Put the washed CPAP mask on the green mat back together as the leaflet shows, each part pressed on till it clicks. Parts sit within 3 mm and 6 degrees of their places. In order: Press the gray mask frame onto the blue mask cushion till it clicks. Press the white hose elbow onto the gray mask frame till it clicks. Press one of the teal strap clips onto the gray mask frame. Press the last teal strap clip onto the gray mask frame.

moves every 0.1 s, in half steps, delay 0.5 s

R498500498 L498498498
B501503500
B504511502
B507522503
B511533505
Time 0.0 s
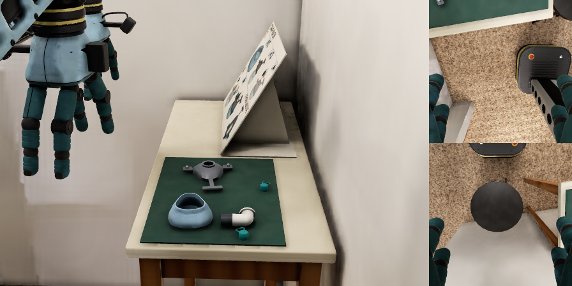C524 R454562394503600501520498598112t519434631i519566631m481566631r481434631e427539329 L438577488499600497480497402112t519566631i519434631m481434631r481566631e389550531

B514542506
R500498508 B516549507
B518554507
B519558508
B519558508
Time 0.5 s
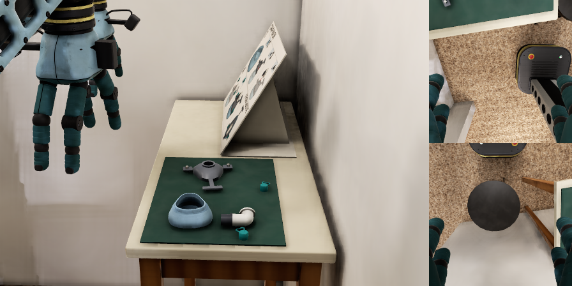C524 R457562399503600502519498598112t519434631i519566631m481566631r481434631e430539334 L440576493499600498480498402112t519566631i519434631m481434631r481566631e391550535

B518556508
B517553508
B515547507
B513538505
B510528504
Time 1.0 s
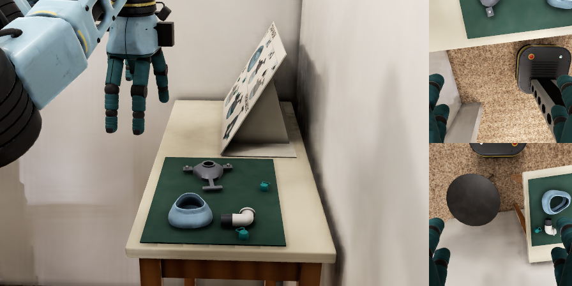C524 R472562429503600501517498599112t519434631i519566631m481566631r481434631e445539360 L453577522499600497483497401112t519566631i519434631m481434631r481566631e401550560

B506518503
hold
hold
hold
R498500498
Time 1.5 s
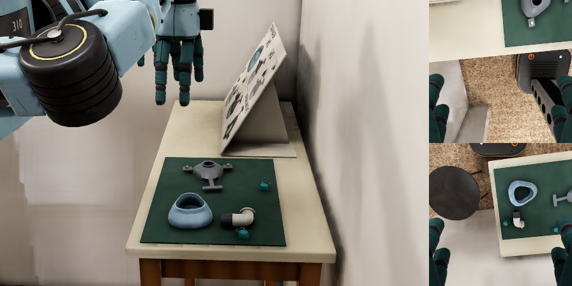C524 R484562455503600501514499599112t519434631i519566631m481566631r481434631e459539386 L463577548499600497485497401112t519566631i519434631m481434631r481566631e410550585

L500502504
hold
hold
hold
hold
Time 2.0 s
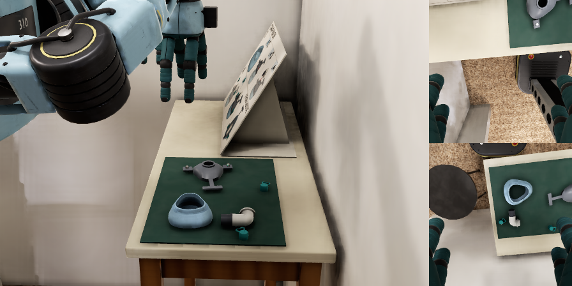C524 R485561456503600501514498599112t519434631i519566631m481566631r481434631e462539390 L463576549499600497486497401112t519566631i519434631m481434631r481566631e412550589

hold
hold
R498500498500502500500t500501500i500499500m500499500r500501500 L500500498t500499500i500501500m500501500r500499500
R502508490500518500500t500512500i500488500m500488500r500512500e496488488 L510510486500498500500t500488500i500512500m500512500r500488500
R510520482500540500500e490474474 L527524472500494500500
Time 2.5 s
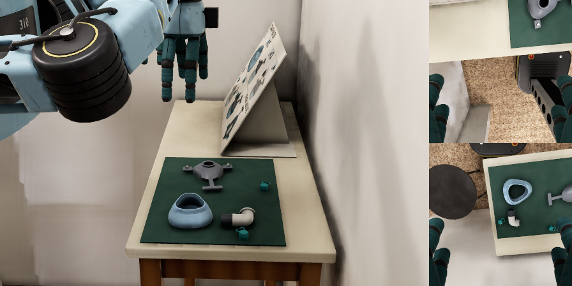C524 R485562457503600501514498599112t519434631i519566631m481566631r481434631e462539391 L463577550499600497486497401112t519566631i519434631m481434631r481566631e412550589

R519536472500568500500t500511500i500489500m500489500r500511500e485458460 L549546453500490500500t500489500i500511500m500511500r500489500e552484497
R527550464500594500500t500510499i500490499m500490499r500510499e479450454 L569564437500486498500t500489499i500511499m500511499r500490499e572476493
R533560459500610500500t500511500i500489500m500489500r500511500e481468456 L579580425500484498500t500489500i500511500m500511500r500489500
R535564455502620498500t500511500i500489500m500489500r500511500e485490460 L581588421500482498500t500489500i500511500m500511500r500489500
R535564455502622498500t500512500i500489500m500489500r500511500e491510466 L580592419500482498500t500488500i500512500m500512500r500488500e595436470
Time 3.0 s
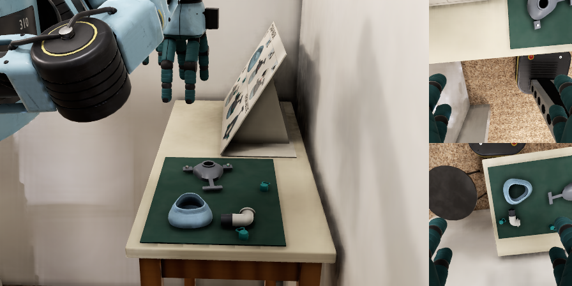C524 R485562457503600501518499598104t519440632i519560632m481560632r481440632e462539390 L464577549499600497486497401104t519560632i519439632m481439632r481561632e412550589

R535566453500622498500t500512500i500489500m500489500r500511500e493518472 L580594419500482496500t500488500i500512500m500512500r500489500e599424462
R535566453500622500500t500512500i500489500m500489500r500511500e494522476 L577594425500482496500t500488500i500512500m500512500r500489500e601414448
R533568455500622500500t500505500i500489500m500489500r500511500 L573598431500482496500t500495500i500511500m500511500r500489500e603414432
R535566455500624498500t500505500i500495500m500495500r500505500 L569604437500482496500t500495500i500505500m500505500r500495500e604420418
R535566457500624498500i500495500m500495500r500505500 L563610443498484496500i500504500m500504500r500495500e602434406
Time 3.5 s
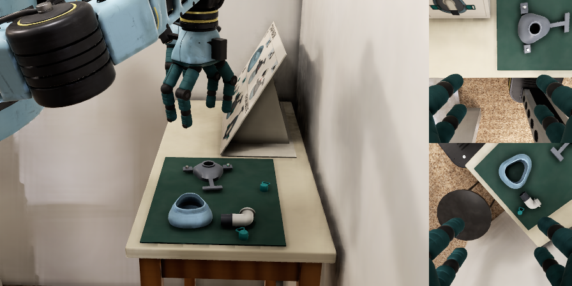C524 R493573452503600499574499567072t519457631i519545631m481545631r481455631e459532383 L478591537498600497496497400072t519543631i519455631m481455631r481545631e425544588

R537566455500624498500t500507499i500491498m500491498r500509498 L547602459t500493498i500508498m500508498r500492498e584452414
R537564455500622498500t500501500i500498500m500498500r500502500e498538488 L530586475498494494500t500499500i500501500m500501500r500499500e561470431
R535564455500622498500i500499500m500499500r500501500e498540490 L514556488i500501500m500501500r500499500e535484457
R535564455500620498500e498540490 L504530496
R531560459500612498500e498532494 Li500499500m500499500
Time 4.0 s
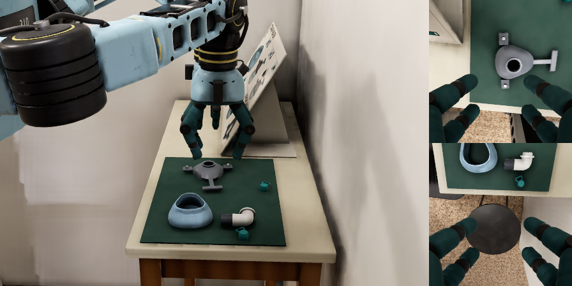C524 R503586443501600496600499492047t519469631i519532631m481532631r481468631e458536378 L493610523498600498507498400045t519531631i519469631m481469631r481532631e446528578

R527552464500598498500e498524496
R518536474500568498500
hold
hold
hold
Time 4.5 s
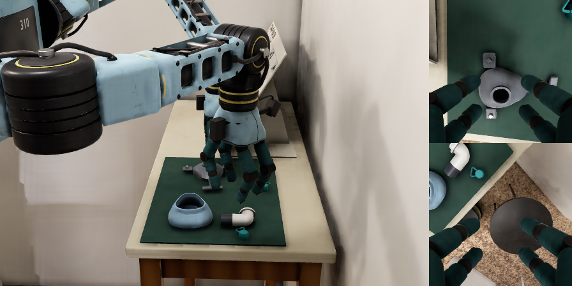C524 R513599432498600497562498422041t519471631i519528631m481528631r481472631e457543375 L498624518500600497511497401041t519529631i519472631m481472631r481529631e458522565

hold
hold
hold
hold
R496498498
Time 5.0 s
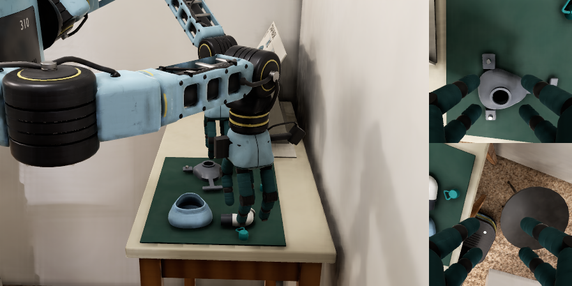C524 R516604427498600497529498404041t519471631i519528631m481528631r481472631e457546375 L498624518500600497511497401041t519529631i519471631m481471631r481529631e458522565

L496496498
hold
hold
L498498500
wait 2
L496514498500498500500
L492526498
L492536498
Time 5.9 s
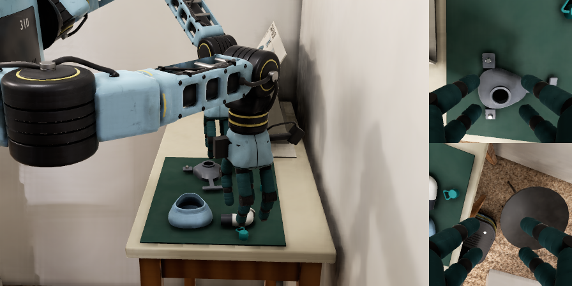C524 R516604427498600497529498404041t519471631i519528631m481528631r481472631e457546374 L498624518500600497511497401041t519529631i519471631m481471631r481529631e458522565

L494536500
L496530500
L496522498
L496514498500500500500
hold
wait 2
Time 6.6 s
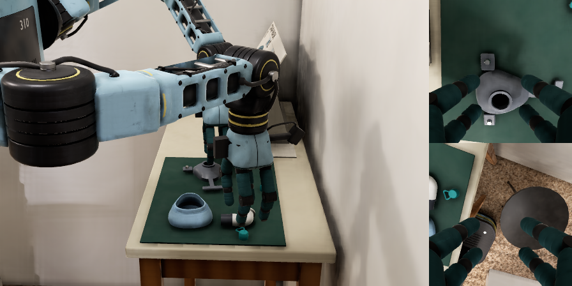C524 R516604427498600497529498404041t519471631i519528631m481528631r481472631e457546374 L497629518500600497512497401041t519529631i519471631m481471631r481529631e460523564

hold
Lm500509501r500491501
Lm500514498r500486498
Lm500514498r500486498
Lm500514497r500485496
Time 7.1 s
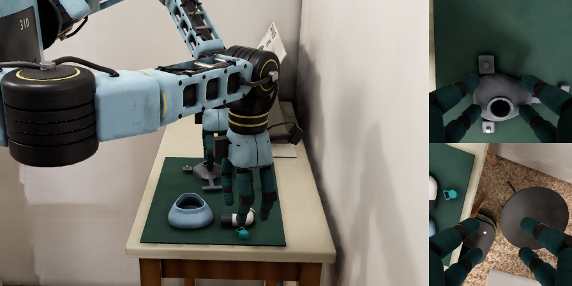C524 R516604427498600497529498404041t519471631i519528631m481528631r481472631e457546374 L497632518500600497512497401041t519529631i519471631m481471631r481529631e461524563

Lm500515496r500484495
Lm500516494r500484494
Lm500516494
Lm500516493
hold
hold
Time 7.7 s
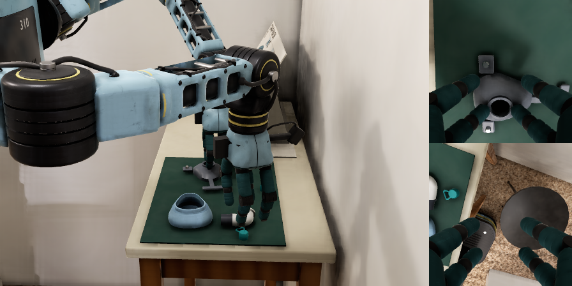C524 R516604427498600497529498404041t519471631i519528631m481528631r481472631e457546374 L497632518500600497512497401041t519529631i519471631m481482630r481517630e461524563

L498496500
L498486498
L498470498
L496452500
L484430504
L470412507
L452402513
L440400517
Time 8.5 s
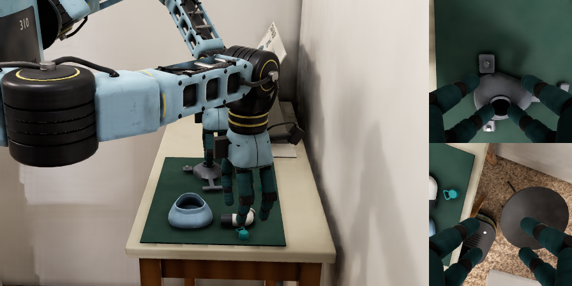C524 R516604427498600497529498404041t519471631i519528631m481528631r481472631e457546374 L497631518500600497512497401041t519529631i519471631m481486629r481516630e461524564

L436412521
L438426521
L454452515
hold
Lm500515493
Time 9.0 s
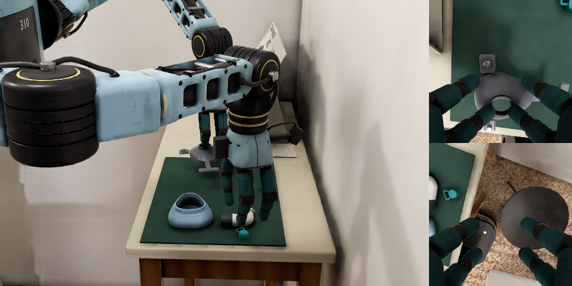C524 R516604427498600497529498404041t519471631i519528631m481528631r481472631e457546374 L494618519500600497512497401041t519529631i519471631m481487629r481516630e453520569

R498500498 L494496500
hold
hold
hold
hold
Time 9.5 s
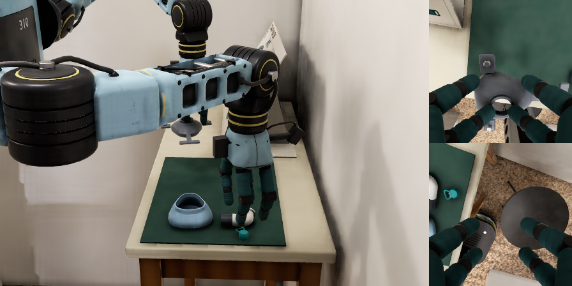C524 R516604427498600497529498404041t519471631i519528631m481528631r481472631e457546374 L484605522501600497512496401041t519529631i519471631m481487629r481516630e441520578

L498498500
L498496508
L500494524500502500500
L499490542500504500500
L497490558500508500500e457532531
L493492566502512500500e451544535
L487498566502518500500e449558535
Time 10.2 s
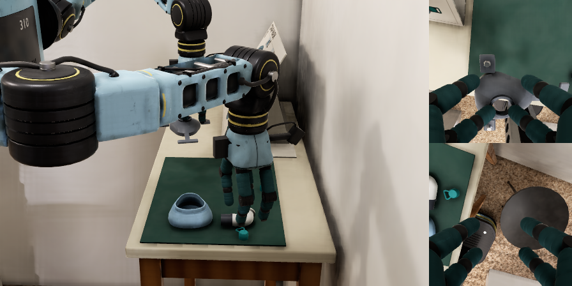C524 R516604427498600497529498404041t519471631i519528631m481528631r481472631e457546374 L484605523500600497512497401041t519529631i519471631m481487629r481516630e440520578

L481506552502530500500e455586533
L481512534502536500500e467614527
L484514512502536500500
L486514492502540500500
L489514472502548500500
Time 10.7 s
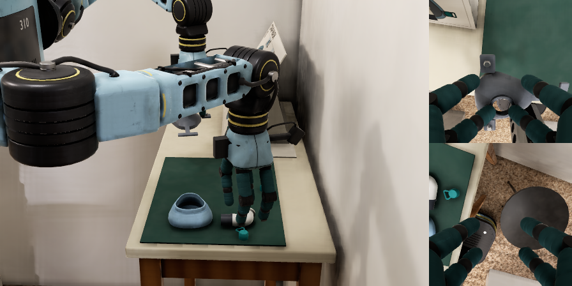C524 R516604427498600497529498404041t519471631i519528631m481528631r481472631e457546374 L484604531500600497509497400041t519529631i519471631m481487629r481517630e434525583

L493512452500560500500
L497508432500572500500
L501502422498576500500
L506494418498576500500
L505488422498572500500
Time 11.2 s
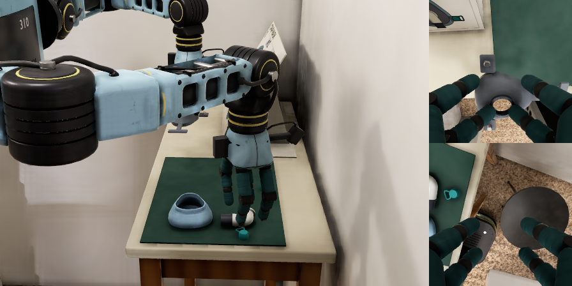C524 R516604427498600497529498404041t519471631i519528631m481528631r481472631e457546374 L482606538499600497487497401041t519529631i519471631m481487629r481517630e428541587

L505486434498562500500
L503486450498548500500
L501490466498530500500
L500492482
L498496492498506500500
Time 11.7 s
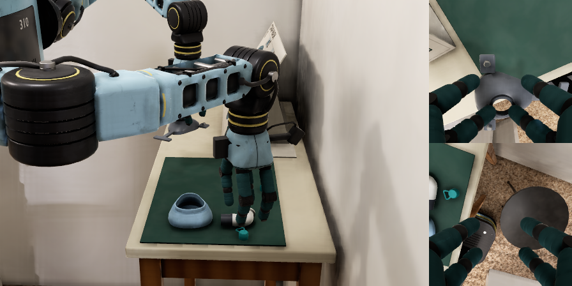C524 R516604427498600497529498404041t519471631i519528631m481528631r481472631e457546374 L483607528498600499446498416041t519529631i519471631m481487629r481517630e438522580

hold
hold
hold
hold
Le500482490
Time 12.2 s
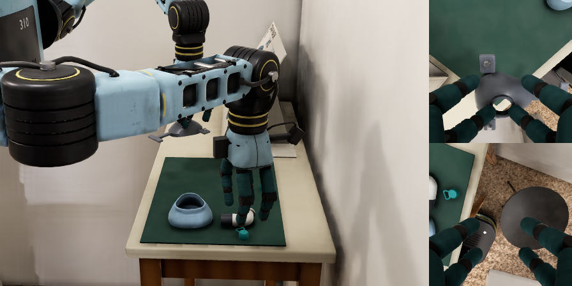C524 R516604427498600497529498404041t519471631i519528631m481528631r481472631e457546374 L485605519497600499423498436041t519529631i519471631m481487629r481517630e445516574

Le500466480
L498490512500506500500e488468490
L493476534500518500500e466490515
L489458562500532500500
L484442590502548500500
L480440608502558500500
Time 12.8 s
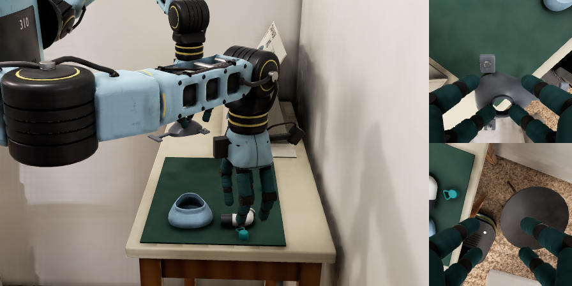C524 R516604427498600497529498404041t519471631i519528631m481528631r481472631e457546374 L485605519497600498423497437041t519529631i519471631m481487629r481517630e445516573

L478452612504562500500e409590564
L480474600504566502500
L483502580506568502500
L485532558506568502500
L489562536506568502500
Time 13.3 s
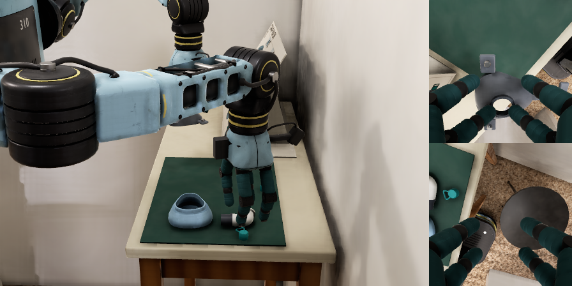C524 R516604427498600498529498404041t519471631i519528631m481528631r481472631e457546374 L484600527497600498415497447041t519529631i519471631m481488629r481517630e436516578

L494584510504566502500
L496590484504566502500
L499582452502566502500
L499564420502566500500e556696495
L500542394502566500500
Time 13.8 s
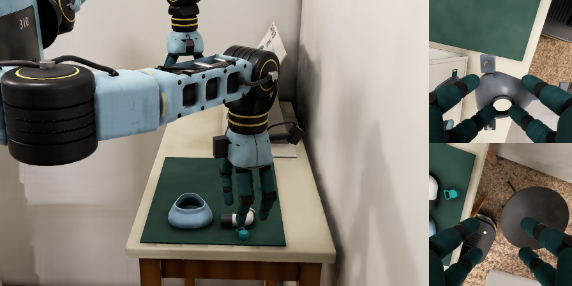C524 R516604427498600497529498404041t519471631i519528631m481528631r481472631e457546374 L483596545497600500401497488041t519529631i519471631m481488629r481517630e421526586

L500520372502566498500e583716436
L501500356502566498500e604660414
L499486348502566498500e616598406
L499478348502568498500e618564398
L497474352502568500500e614548388
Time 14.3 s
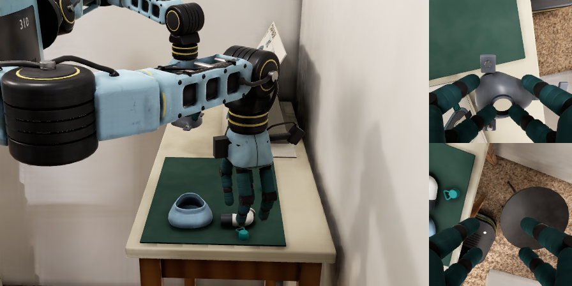C524 R516604427498600497529498404041t519471631i519528631m481528631r481472631e457546374 L484612541496600504405495532041t519529631i519471631m481488629r481517630e426541588

L497474354502568500500e606538378
L495478352502568500500e598522374
L495486354502568500500e590500380
L497496356500566500500e582474391
L498512368500562500500e572454407
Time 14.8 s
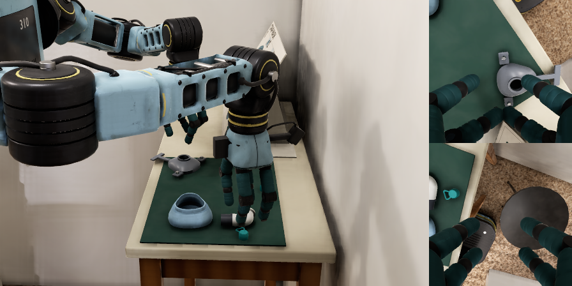C524 R516604427498600497529498404041t519471631i519528631m481528631r481472631e457546374 L486613514498600505428495569041t519529631i519471631m481497625r481509627e445572574

L498534388500554500500e555452425
L500548416498542500500e539458447
L499554446498526500500e525466470
L499544472e512478490
L498530488e506486500
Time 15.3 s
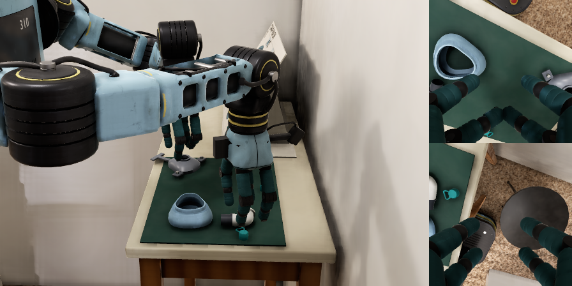C524 R516604427498600497529498404041t519471631i519528631m481528631r481472631e457546374 L486610485501600508466493594041t519529631i519471631m481497625r481509627e464576551

hold
L498506500
hold
hold
hold
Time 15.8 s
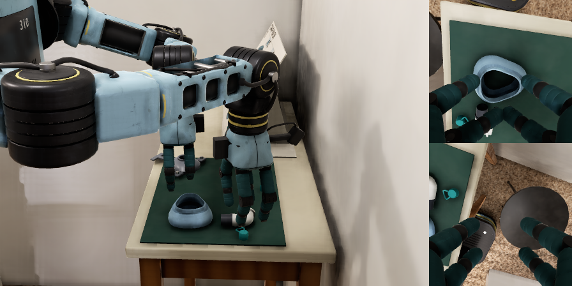C524 R516604426498600497529498404041t519471631i519528631m481528631r481472631e457546374 L487618467503600508492492599041t519529631i519471631m481497625r481509627e473568540

hold
L496482514498492500500t500505500i500495500m500469506r500525504
L493468534498482500500
L491464574498464498500t500505500
L486470612496446500500
L485480642496434500500
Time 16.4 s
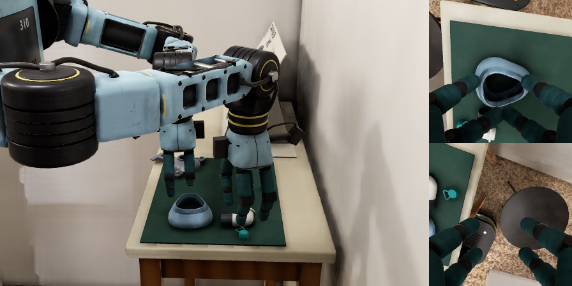C524 R516604427498600497529498404041t519471631i519528631m481528631r481472631e457546374 L487620467502600507492493599041t519529631i519471631m481497625r481509627e473567540

L487490658496426500500
L487500662496424502500
L485510662498422502500
L485526656498424502500
L483542644498430502500
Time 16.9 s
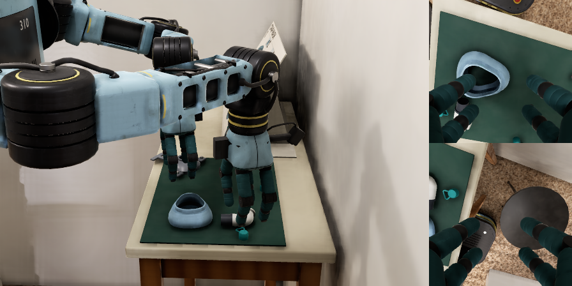C524 R516604426498600498529498404041t519471631i519528631m481528631r481472631e457546374 L486615478502600505473495596051t519534631i519467631m481467631r481533631e470566549

L488556610500446502500
L493562574500464502500
L497548538
hold
L498510506502496500500
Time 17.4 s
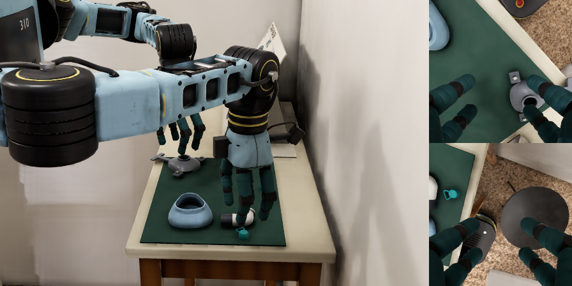C524 R516604427498600497529498404041t519471631i519528631m481528631r481472631e457546374 L483617510499600502430498571052t519534631i519466631m481466631r481534631e449559576

hold
hold
hold
L500510500t500495500i500505500m500505500r500495500
L502520502
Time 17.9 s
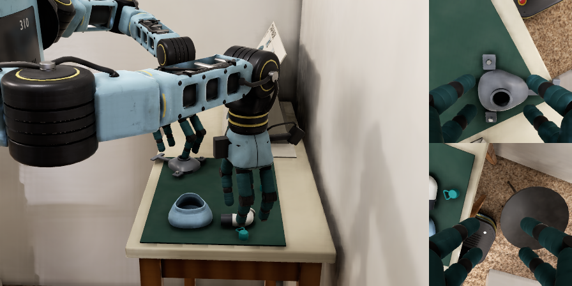C524 R516604427498600497529498404041t519471631i519528631m481528631r481472631e457546374 L481626523498600501417497556052t519534631i519466631m481466631r481534631e436554584

L500526502t500499500i500501500m500501500r500499500
L500526502t500492499i500512498m500512498r500488498
L498522502t500499500i500501500m500501500r500499500
L498516500t500492499i500511498m500511498r500489498
L496510500t500502501i500496501m500497501r500503501
hold
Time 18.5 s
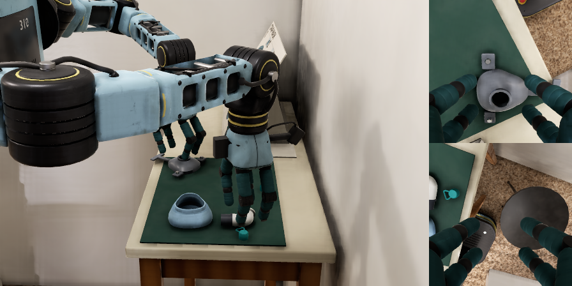C524 R516604427498600497529498404041t519471631i519528631m481528631r481472631e457546374 L481628524498600502417497555044t519530631i519470631m481469631r481530631e436555584

Lt500504500
Lr500503500
Li500499500
hold
Lm500509500r500491500
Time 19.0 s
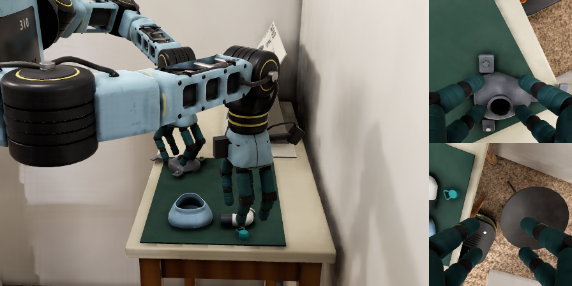C524 R516604427498600497529498404041t519471631i519528631m481528631r481472631e457546374 L481631524498600502417497555032t519525631i519477630m481476630r481524630e436556584

Lm500513499r500487499
Lm500514498r500486498
Lm500514496r500486497
Lm500516495r500485495
Lm500516494r500484494
Lm500516493r500484493
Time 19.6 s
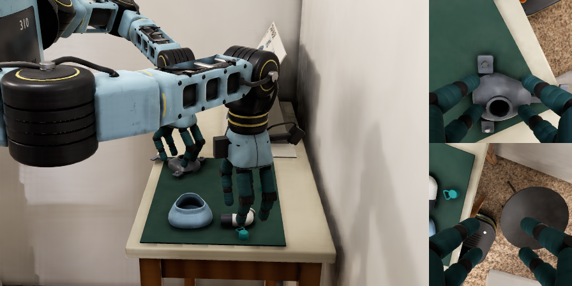C524 R516604427498600497529498404041t519471631i519528631m481528631r481472631e457546374 L481632524498600502417497555042t519529631i519471631m481475631r481525631e436556584

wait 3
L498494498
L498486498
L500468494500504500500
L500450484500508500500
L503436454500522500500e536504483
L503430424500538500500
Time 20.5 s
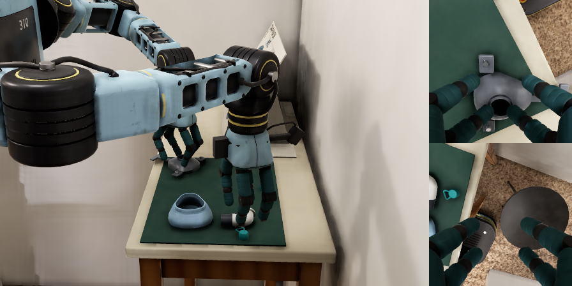C524 R516604427498600497529498404041t519471631i519528631m481528631r481472631e457546374 L481631524498600502417497555042t519529631i519471631m481485630r481515630e436556584

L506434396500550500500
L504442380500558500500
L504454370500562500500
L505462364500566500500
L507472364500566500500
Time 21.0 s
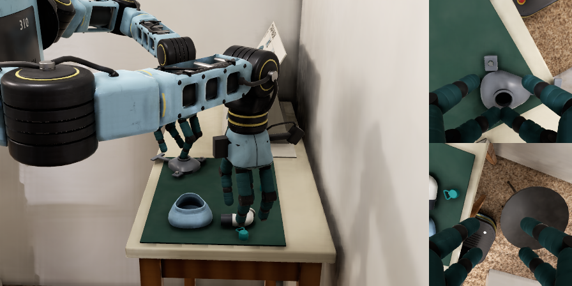C524 R515604427498600497529498404041t519471631i519528631m481528631r481472631e457546374 L482624520498600502420497560042t519529631i519471631m481494626r481506626e438555583

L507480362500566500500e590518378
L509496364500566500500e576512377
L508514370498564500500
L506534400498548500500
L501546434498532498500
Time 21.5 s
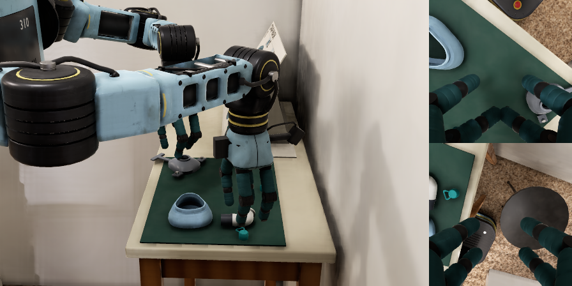C524 R516604427498600497529498404041t519471631i519528631m481528631r481472631e457546374 L485614493498600503454497589042t519529631i519471631m481494626r481506626e460564565

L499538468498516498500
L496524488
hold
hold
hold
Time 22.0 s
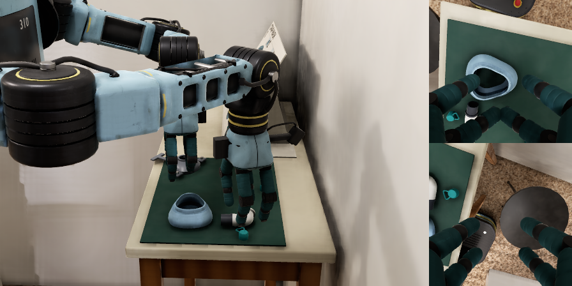C524 R516604426498600497529498404041t519471631i519528631m481528631r481472631e457545374 L486616471499600504487496599042t519529631i519471631m481494626r481506626e471566547

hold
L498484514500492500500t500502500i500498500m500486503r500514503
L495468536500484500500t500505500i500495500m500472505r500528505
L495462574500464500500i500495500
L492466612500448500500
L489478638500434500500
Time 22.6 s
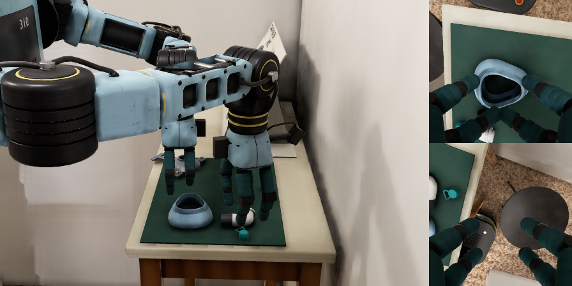C524 R516604427498600497529498404041t519471631i519528631m481528631r481472631e457545374 L486620468500600503492497600042t519529631i519471631m481494626r481506626e471568543

L487488652502428500500
L487500654502424500500
L487512654502424500500
L487528652502424500500
L487544644502430502500
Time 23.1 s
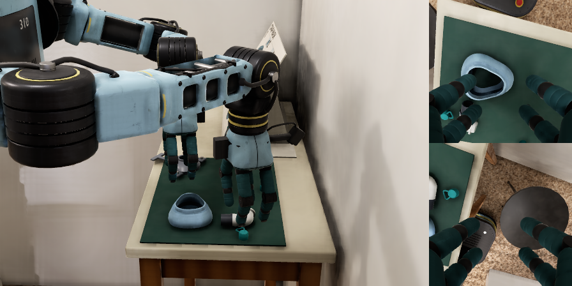C524 R516604426498600498529498404041t519471631i519528631m481528631r481472631e457545374 L486615477499600502478498597051t519534631i519467631m481469631r481531631e468566552

L490558612502446500500
L491562574502464500500
L493548538
L496528516
hold
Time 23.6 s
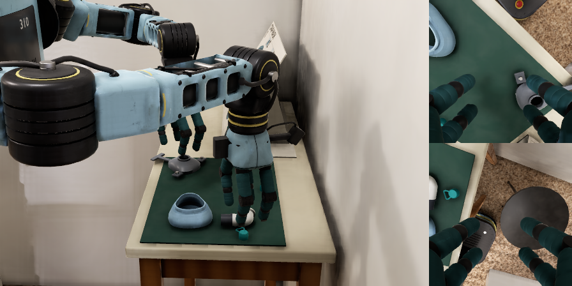C524 R516604427498600497529498404041t519471631i519528631m481528631r481472631e457545374 L484616508499600501434498575051t519534631i519466631m481466631r481534631e449559576

hold
hold
hold
L496510498t500495500i500505500m500505500r500495500
L496522496
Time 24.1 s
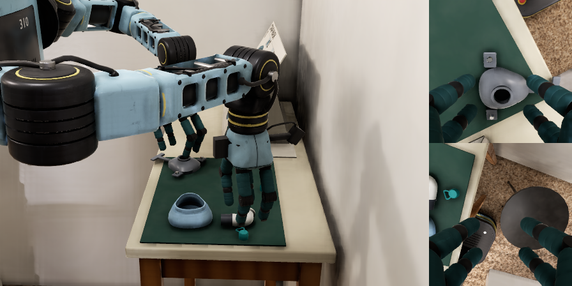C524 R516604427498600497529498404041t519471631i519528631m481528631r481472631e457545374 L482625523498600501418497557052t519534631i519466631m481466631r481534631e436554584

L496530496t500499500i500502500m500502500r500498500
L498530498t500493499i500511498m500511498r500489498
L498524500t500499500i500501500m500501500r500499500
L498518500t500493499i500510498m500510498r500490498
Lt500502501i500497501m500497501r500503501
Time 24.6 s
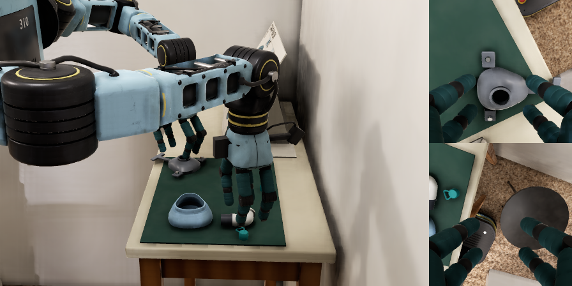C524 R516604427498600497529498404041t519471631i519528631m481528631r481472631e457545374 L481627524498600502417497556048t519532631i519468631m481468631r481532631e436554584

hold
Li500495501r500505501
Lt500501500
hold
hold
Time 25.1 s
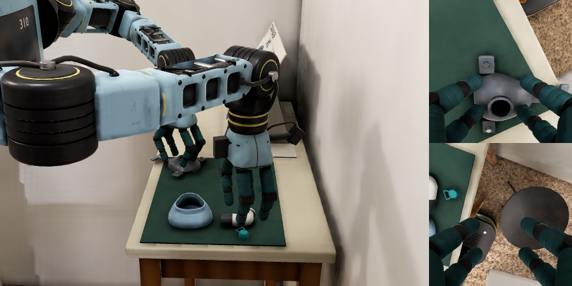C524 R516604427498600497529498404041t519471631i519528631m481528631r481472631e457545374 L481632523498600502417497556034t519526630i519476630m481476630r481524630e437556583

Lm500506501r500494501
Lm500511498r500489498
Lm500512498r500488498
Lm500512497r500488497
Lm500512497r500488497
Lm500512496r500488496
L498500500
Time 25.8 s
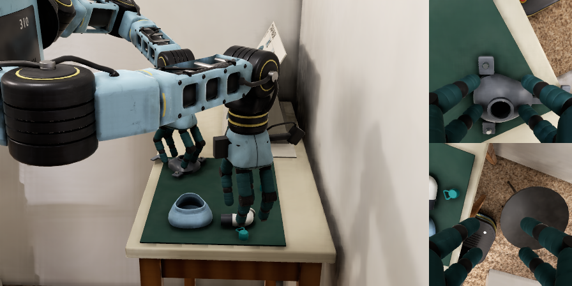C524 R516604427498600497529498404041t519471631i519528631m481528631r481472631e457545374 L481632523498600502417497556041t519529631i519471631m481474632r481527632e437556583

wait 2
L498498500m500510497r500490497
L498496500
hold
L498494500
L498492498m500506498r500494498
L498486498m500506498r500495498
L498476500
L498470500
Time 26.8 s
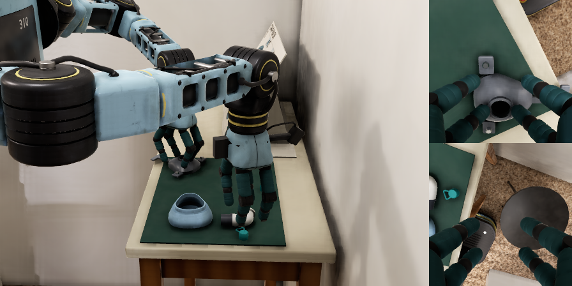C524 R516604427498600497529498404041t519471631i519528631m481528631r481472631e457545374 L481632523498600502418497556041t519529631i519471631m481481630r481519630e437556584

L498474500
hold
hold
hold
hold
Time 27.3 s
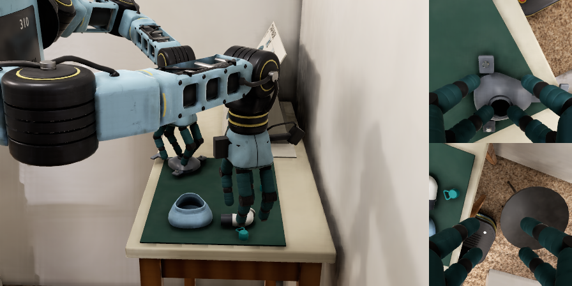C524 R516604427498600497529498404041t519471631i519528631m481528631r481472631e457545374 L481629524498600502418497556041t519529631i519471631m481485629r481515629e436555584

L498484496
L498472488500504500500
L498464474500512500500
L501462456500520500500
L503464436500528500500e557522467
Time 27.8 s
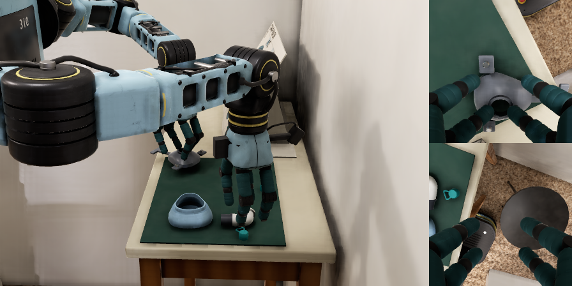C524 R516604427498600497529498404041t519471631i519528631m481528631r481472631e457545374 L481627524498600502417497556041t519529631i519471631m481485629r481515629e436555584

L505466422500536500500
L506468412502540500500
L506470408502544500500
L504474406500544500500
L504478406500544500500
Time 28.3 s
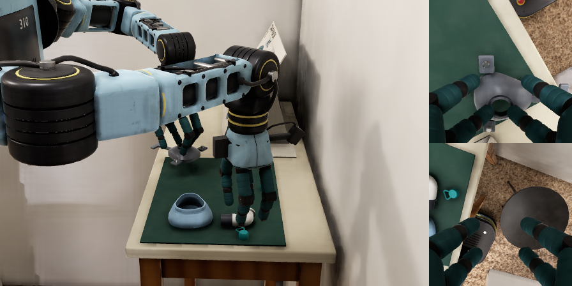C524 R516604427498600497529498404041t519471631i519528631m481528631r481472631e457546374 L482621518498600502423498563041t519529631i519471631m481485629r481515629e440556582

L502482404500544500500
L504484404500544500500
L502488404498544500500
L502490404498544500500
L502494406498544500500
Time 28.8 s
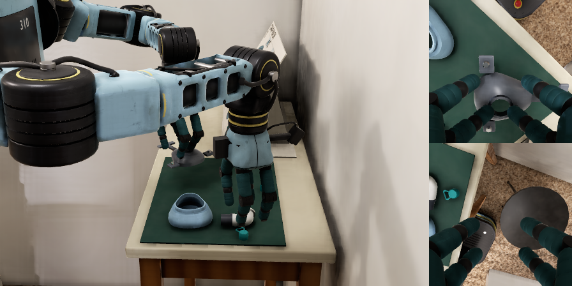C524 R516604427498600497529498404041t519471631i519528631m481528631r481472631e457546374 L484616502498600503441497581041t519529631i519471631m481485629r481515629e452561573

L504500408498544500500
L504510418498540500500
L501520430500534500500
L499528452500524498500
L499532472498516498500
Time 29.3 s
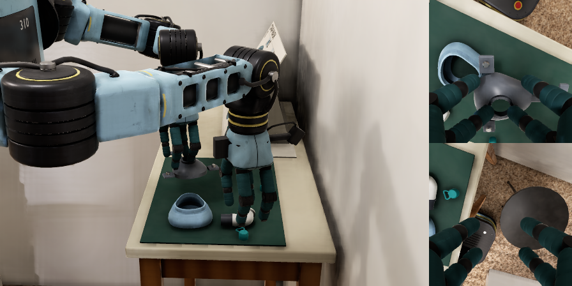C524 R516604427498600497529498404041t519471631i519528631m481528631r481472631e457546374 L485614483498600503467496594041t519529631i519471631m481485629r481515629e465565558

L498526486
hold
hold
hold
hold
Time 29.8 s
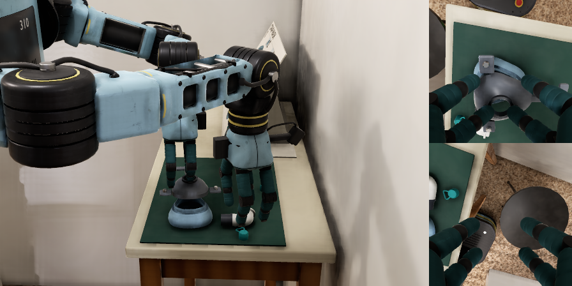C524 R516604426498600497529498404041t519471631i519528631m481528631r481472631e457546374 L486617468499600504490496599041t519529631i519471631m481485629r481515629e472568543

hold
L498504504
L498512506502500500500
L498516506
L498516504
L498516504
L500516502
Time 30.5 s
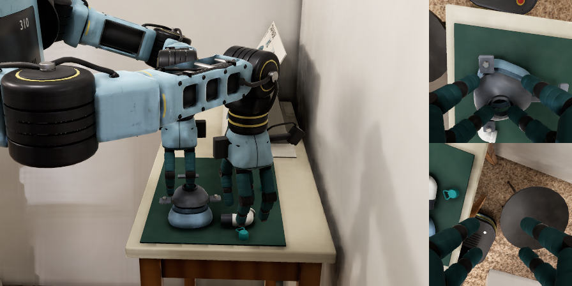C524 R516604427498600497529498404041t519471631i519528631m481528631r481472631e457546374 L486620467499600503492497600041t519529631i519471631m481485629r481515629e471569542

L500516502
L498514502
L498512502
hold
L500506502
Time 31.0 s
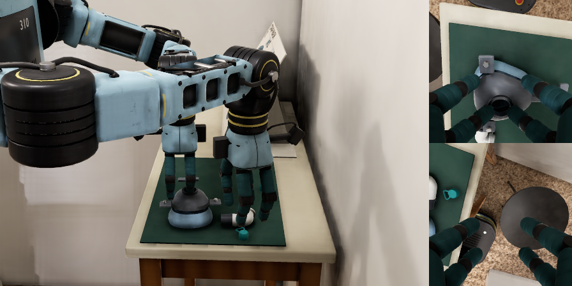C524 R516604427498600497529498404041t519471631i519528631m481528631r481472631e457546374 L486622467499600503492496600041t519529631i519471631m481485629r481515629e471570543

L500500502e502496498
L500496502m500505499e504492498
L500492500
hold
L498492500
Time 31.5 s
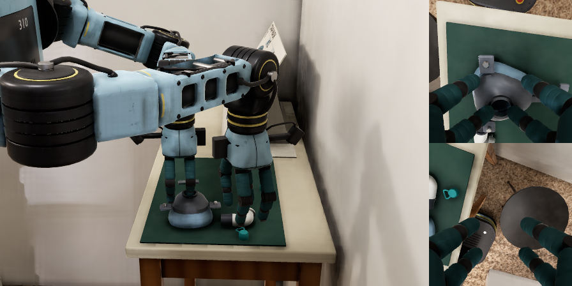C524 R515604426498600497529498404041t519471631i519528631m481528631r481472631e457546374 L486624467500600503492497600041t519529631i519471631m481486629r481515629e471570543

hold
R496498500
hold
hold
hold
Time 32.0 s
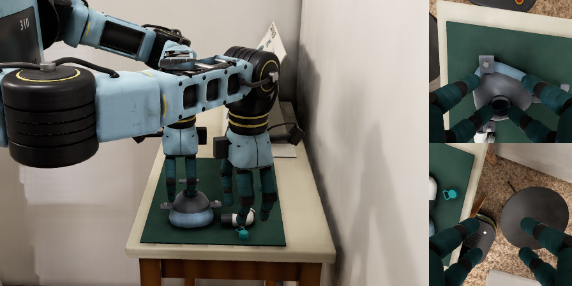C524 R516604427498600497529498404041t519471631i519528631m481528631r481472631e457546374 L487623468499600503492496600041t519529631i519471631m481485629r481515629e471570543

L492490494
L484484488
L468484473
L457494463
L457506465
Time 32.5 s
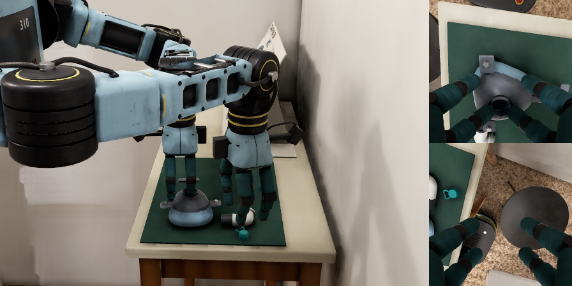C524 R516604427498600497529498404041t519471631i519528631m481528631r481472631e457546374 L487623468499600504492496600041t519529631i519471631m481485629r481515629e471569543

L466516473
L478516486
hold
hold
hold
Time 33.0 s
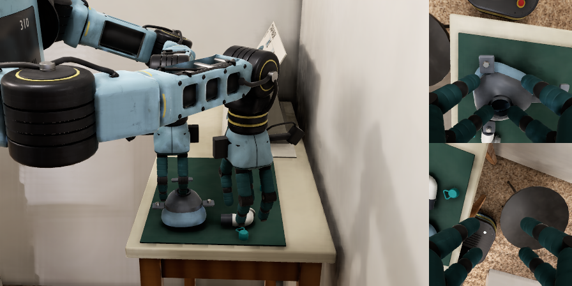C524 R515604427498600497529498404041t519471631i519528631m481528631r481472631e457546374 L482621464499600504492496600041t519529631i519471631m481485629r481515629e472569540

hold
L498504500m500504499r500496499
L498506500m500501500r500499500
L498508500t500501500i500499500m500499500r500501500
L500504500t500504500i500496500m500496500r500503500
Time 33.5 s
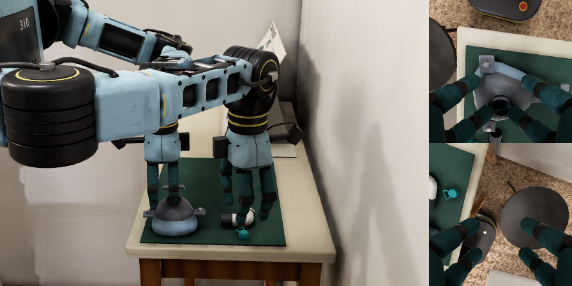C524 R516604427498600497529498404041t519471631i519528631m481528631r481472631e457546374 L479624461499600504492496600041t519529631i519471631m481485629r481515629e472571537

L508486500t500506500i500494500m500493501r500505500
L522466500500502500500m500479502r500517502
L560454501500508500500t500502500i500497500m500479502r500518502
L596458500500514500500m500486501r500513502
L620490502500518500500
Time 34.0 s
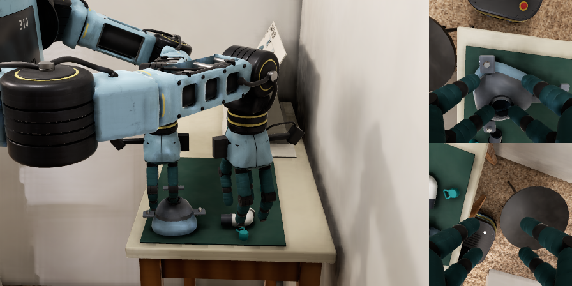C524 R515604427498600497529498404041t519471631i519528631m481528631r481472631e457546374 L479624461500600503492497600043t519530631i519471631m481486629r481516629e472572537

L624524502498520498500
L594552504
L558564503498510496500
L528552505
hold
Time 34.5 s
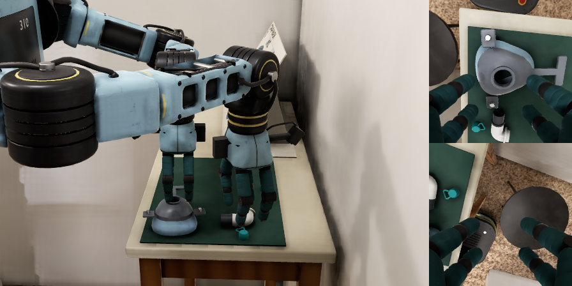C524 R515604427498600497529498404041t519471631i519528631m481528631r481472631e457546374 L489618461499600504497496600052t519534631i519466631m481467631r481533631e474568536

hold
hold
hold
hold
L496514500t500495500i500505500m500505500r500495500
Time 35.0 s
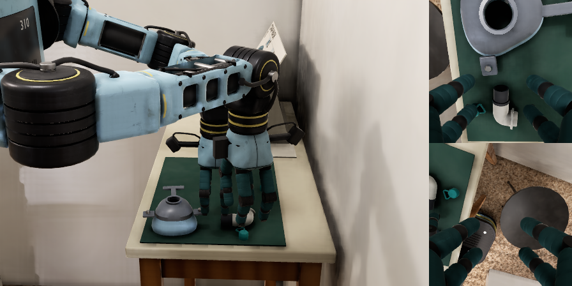C524 R516604427498600497529498404041t519471631i519528631m481528631r481472631e457546374 L504627461500600503505497600052t519534631i519466631m481466631r481534631e474569534

L494528500t500494499i500509499m500508499r500491499
L496540500t500496500i500504500m500504500r500496500
L498540500t500493499i500510498m500510499r500489498
L498536500t500500501i500499500m500500501r500501500
L498526500i500499500
L496516500500500500500
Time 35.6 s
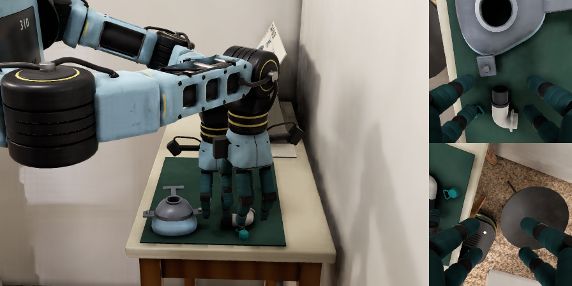C524 R515604427498600497529498404041t519471631i519528631m481528631r481472631e457546374 L504629461501600503505497600050t519533631i519467631m481467631r481533631e474569534

Lt500501500
L498502500
Lm500499500
hold
hold
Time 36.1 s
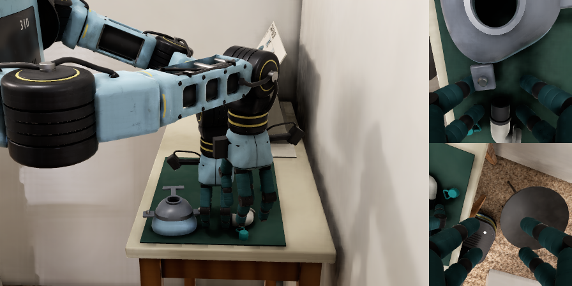C524 R516604427498600497529498404041t519471631i519528631m481528631r481472631e457546374 L504636461500600503505497600039t519528631i519473630m481473631r481526631e473572534

Lm500506501r500494501
Lm500511498r500490499
Lm500512498r500489499
Lm500512498r500489498
Lm500510498r500490498
Lm500509498r500490498
Lm500511497r500489497
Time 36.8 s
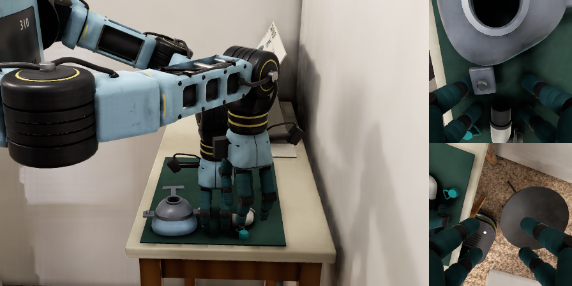C524 R515604427498600497529498404041t519471631i519528631m481528631r481472631e457546374 L504637461500600503505497600041t519529631i519472631m481472631r481528631e472573533

Lr500489496
Lm500511496
hold
hold
L498478500498500500500e504486504
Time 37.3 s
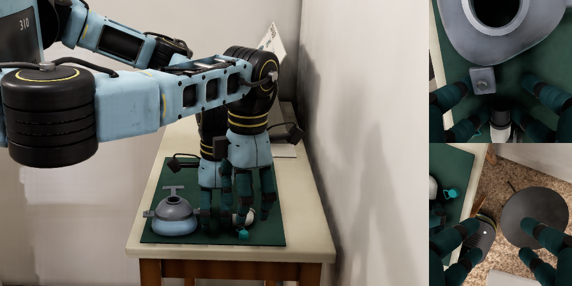C524 R515604427498600497529498404041t519471631i519528631m481528631r481472631e457546374 L504637461500600503505497600041t519529631i519472631m481484630r481517630e472573533

L496454496490496498500
L488424490470490493500
R498498502502500500500 L478410486448482489500
R498488508516500504500 L470410479426476487500
R500478518536500511500 L466416477414472488500
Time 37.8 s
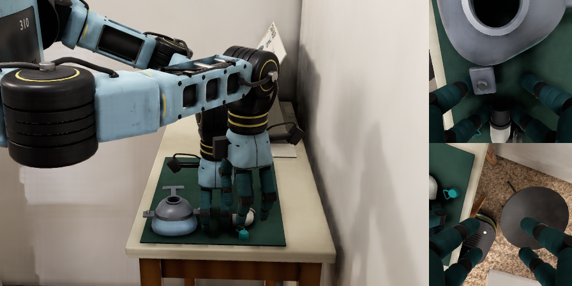C524 R515604427498600497529498404041t519471631i519528631m481528631r481472631e457546374 L504637461500600503505497600041t519529631i519472631m481484630r481517630e472573533

R503464534564500519500 L462426473404470490500
R507456548588500526500 L461432471402472494500
R507456566603500530500 L464442473408476496500
R505466576605500530500 L468454477420480499500
R499490580586500524500 L478470486444488499500
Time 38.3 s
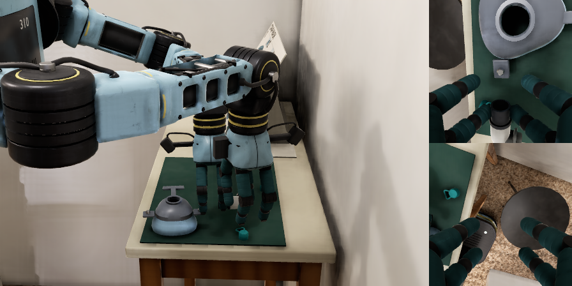C524 R516604427497600499529500404041t519471631i519528631m481528631r481472631e456546374 L502624457506598481498519598041t519529631i519471631m481484630r481517630e470571543

R493512574558502515500
R491518554532502509500
R493514532 L496496498
hold
hold
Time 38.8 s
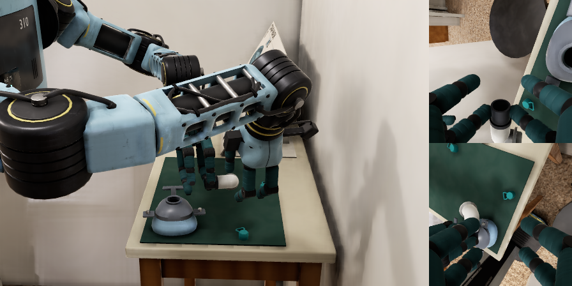C524 R516598438481585549525552419042t519471631i519528631m481528631r481472631e455554372 L497609449519571432484571569041t519529631i519471631m481484630r481517630e455576563

hold
hold
R496510502502508506500
R494520506502514512500
R492528512500514512500
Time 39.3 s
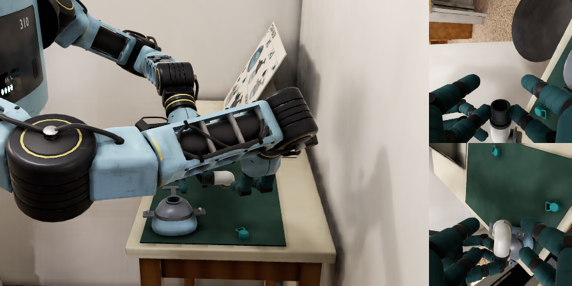C524 R515600449476569569520573434042t519471631i519528631m481528631r481472631e455562376 L496606448521561423483580558041t519529631i519471631m481484630r481517630e451578566

R490528520500510508500e502510506
R490526526e502508508
R489524528
R490520524
R492516516
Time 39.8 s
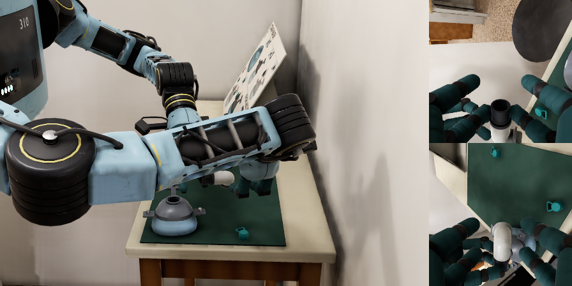C524 R515602449476567570515574434042t519471631i519528631m481528631r481472631e454563376 L496606448521560423483580558041t519529631i519471631m481484630r481517630e451578566

hold
R496504504
hold
hold
hold
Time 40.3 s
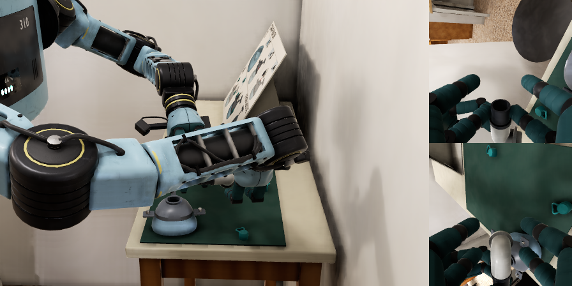C524 R513607454477567571511574434042t519471631i519528631m481528631r481472631e454565377 L496606448521560423483580558041t519529631i519471631m481484630r481517630e451578566

Rm500493500r500507500
Rm500491500r500509500
Rm500489498r500511498
Rm500489498r500511498
Rm500489497r500511497
Rm500490498r500510498
Rm500489497r500511497
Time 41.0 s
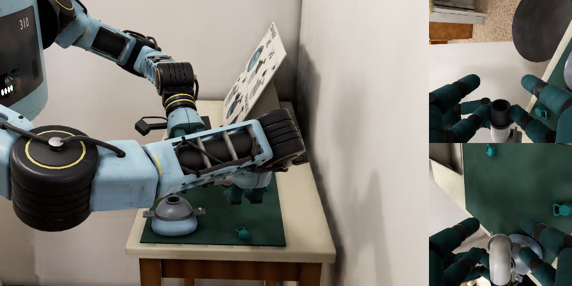C524 R513608455477567571511574434042t519471631i519528631m481528631r481472631e454566377 L496606448521560423483580558041t519529631i519471631m481484630r481517630e451578566

Rm500489496r500511496
hold
hold
Lm500505498r500495498
L498500500502500502500m500501500r500501500
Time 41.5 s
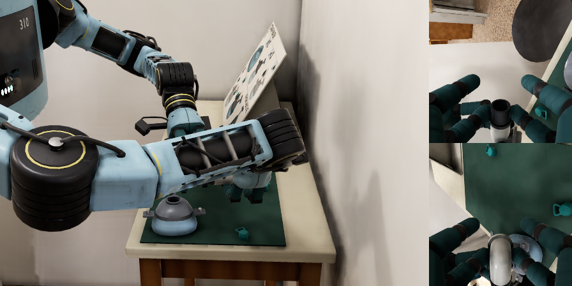C524 R513608455477567571511574434042t519471631i519528631m481517630r481483630e454566377 L496606448521560423483580558041t519529631i519471631m481484630r481517630e451578566

Lt500502500i500498500m500498500r500502500
L496496504500500500500t500505500i500495500m500496500r500504500
L494484520500498500500t500508500i500492500m500485500r500515500
L495470544502496504500t500504500i500495500m500482500r500515500
L509458576514490516500i500498500m500486500e489440546
L526452604523482528500m500493500r500506500
L546456621535472541500
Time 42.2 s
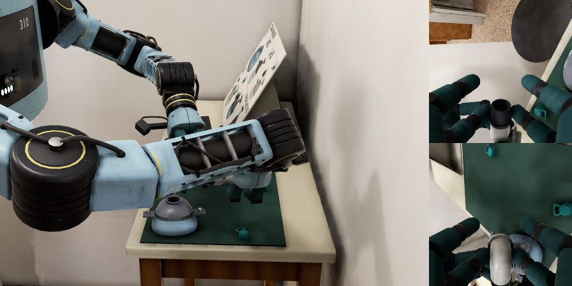C524 R513608455477567571511574434042t519471631i519528631m481517630r481483630e454566377 L496607448520561423482579559043t519530631i519471631m481482631r481519630e451578566

R496498500500498498500 L560466627543464549500
R488496502494490488500 L570476625549456551500
R476492506488478474500 L576486623555450551500
R460488513479462458500 L582494622557446547500
R444486519473446443500 L584504622561442543500
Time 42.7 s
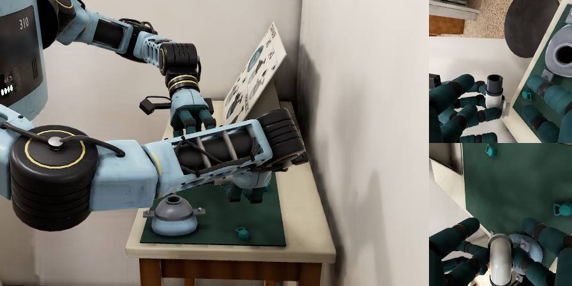C524 R513608455477567571511574434042t519471631i519528631m481517630r481483630e454566377 L497601461520568429472573562053t519535631i519466631m481466631r481533631e449571572

R436486525467432435500 L586516620561440539500
R429486527463422435500e514454504 L586530616563438533500
R429490527461418439500e520450516 L576544599558444525500
R430492525459414445500 L563552579550454517500
R428496525457410451500 L539542551534470509500
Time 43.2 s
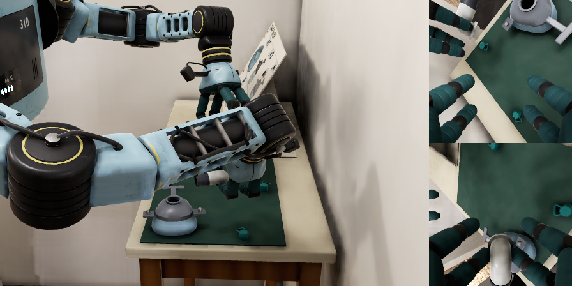C524 R508606457479577561535564431042t519471631i519528631m481517630r481483630e454563375 L512601491509593463430532564053t519535631i519466631m481466631r481534631e455561571

R428502525455408457500
R427512527455408465500
R429526527455410471500 L500502504
R444540521462428479500e521482566
R462550515474452488500
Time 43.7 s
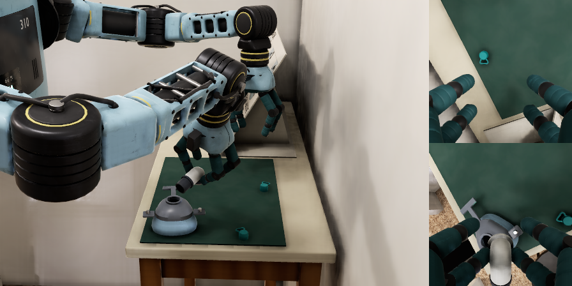C524 R495604463490595530586524455042t519471631i519528631m481517630r481483630e457554377 L525610513497600497409499542053t519535631i519466631m481466631r481534631e464560561

R478540508486474494500
R488526502494488498500
hold
hold
hold
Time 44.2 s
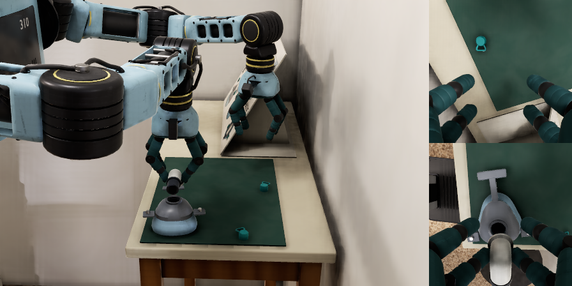C524 R482608468500600502600500501042t519471631i519528631m481517630r481483630e461550387 L525611515497600501408497539053t519535631i519466631m481466631r481534631e465560561

hold
R502502500494500500500
R506506500488500500500
R506508500488500500500
R504510500
R500512498
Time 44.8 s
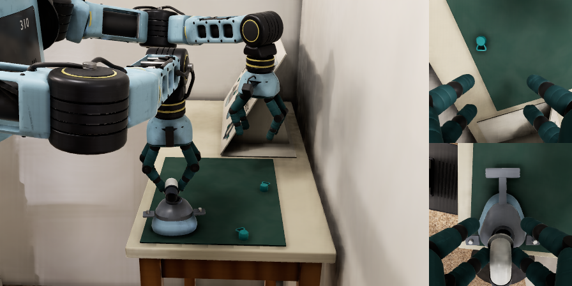C524 R481613469502600498600498509042t519471631i519528631m481517630r481483630e462550391 L525611515497600501408497539053t519535631i519466631m481466631r481534631e465560561

R498512498
R498514498
R498514498
R498514498
R498514498
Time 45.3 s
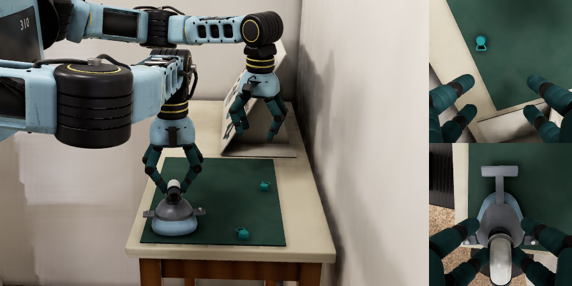C524 R482615469502600492600499509042t519471631i519528631m481517630r481483630e463550394 L526611515497600501408497539053t519535631i519466631m481466631r481534631e465560561

hold
hold
R500504498
R500498498
R500492498
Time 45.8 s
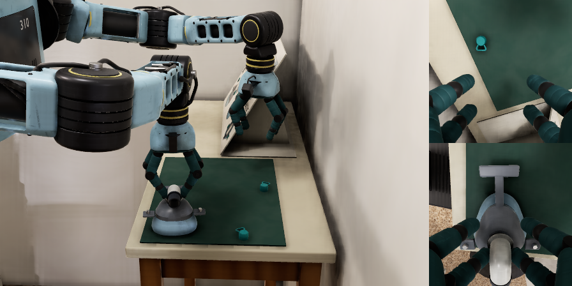C524 R482617469502600492600499509042t519471631i519528631m481516630r481483630e462551395 L525611515497600501408497539053t519535631i519466631m481466631r481534631e465560561

R498490498
R498490498
hold
hold
hold
hold
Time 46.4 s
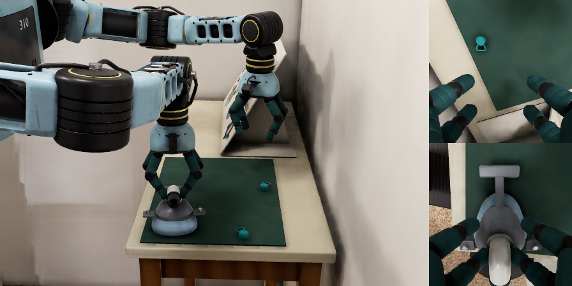C524 R482617469502600492600499509042t519471631i519528631m481516630r481483630e462551395 L526611515497600501408497539053t519535631i519466631m481466631r481534631e465560560

R498502498m500493497r500508497 L498508482
R498506498m500497499r500503499 L499520462
R498508498t500499500i500501500m500501500r500499500 L501540438
R498502498t500496500i500504500m500503500r500497500 L503556420e527520444
R500480498t500494500i500506500m500505500r500495500 L504574416
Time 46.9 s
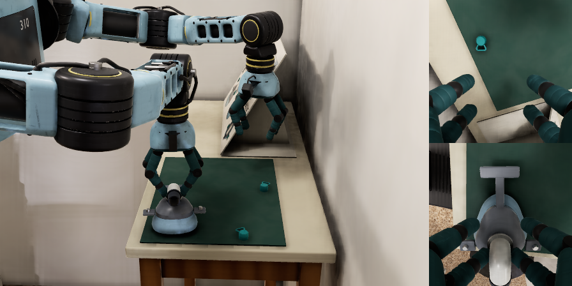C524 R482616469502600492600499509042t519471631i519528631m481516630r481483630e462551395 L525611515497600501408497539053t519535631i519466631m481466631r481534631e465560561

R502456492i500506500m500517501r500484501 L501584422
R515434466502500500500t500498500i500503500m500515501 L499584442
R527426434r500489501 L497572462
R542436403504500500500 L496548480
R550454381504500500500e472474403 L496526490
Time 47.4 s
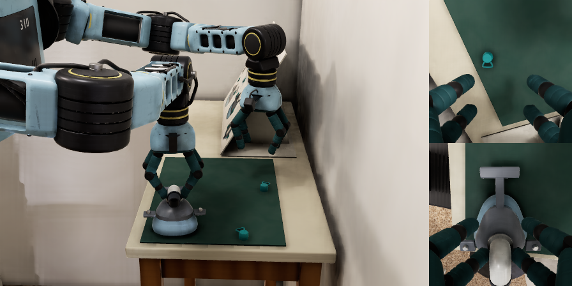C524 R482617469502600492600499509045t519469631i519530631m481519630r481480630e462552395 L526617506497600501408496539053t519535631i519466631m481466631r481534631e467563556

R556472369504500500500
R557486365504500500500
R552496375504500500500
R546502391
R531504425
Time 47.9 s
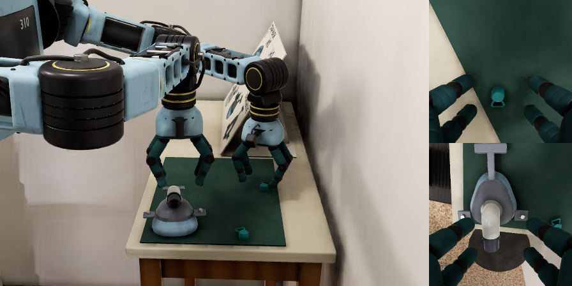C524 R487606459502600494600498509052t519466631i519534631m481533631r481466631e461547387 L527631497497600501408497539053t519535631i519466631m481466631r481534631e470568547

hold
R506500482
hold
hold
hold
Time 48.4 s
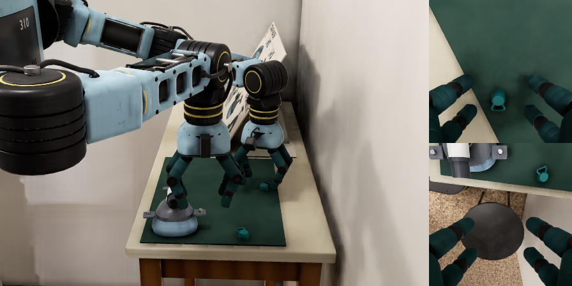C524 R497604436502600497600498509052t519466631i519534631m481534631r481466631e454545370 L527632496497600501408497539053t519535631i519466631m481466631r481534631e469569547

L500508496500498500500t500495500i500505500m500505500r500495500
L502518494
L502524494t500495500
L500524496t500494499i500509499m500509499r500491499
L500518498t500499500i500501500m500501500r500499500
L498512498
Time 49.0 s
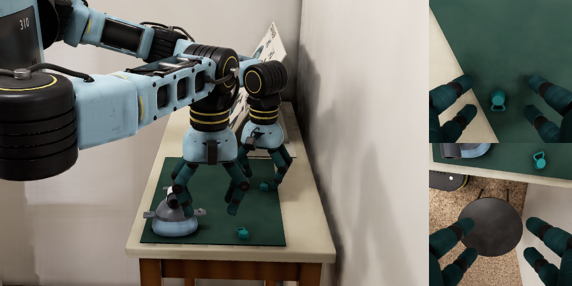C524 R499604432502600497600498509052t519466631i519534631m481534631r481466631e453546367 L527632496497600501408497539053t519535631i519466631m481466631r481534631e469569547

Li500498501
hold
hold
hold
L498500500
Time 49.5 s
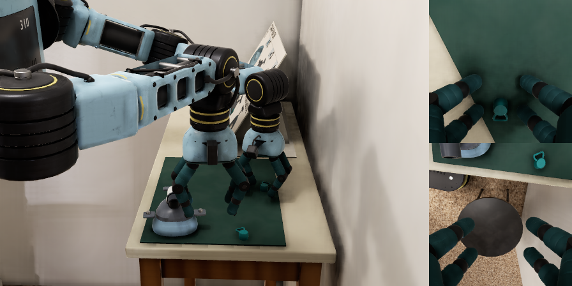C524 R499604432502600497600498509052t519466631i519534631m481534631r481466631e453546367 L527636496497600501408497538038t519528631i519473630m481473631r481526630e470570546

hold
L498502500
hold
L498500500
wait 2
Lm500506501r500495502
Lm500511499r500490499
Lr500489499
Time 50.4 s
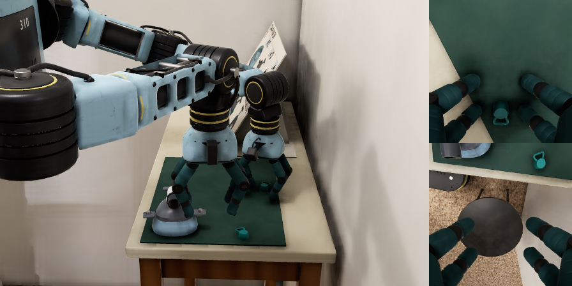C524 R499604432502600497600498509052t519466631i519534631m481534631r481466631e453546367 L527637495497600501408497538041t519529631i519471631m481471631r481528631e469571545

Lm500511498r500488498
Lm500510498r500490498
Lm500510498r500490498
Lm500510498r500490497
Lm500511497r500489496
Lm500511496
hold
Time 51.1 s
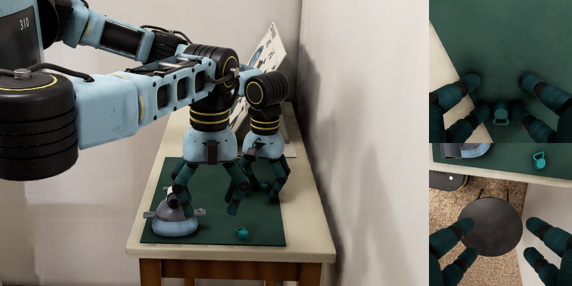C524 R499604432502600497600498509052t519466631i519534631m481534631r481466631e453546367 L527637495497600501408497538041t519529631i519471631m481481630r481518630e469571545

Lm500510496
hold
hold
L498474500
L494448498500502500500
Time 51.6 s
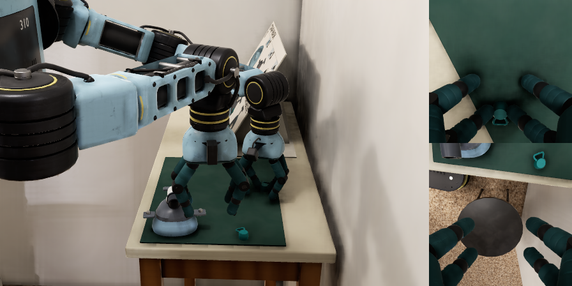C524 R499604432502600497600498509052t519466631i519534631m481534631r481466631e453546367 L527637495497600501408497538041t519529631i519471631m481486630r481515630e469571545

L478414490500510500500
L456394477500520500500e508462516
L431392461500534500500
L409400446502546500500
L391418436502554502500
L379436430502560502500
L375450430500564502500
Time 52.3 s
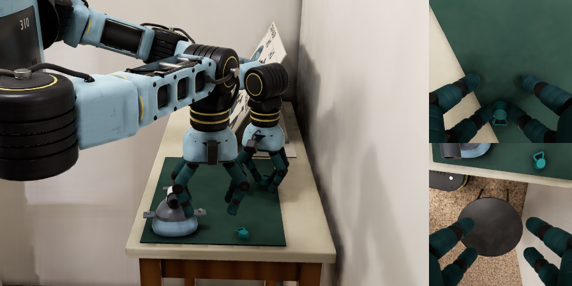C524 R499604432502600497600498509052t519466631i519534631m481534631r481466631e453546367 L526629495498600501409497541041t519529631i519471631m481486630r481515630e470568547

L373464428500566504500e513496472
L371476428500566504500e519480466
L367488426500566504500e521482456
L365500423500566502500
L363516423500566502500
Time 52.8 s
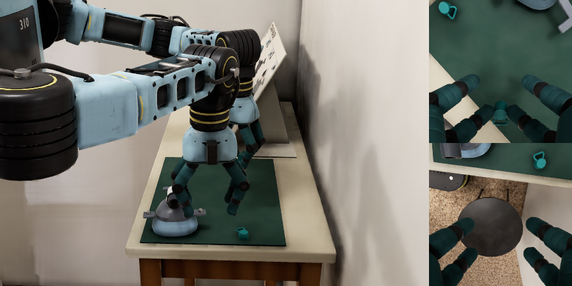C524 R499604432502600497600498509052t519466631i519534631m481534631r481466631e453546367 L509612483499600502426498567041t519529631i519471631m481486630r481514630e471564548

L371540430500562502500
L385562440500556504500
L415574456500542504500
L446574475
L472554489
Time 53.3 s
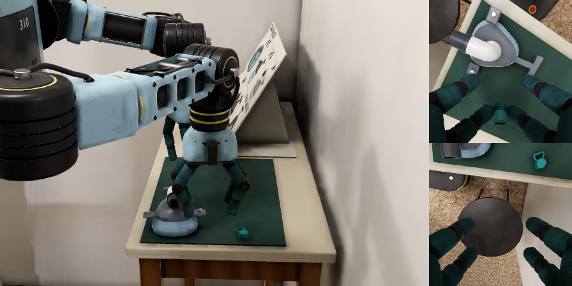C524 R499604432502600497600499509052t519466631i519534631m481534631r481466631e453546367 L488608468499600503457497590041t519529631i519471631m481486630r481514630e474561542

hold
L494512500498502500500
hold
hold
hold
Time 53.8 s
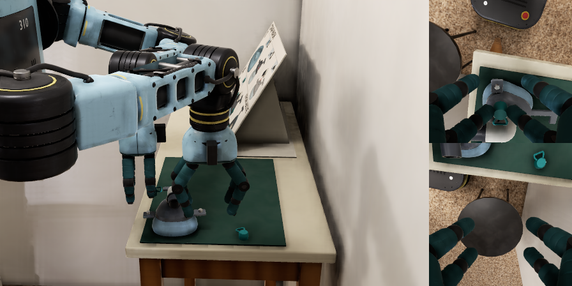C524 R499604432502600497600498509052t519466631i519534631m481534631r481466631e453546367 L468621456499600504490496599041t519529631i519471631m481486630r481514630e475568531

L496506500498502498500
L494512500496504496500
L494516498496504496500
L496516498
L498516500498502498500
L498516500
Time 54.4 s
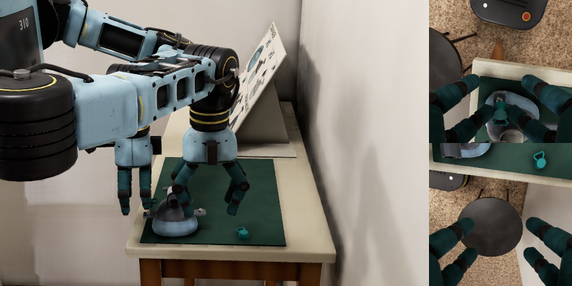C524 R499604432502600497600498509052t519466631i519534631m481534631r481466631e453546367 L467623455499600503491497600041t519529631i519471631m481486630r481514630e474569531

L498516502
L498516502
L496512504
hold
L498502502
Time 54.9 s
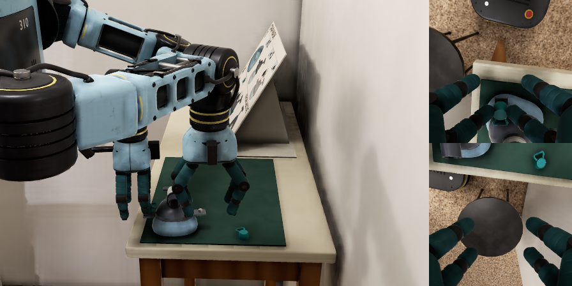C524 R499604432502600497600498509052t519466631i519534631m481534631r481466631e453546367 L467626455501600501493499600041t519529631i519471631m481486630r481514630e474570532

L500498502
L500492502
L500490502
L500490500
L498492500
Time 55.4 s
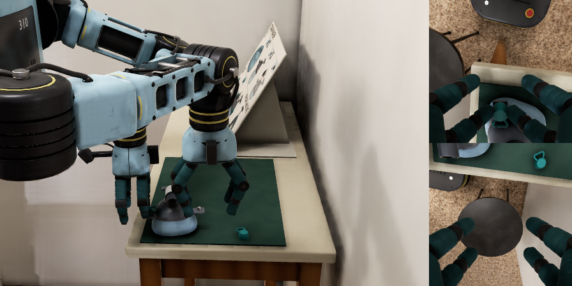C524 R499604432502600497600498509052t519466631i519534631m481534631r481466631e453546367 L466628455502600501494499600041t519529631i519471631m481485630r481514629e473571532

hold
hold
hold
R510506522502492500500 L498504500m500508497r500493497
R523516546502482500500 L498508502m500503499r500497499
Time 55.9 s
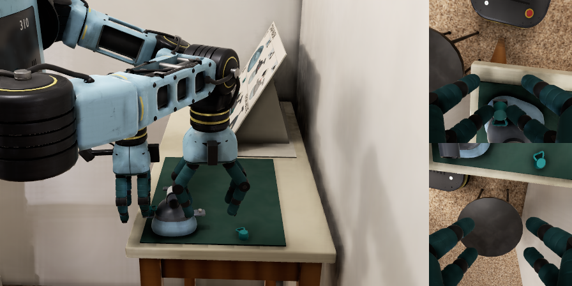C524 R499604432502600497600498509052t519466631i519534631m481534631r481466631e453546367 L467627455502600501494499600041t519529631i519471631m481485630r481514630e473571532

R543530581500468500500 L498508502t500501500i500499500m500499500r500501500
R554544607500458500500e550518613 L500502502t500504500i500496500m500497500r500503500
R562566619500452498500e548530633 L502480504t500506500i500494500m500495500r500505500
R560584615500454498500e535538637 L508454512t500513500i500486500m500475500r500526501
R544592587500464496500e520544610 L521428536t500508500i500491500m500474500r500523501
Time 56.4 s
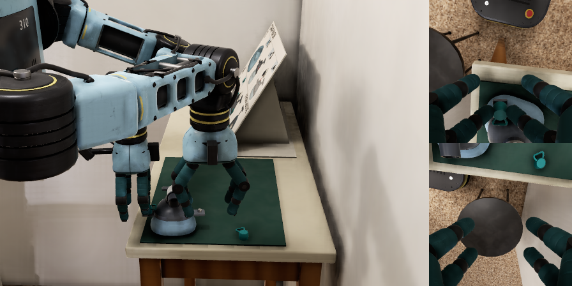C524 R499604433502600497600498510052t519466631i519534631m481534631r481466631e453546368 L466627455501600501494499600041t519529631i519471631m481485630r481514630e473571532

R527588555 L539416565m500481501
R512562526502488496500 L558420591m500492500
R502536512 L570432607502500502500m500499500
L580448619
L584460626504500502500
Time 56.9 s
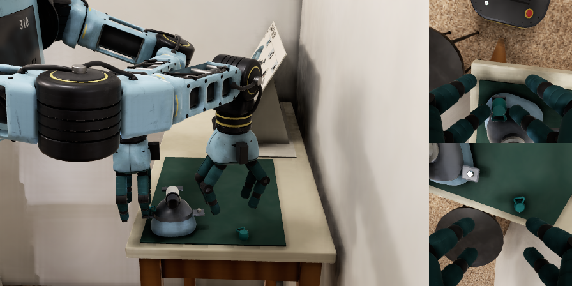C524 R509614451501600498594500534052t519466631i519534631m481534631r481466631e461550388 L467625456501600501494499600053t519535631i519466631m481478631r481521630e474570533

L584470630
L580480627504500500500
L570500615
L558516597
L539518567
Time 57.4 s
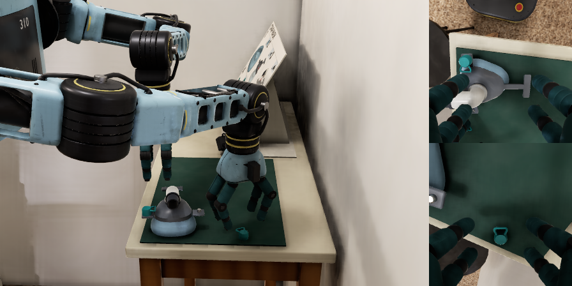C524 R512625458503600498590498544052t519466631i519534631m481534631r481466631e462556398 L478611472501600500493500600064t519540631i519460631m481460631r481539631e471562549

L521512536
hold
L502500502502500500500
L498500500
hold
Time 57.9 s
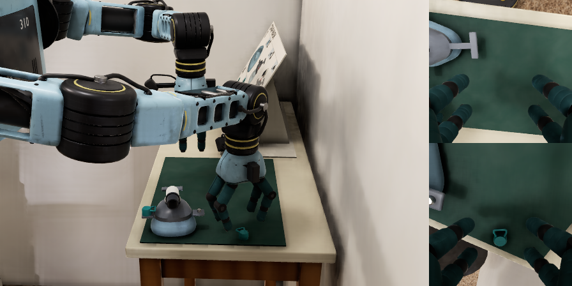C524 R512625458503600498590498544052t519466631i519534631m481534631r481466631e462556398 L492609495500600501494499600064t519540631i519460631m481460631r481539631e460557567

hold
hold
R498510500t500502500i500497500m500497500r500504500
R496522504498500500500t500510498i500485497m500485497r500515497
R496530504t500503499i500496499m500496499r500504499
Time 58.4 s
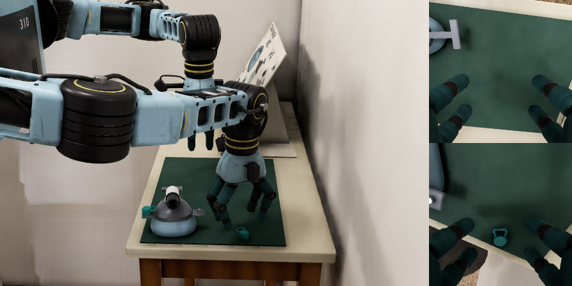C524 R512625458503600498590498544052t519466631i519534631m481534631r481466631e462556398 L495610500500600502494498600064t519540631i519460631m481460631r481539631e458557569

R498530502t500512497i500483496m500483496r500517496
R498524500t500499501i500503501m500503501r500497501
R496518498 L498498498
R496510498r500492502
hold
hold
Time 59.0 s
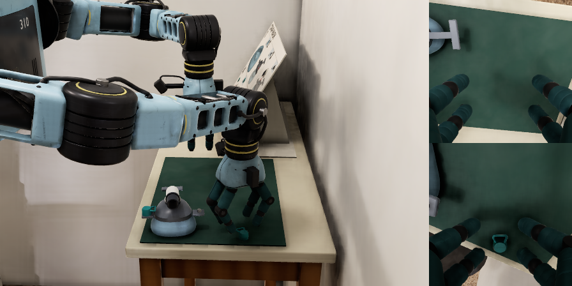C524 R512629459503600498590499544038t519472630i519526630m481526630r481474630e462557399 L495610500500600503493497600064t519540631i519460631m481460631r481539631e458557569

hold
Rm500493500r500507500
Rm500491500r500509500
Rm500490499r500511498
Rm500490498r500511498
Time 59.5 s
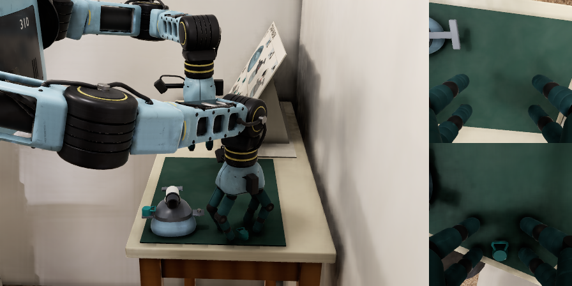C524 R512632459503600497590499544041t519471631i519528631m481528631r481471631e462559400 L495610500500600503493497600064t519540631i519460631m481460631r481539631e458557569

Rm500490498r500511497
Rm500491498r500510498
Rm500491498r500509498
Rm500490497r500510497
hold
Rm500491497
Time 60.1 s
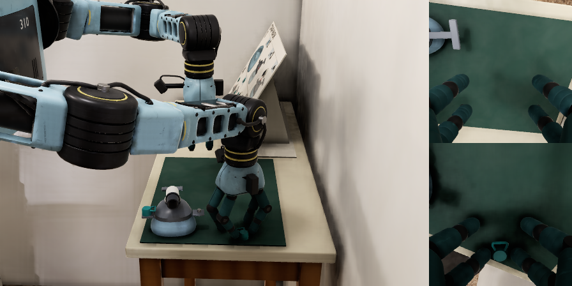C524 R512632459503600497590499544041t519471631i519528631m481517630r481483630e462559400 L495610500500600503493497600064t519540631i519460631m481460631r481539631e458557569

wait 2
R496476498500506500500
R494454498500518500500
R486434500500546500500
R478428502500574500500e504464480
R472432505500596500500 Le502494500
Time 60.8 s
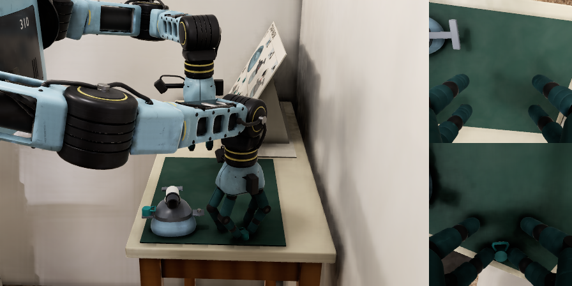C524 R512632459503600497590499544041t519471631i519528631m481515630r481486630e462559400 L495610500500600503493497600064t519540631i519460631m481460631r481539631e458557569

R470442507502606500500
R468450505502610500500
R468458503502612500500
R468464505500614500500
R470472505500614500500e500488492
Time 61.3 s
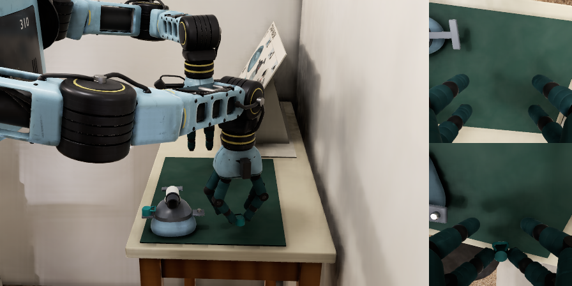C524 R510621459502600497599498513041t519471631i519528631m481515630r481486630e462554396 L495610500500600503493497600064t519540631i519460631m481460631r481539631e458557569

R470478505500614500500
R470486503500614500500
R468498503502614502500
R468512503502610502500
R474530504502588502500
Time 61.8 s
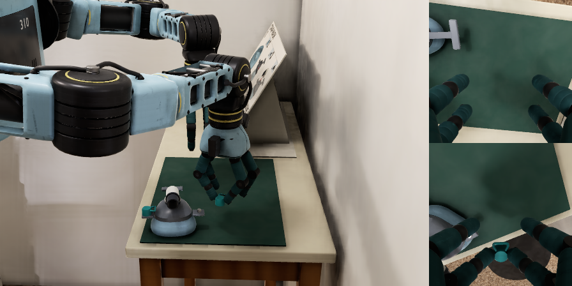C524 R507614459500600497586498449041t519471631i519528631m481515630r481486630e462552393 L495610500500600503493497600064t519540631i519460631m481460631r481539631e458556569

R482544504500560500500
R490538502500532500500
hold
R496510500500506500500
hold
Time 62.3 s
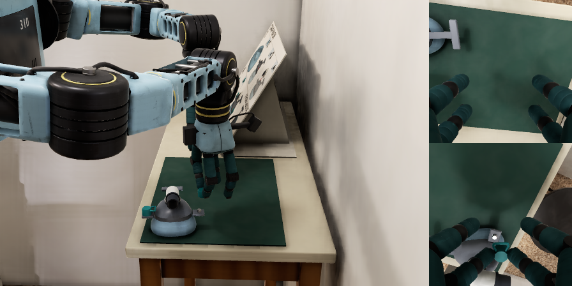C524 R502613458498600498528499404041t519471631i519528631m481515630r481486630e462551391 L495610500500600503493497600064t519540631i519460631m481460631r481539631e458556569

hold
hold
R500500498500500496500e502492502
R502502498498500492500
R502506498
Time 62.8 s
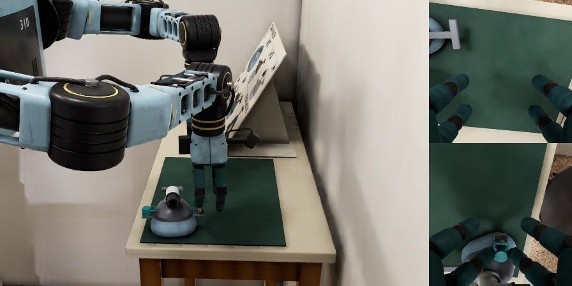C524 R500618457497600498508499400041t519471631i519528631m481515630r481486630e461555391 L495610500500600503493497600064t519540631i519460631m481460631r481539631e458556569

R500510496
R498512498
R498514498
R498514498
R498514498
R498510498
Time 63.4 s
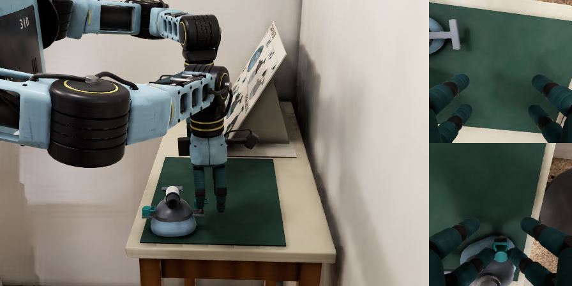C524 R501619457500600497508497400041t519471631i519528631m481515630r481486630e461554391 L495610500500600503493497600064t519540631i519460631m481460631r481539631e458556569

hold
R496502498
R496496498
R498490496
R498488496
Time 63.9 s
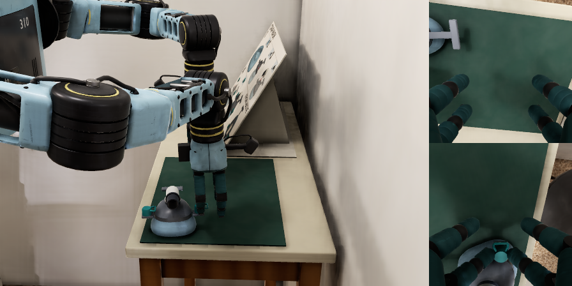C524 R501622457501600497508497400041t519471631i519528631m481515630r481486630e461555391 L495610500500600503493497600064t519540631i519460631m481460631r481539631e458556569

R498488498
hold
hold
hold
R498498498
hold
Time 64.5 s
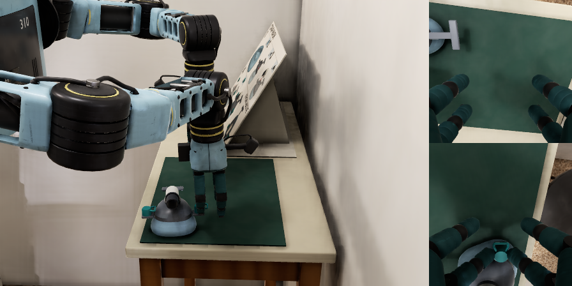C524 R501621457500600497508497400041t519471631i519528631m481515630r481486630e461555391 L495610500500600503493497600064t519540631i519460631m481460631r481539631e458556569

Rm500493498r500507498
R498502498m500498499r500502499
R498506498t500499500i500501500m500501500r500499500
R498508498t500496500i500504500m500503500r500497500
R498502498t500494500i500506500m500505500r500495500
R496482498t500484500i500516500m500527500r500472500
R494454496t500481500i500520500m500532500r500468500
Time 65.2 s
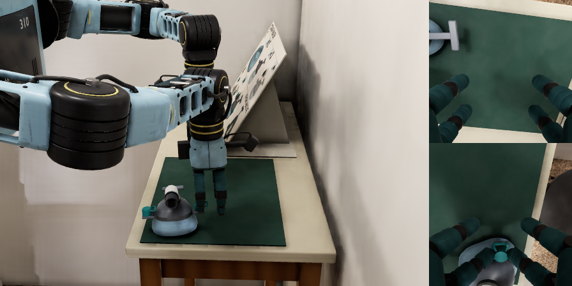C524 R501620457501600497508497400041t519471631i519528631m481515630r481486630e461555391 L495610500500600503493497600064t519540631i519460631m481460631r481539631e458556569

R488420484t500487500i500514500m500527500r500473500
R483398470i500508500m500514500e497448464
R471392447r500494500e487446440
R461398425
R454412405
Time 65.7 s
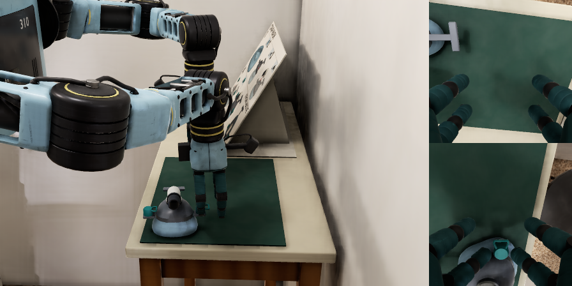C524 R501621457501600497508497400054t519465631i519534631m481522631r481478631e461555391 L495610500500600503493497600064t519540631i519460631m481460631r481539631e458556569

R452428393
R454446395
R460462409
R471478437
hold
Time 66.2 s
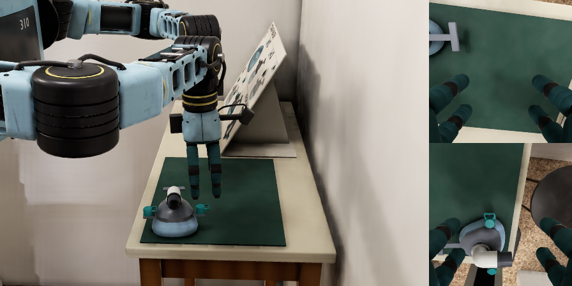C524 R497604451501600498508498400081t519452631i519548631m481548631r481452631e460547382 L495610500500600502493498600064t519540631i519460631m481460631r481539631e458556569

hold
hold
hold
hold
hold
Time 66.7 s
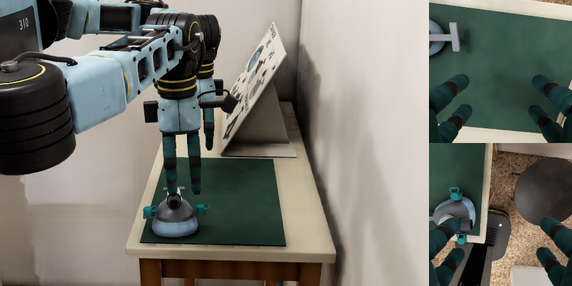C524 R490593433502600498508498400081t519452631i519549631m481548631r481451631e451543365 L495610500500600503493497600064t519540631i519460631m481460631r481539631e458556569

hold
hold
hold
hold
hold
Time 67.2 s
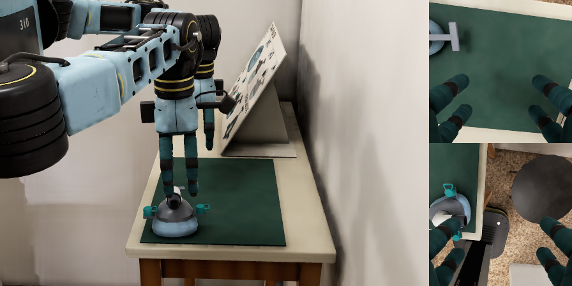C524 R489593431501600497508497400081t519452631i519549631m481548631r481451631e451543364 L495610500500600503493497600064t519540631i519460631m481460631r481539631e458556569

hold
hold
hold
hold
hold
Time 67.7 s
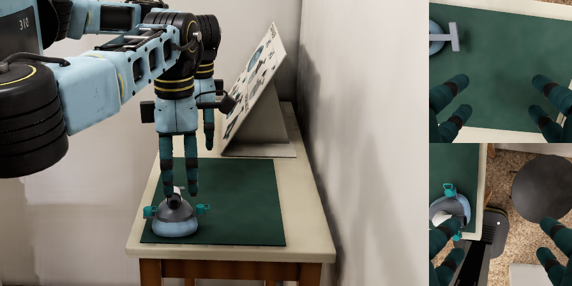C524 R489593431501600497508497400081t519452631i519549631m481548631r481451631e451543364 L495610500500600503493497600064t519540631i519460631m481460631r481539631e458556569

done
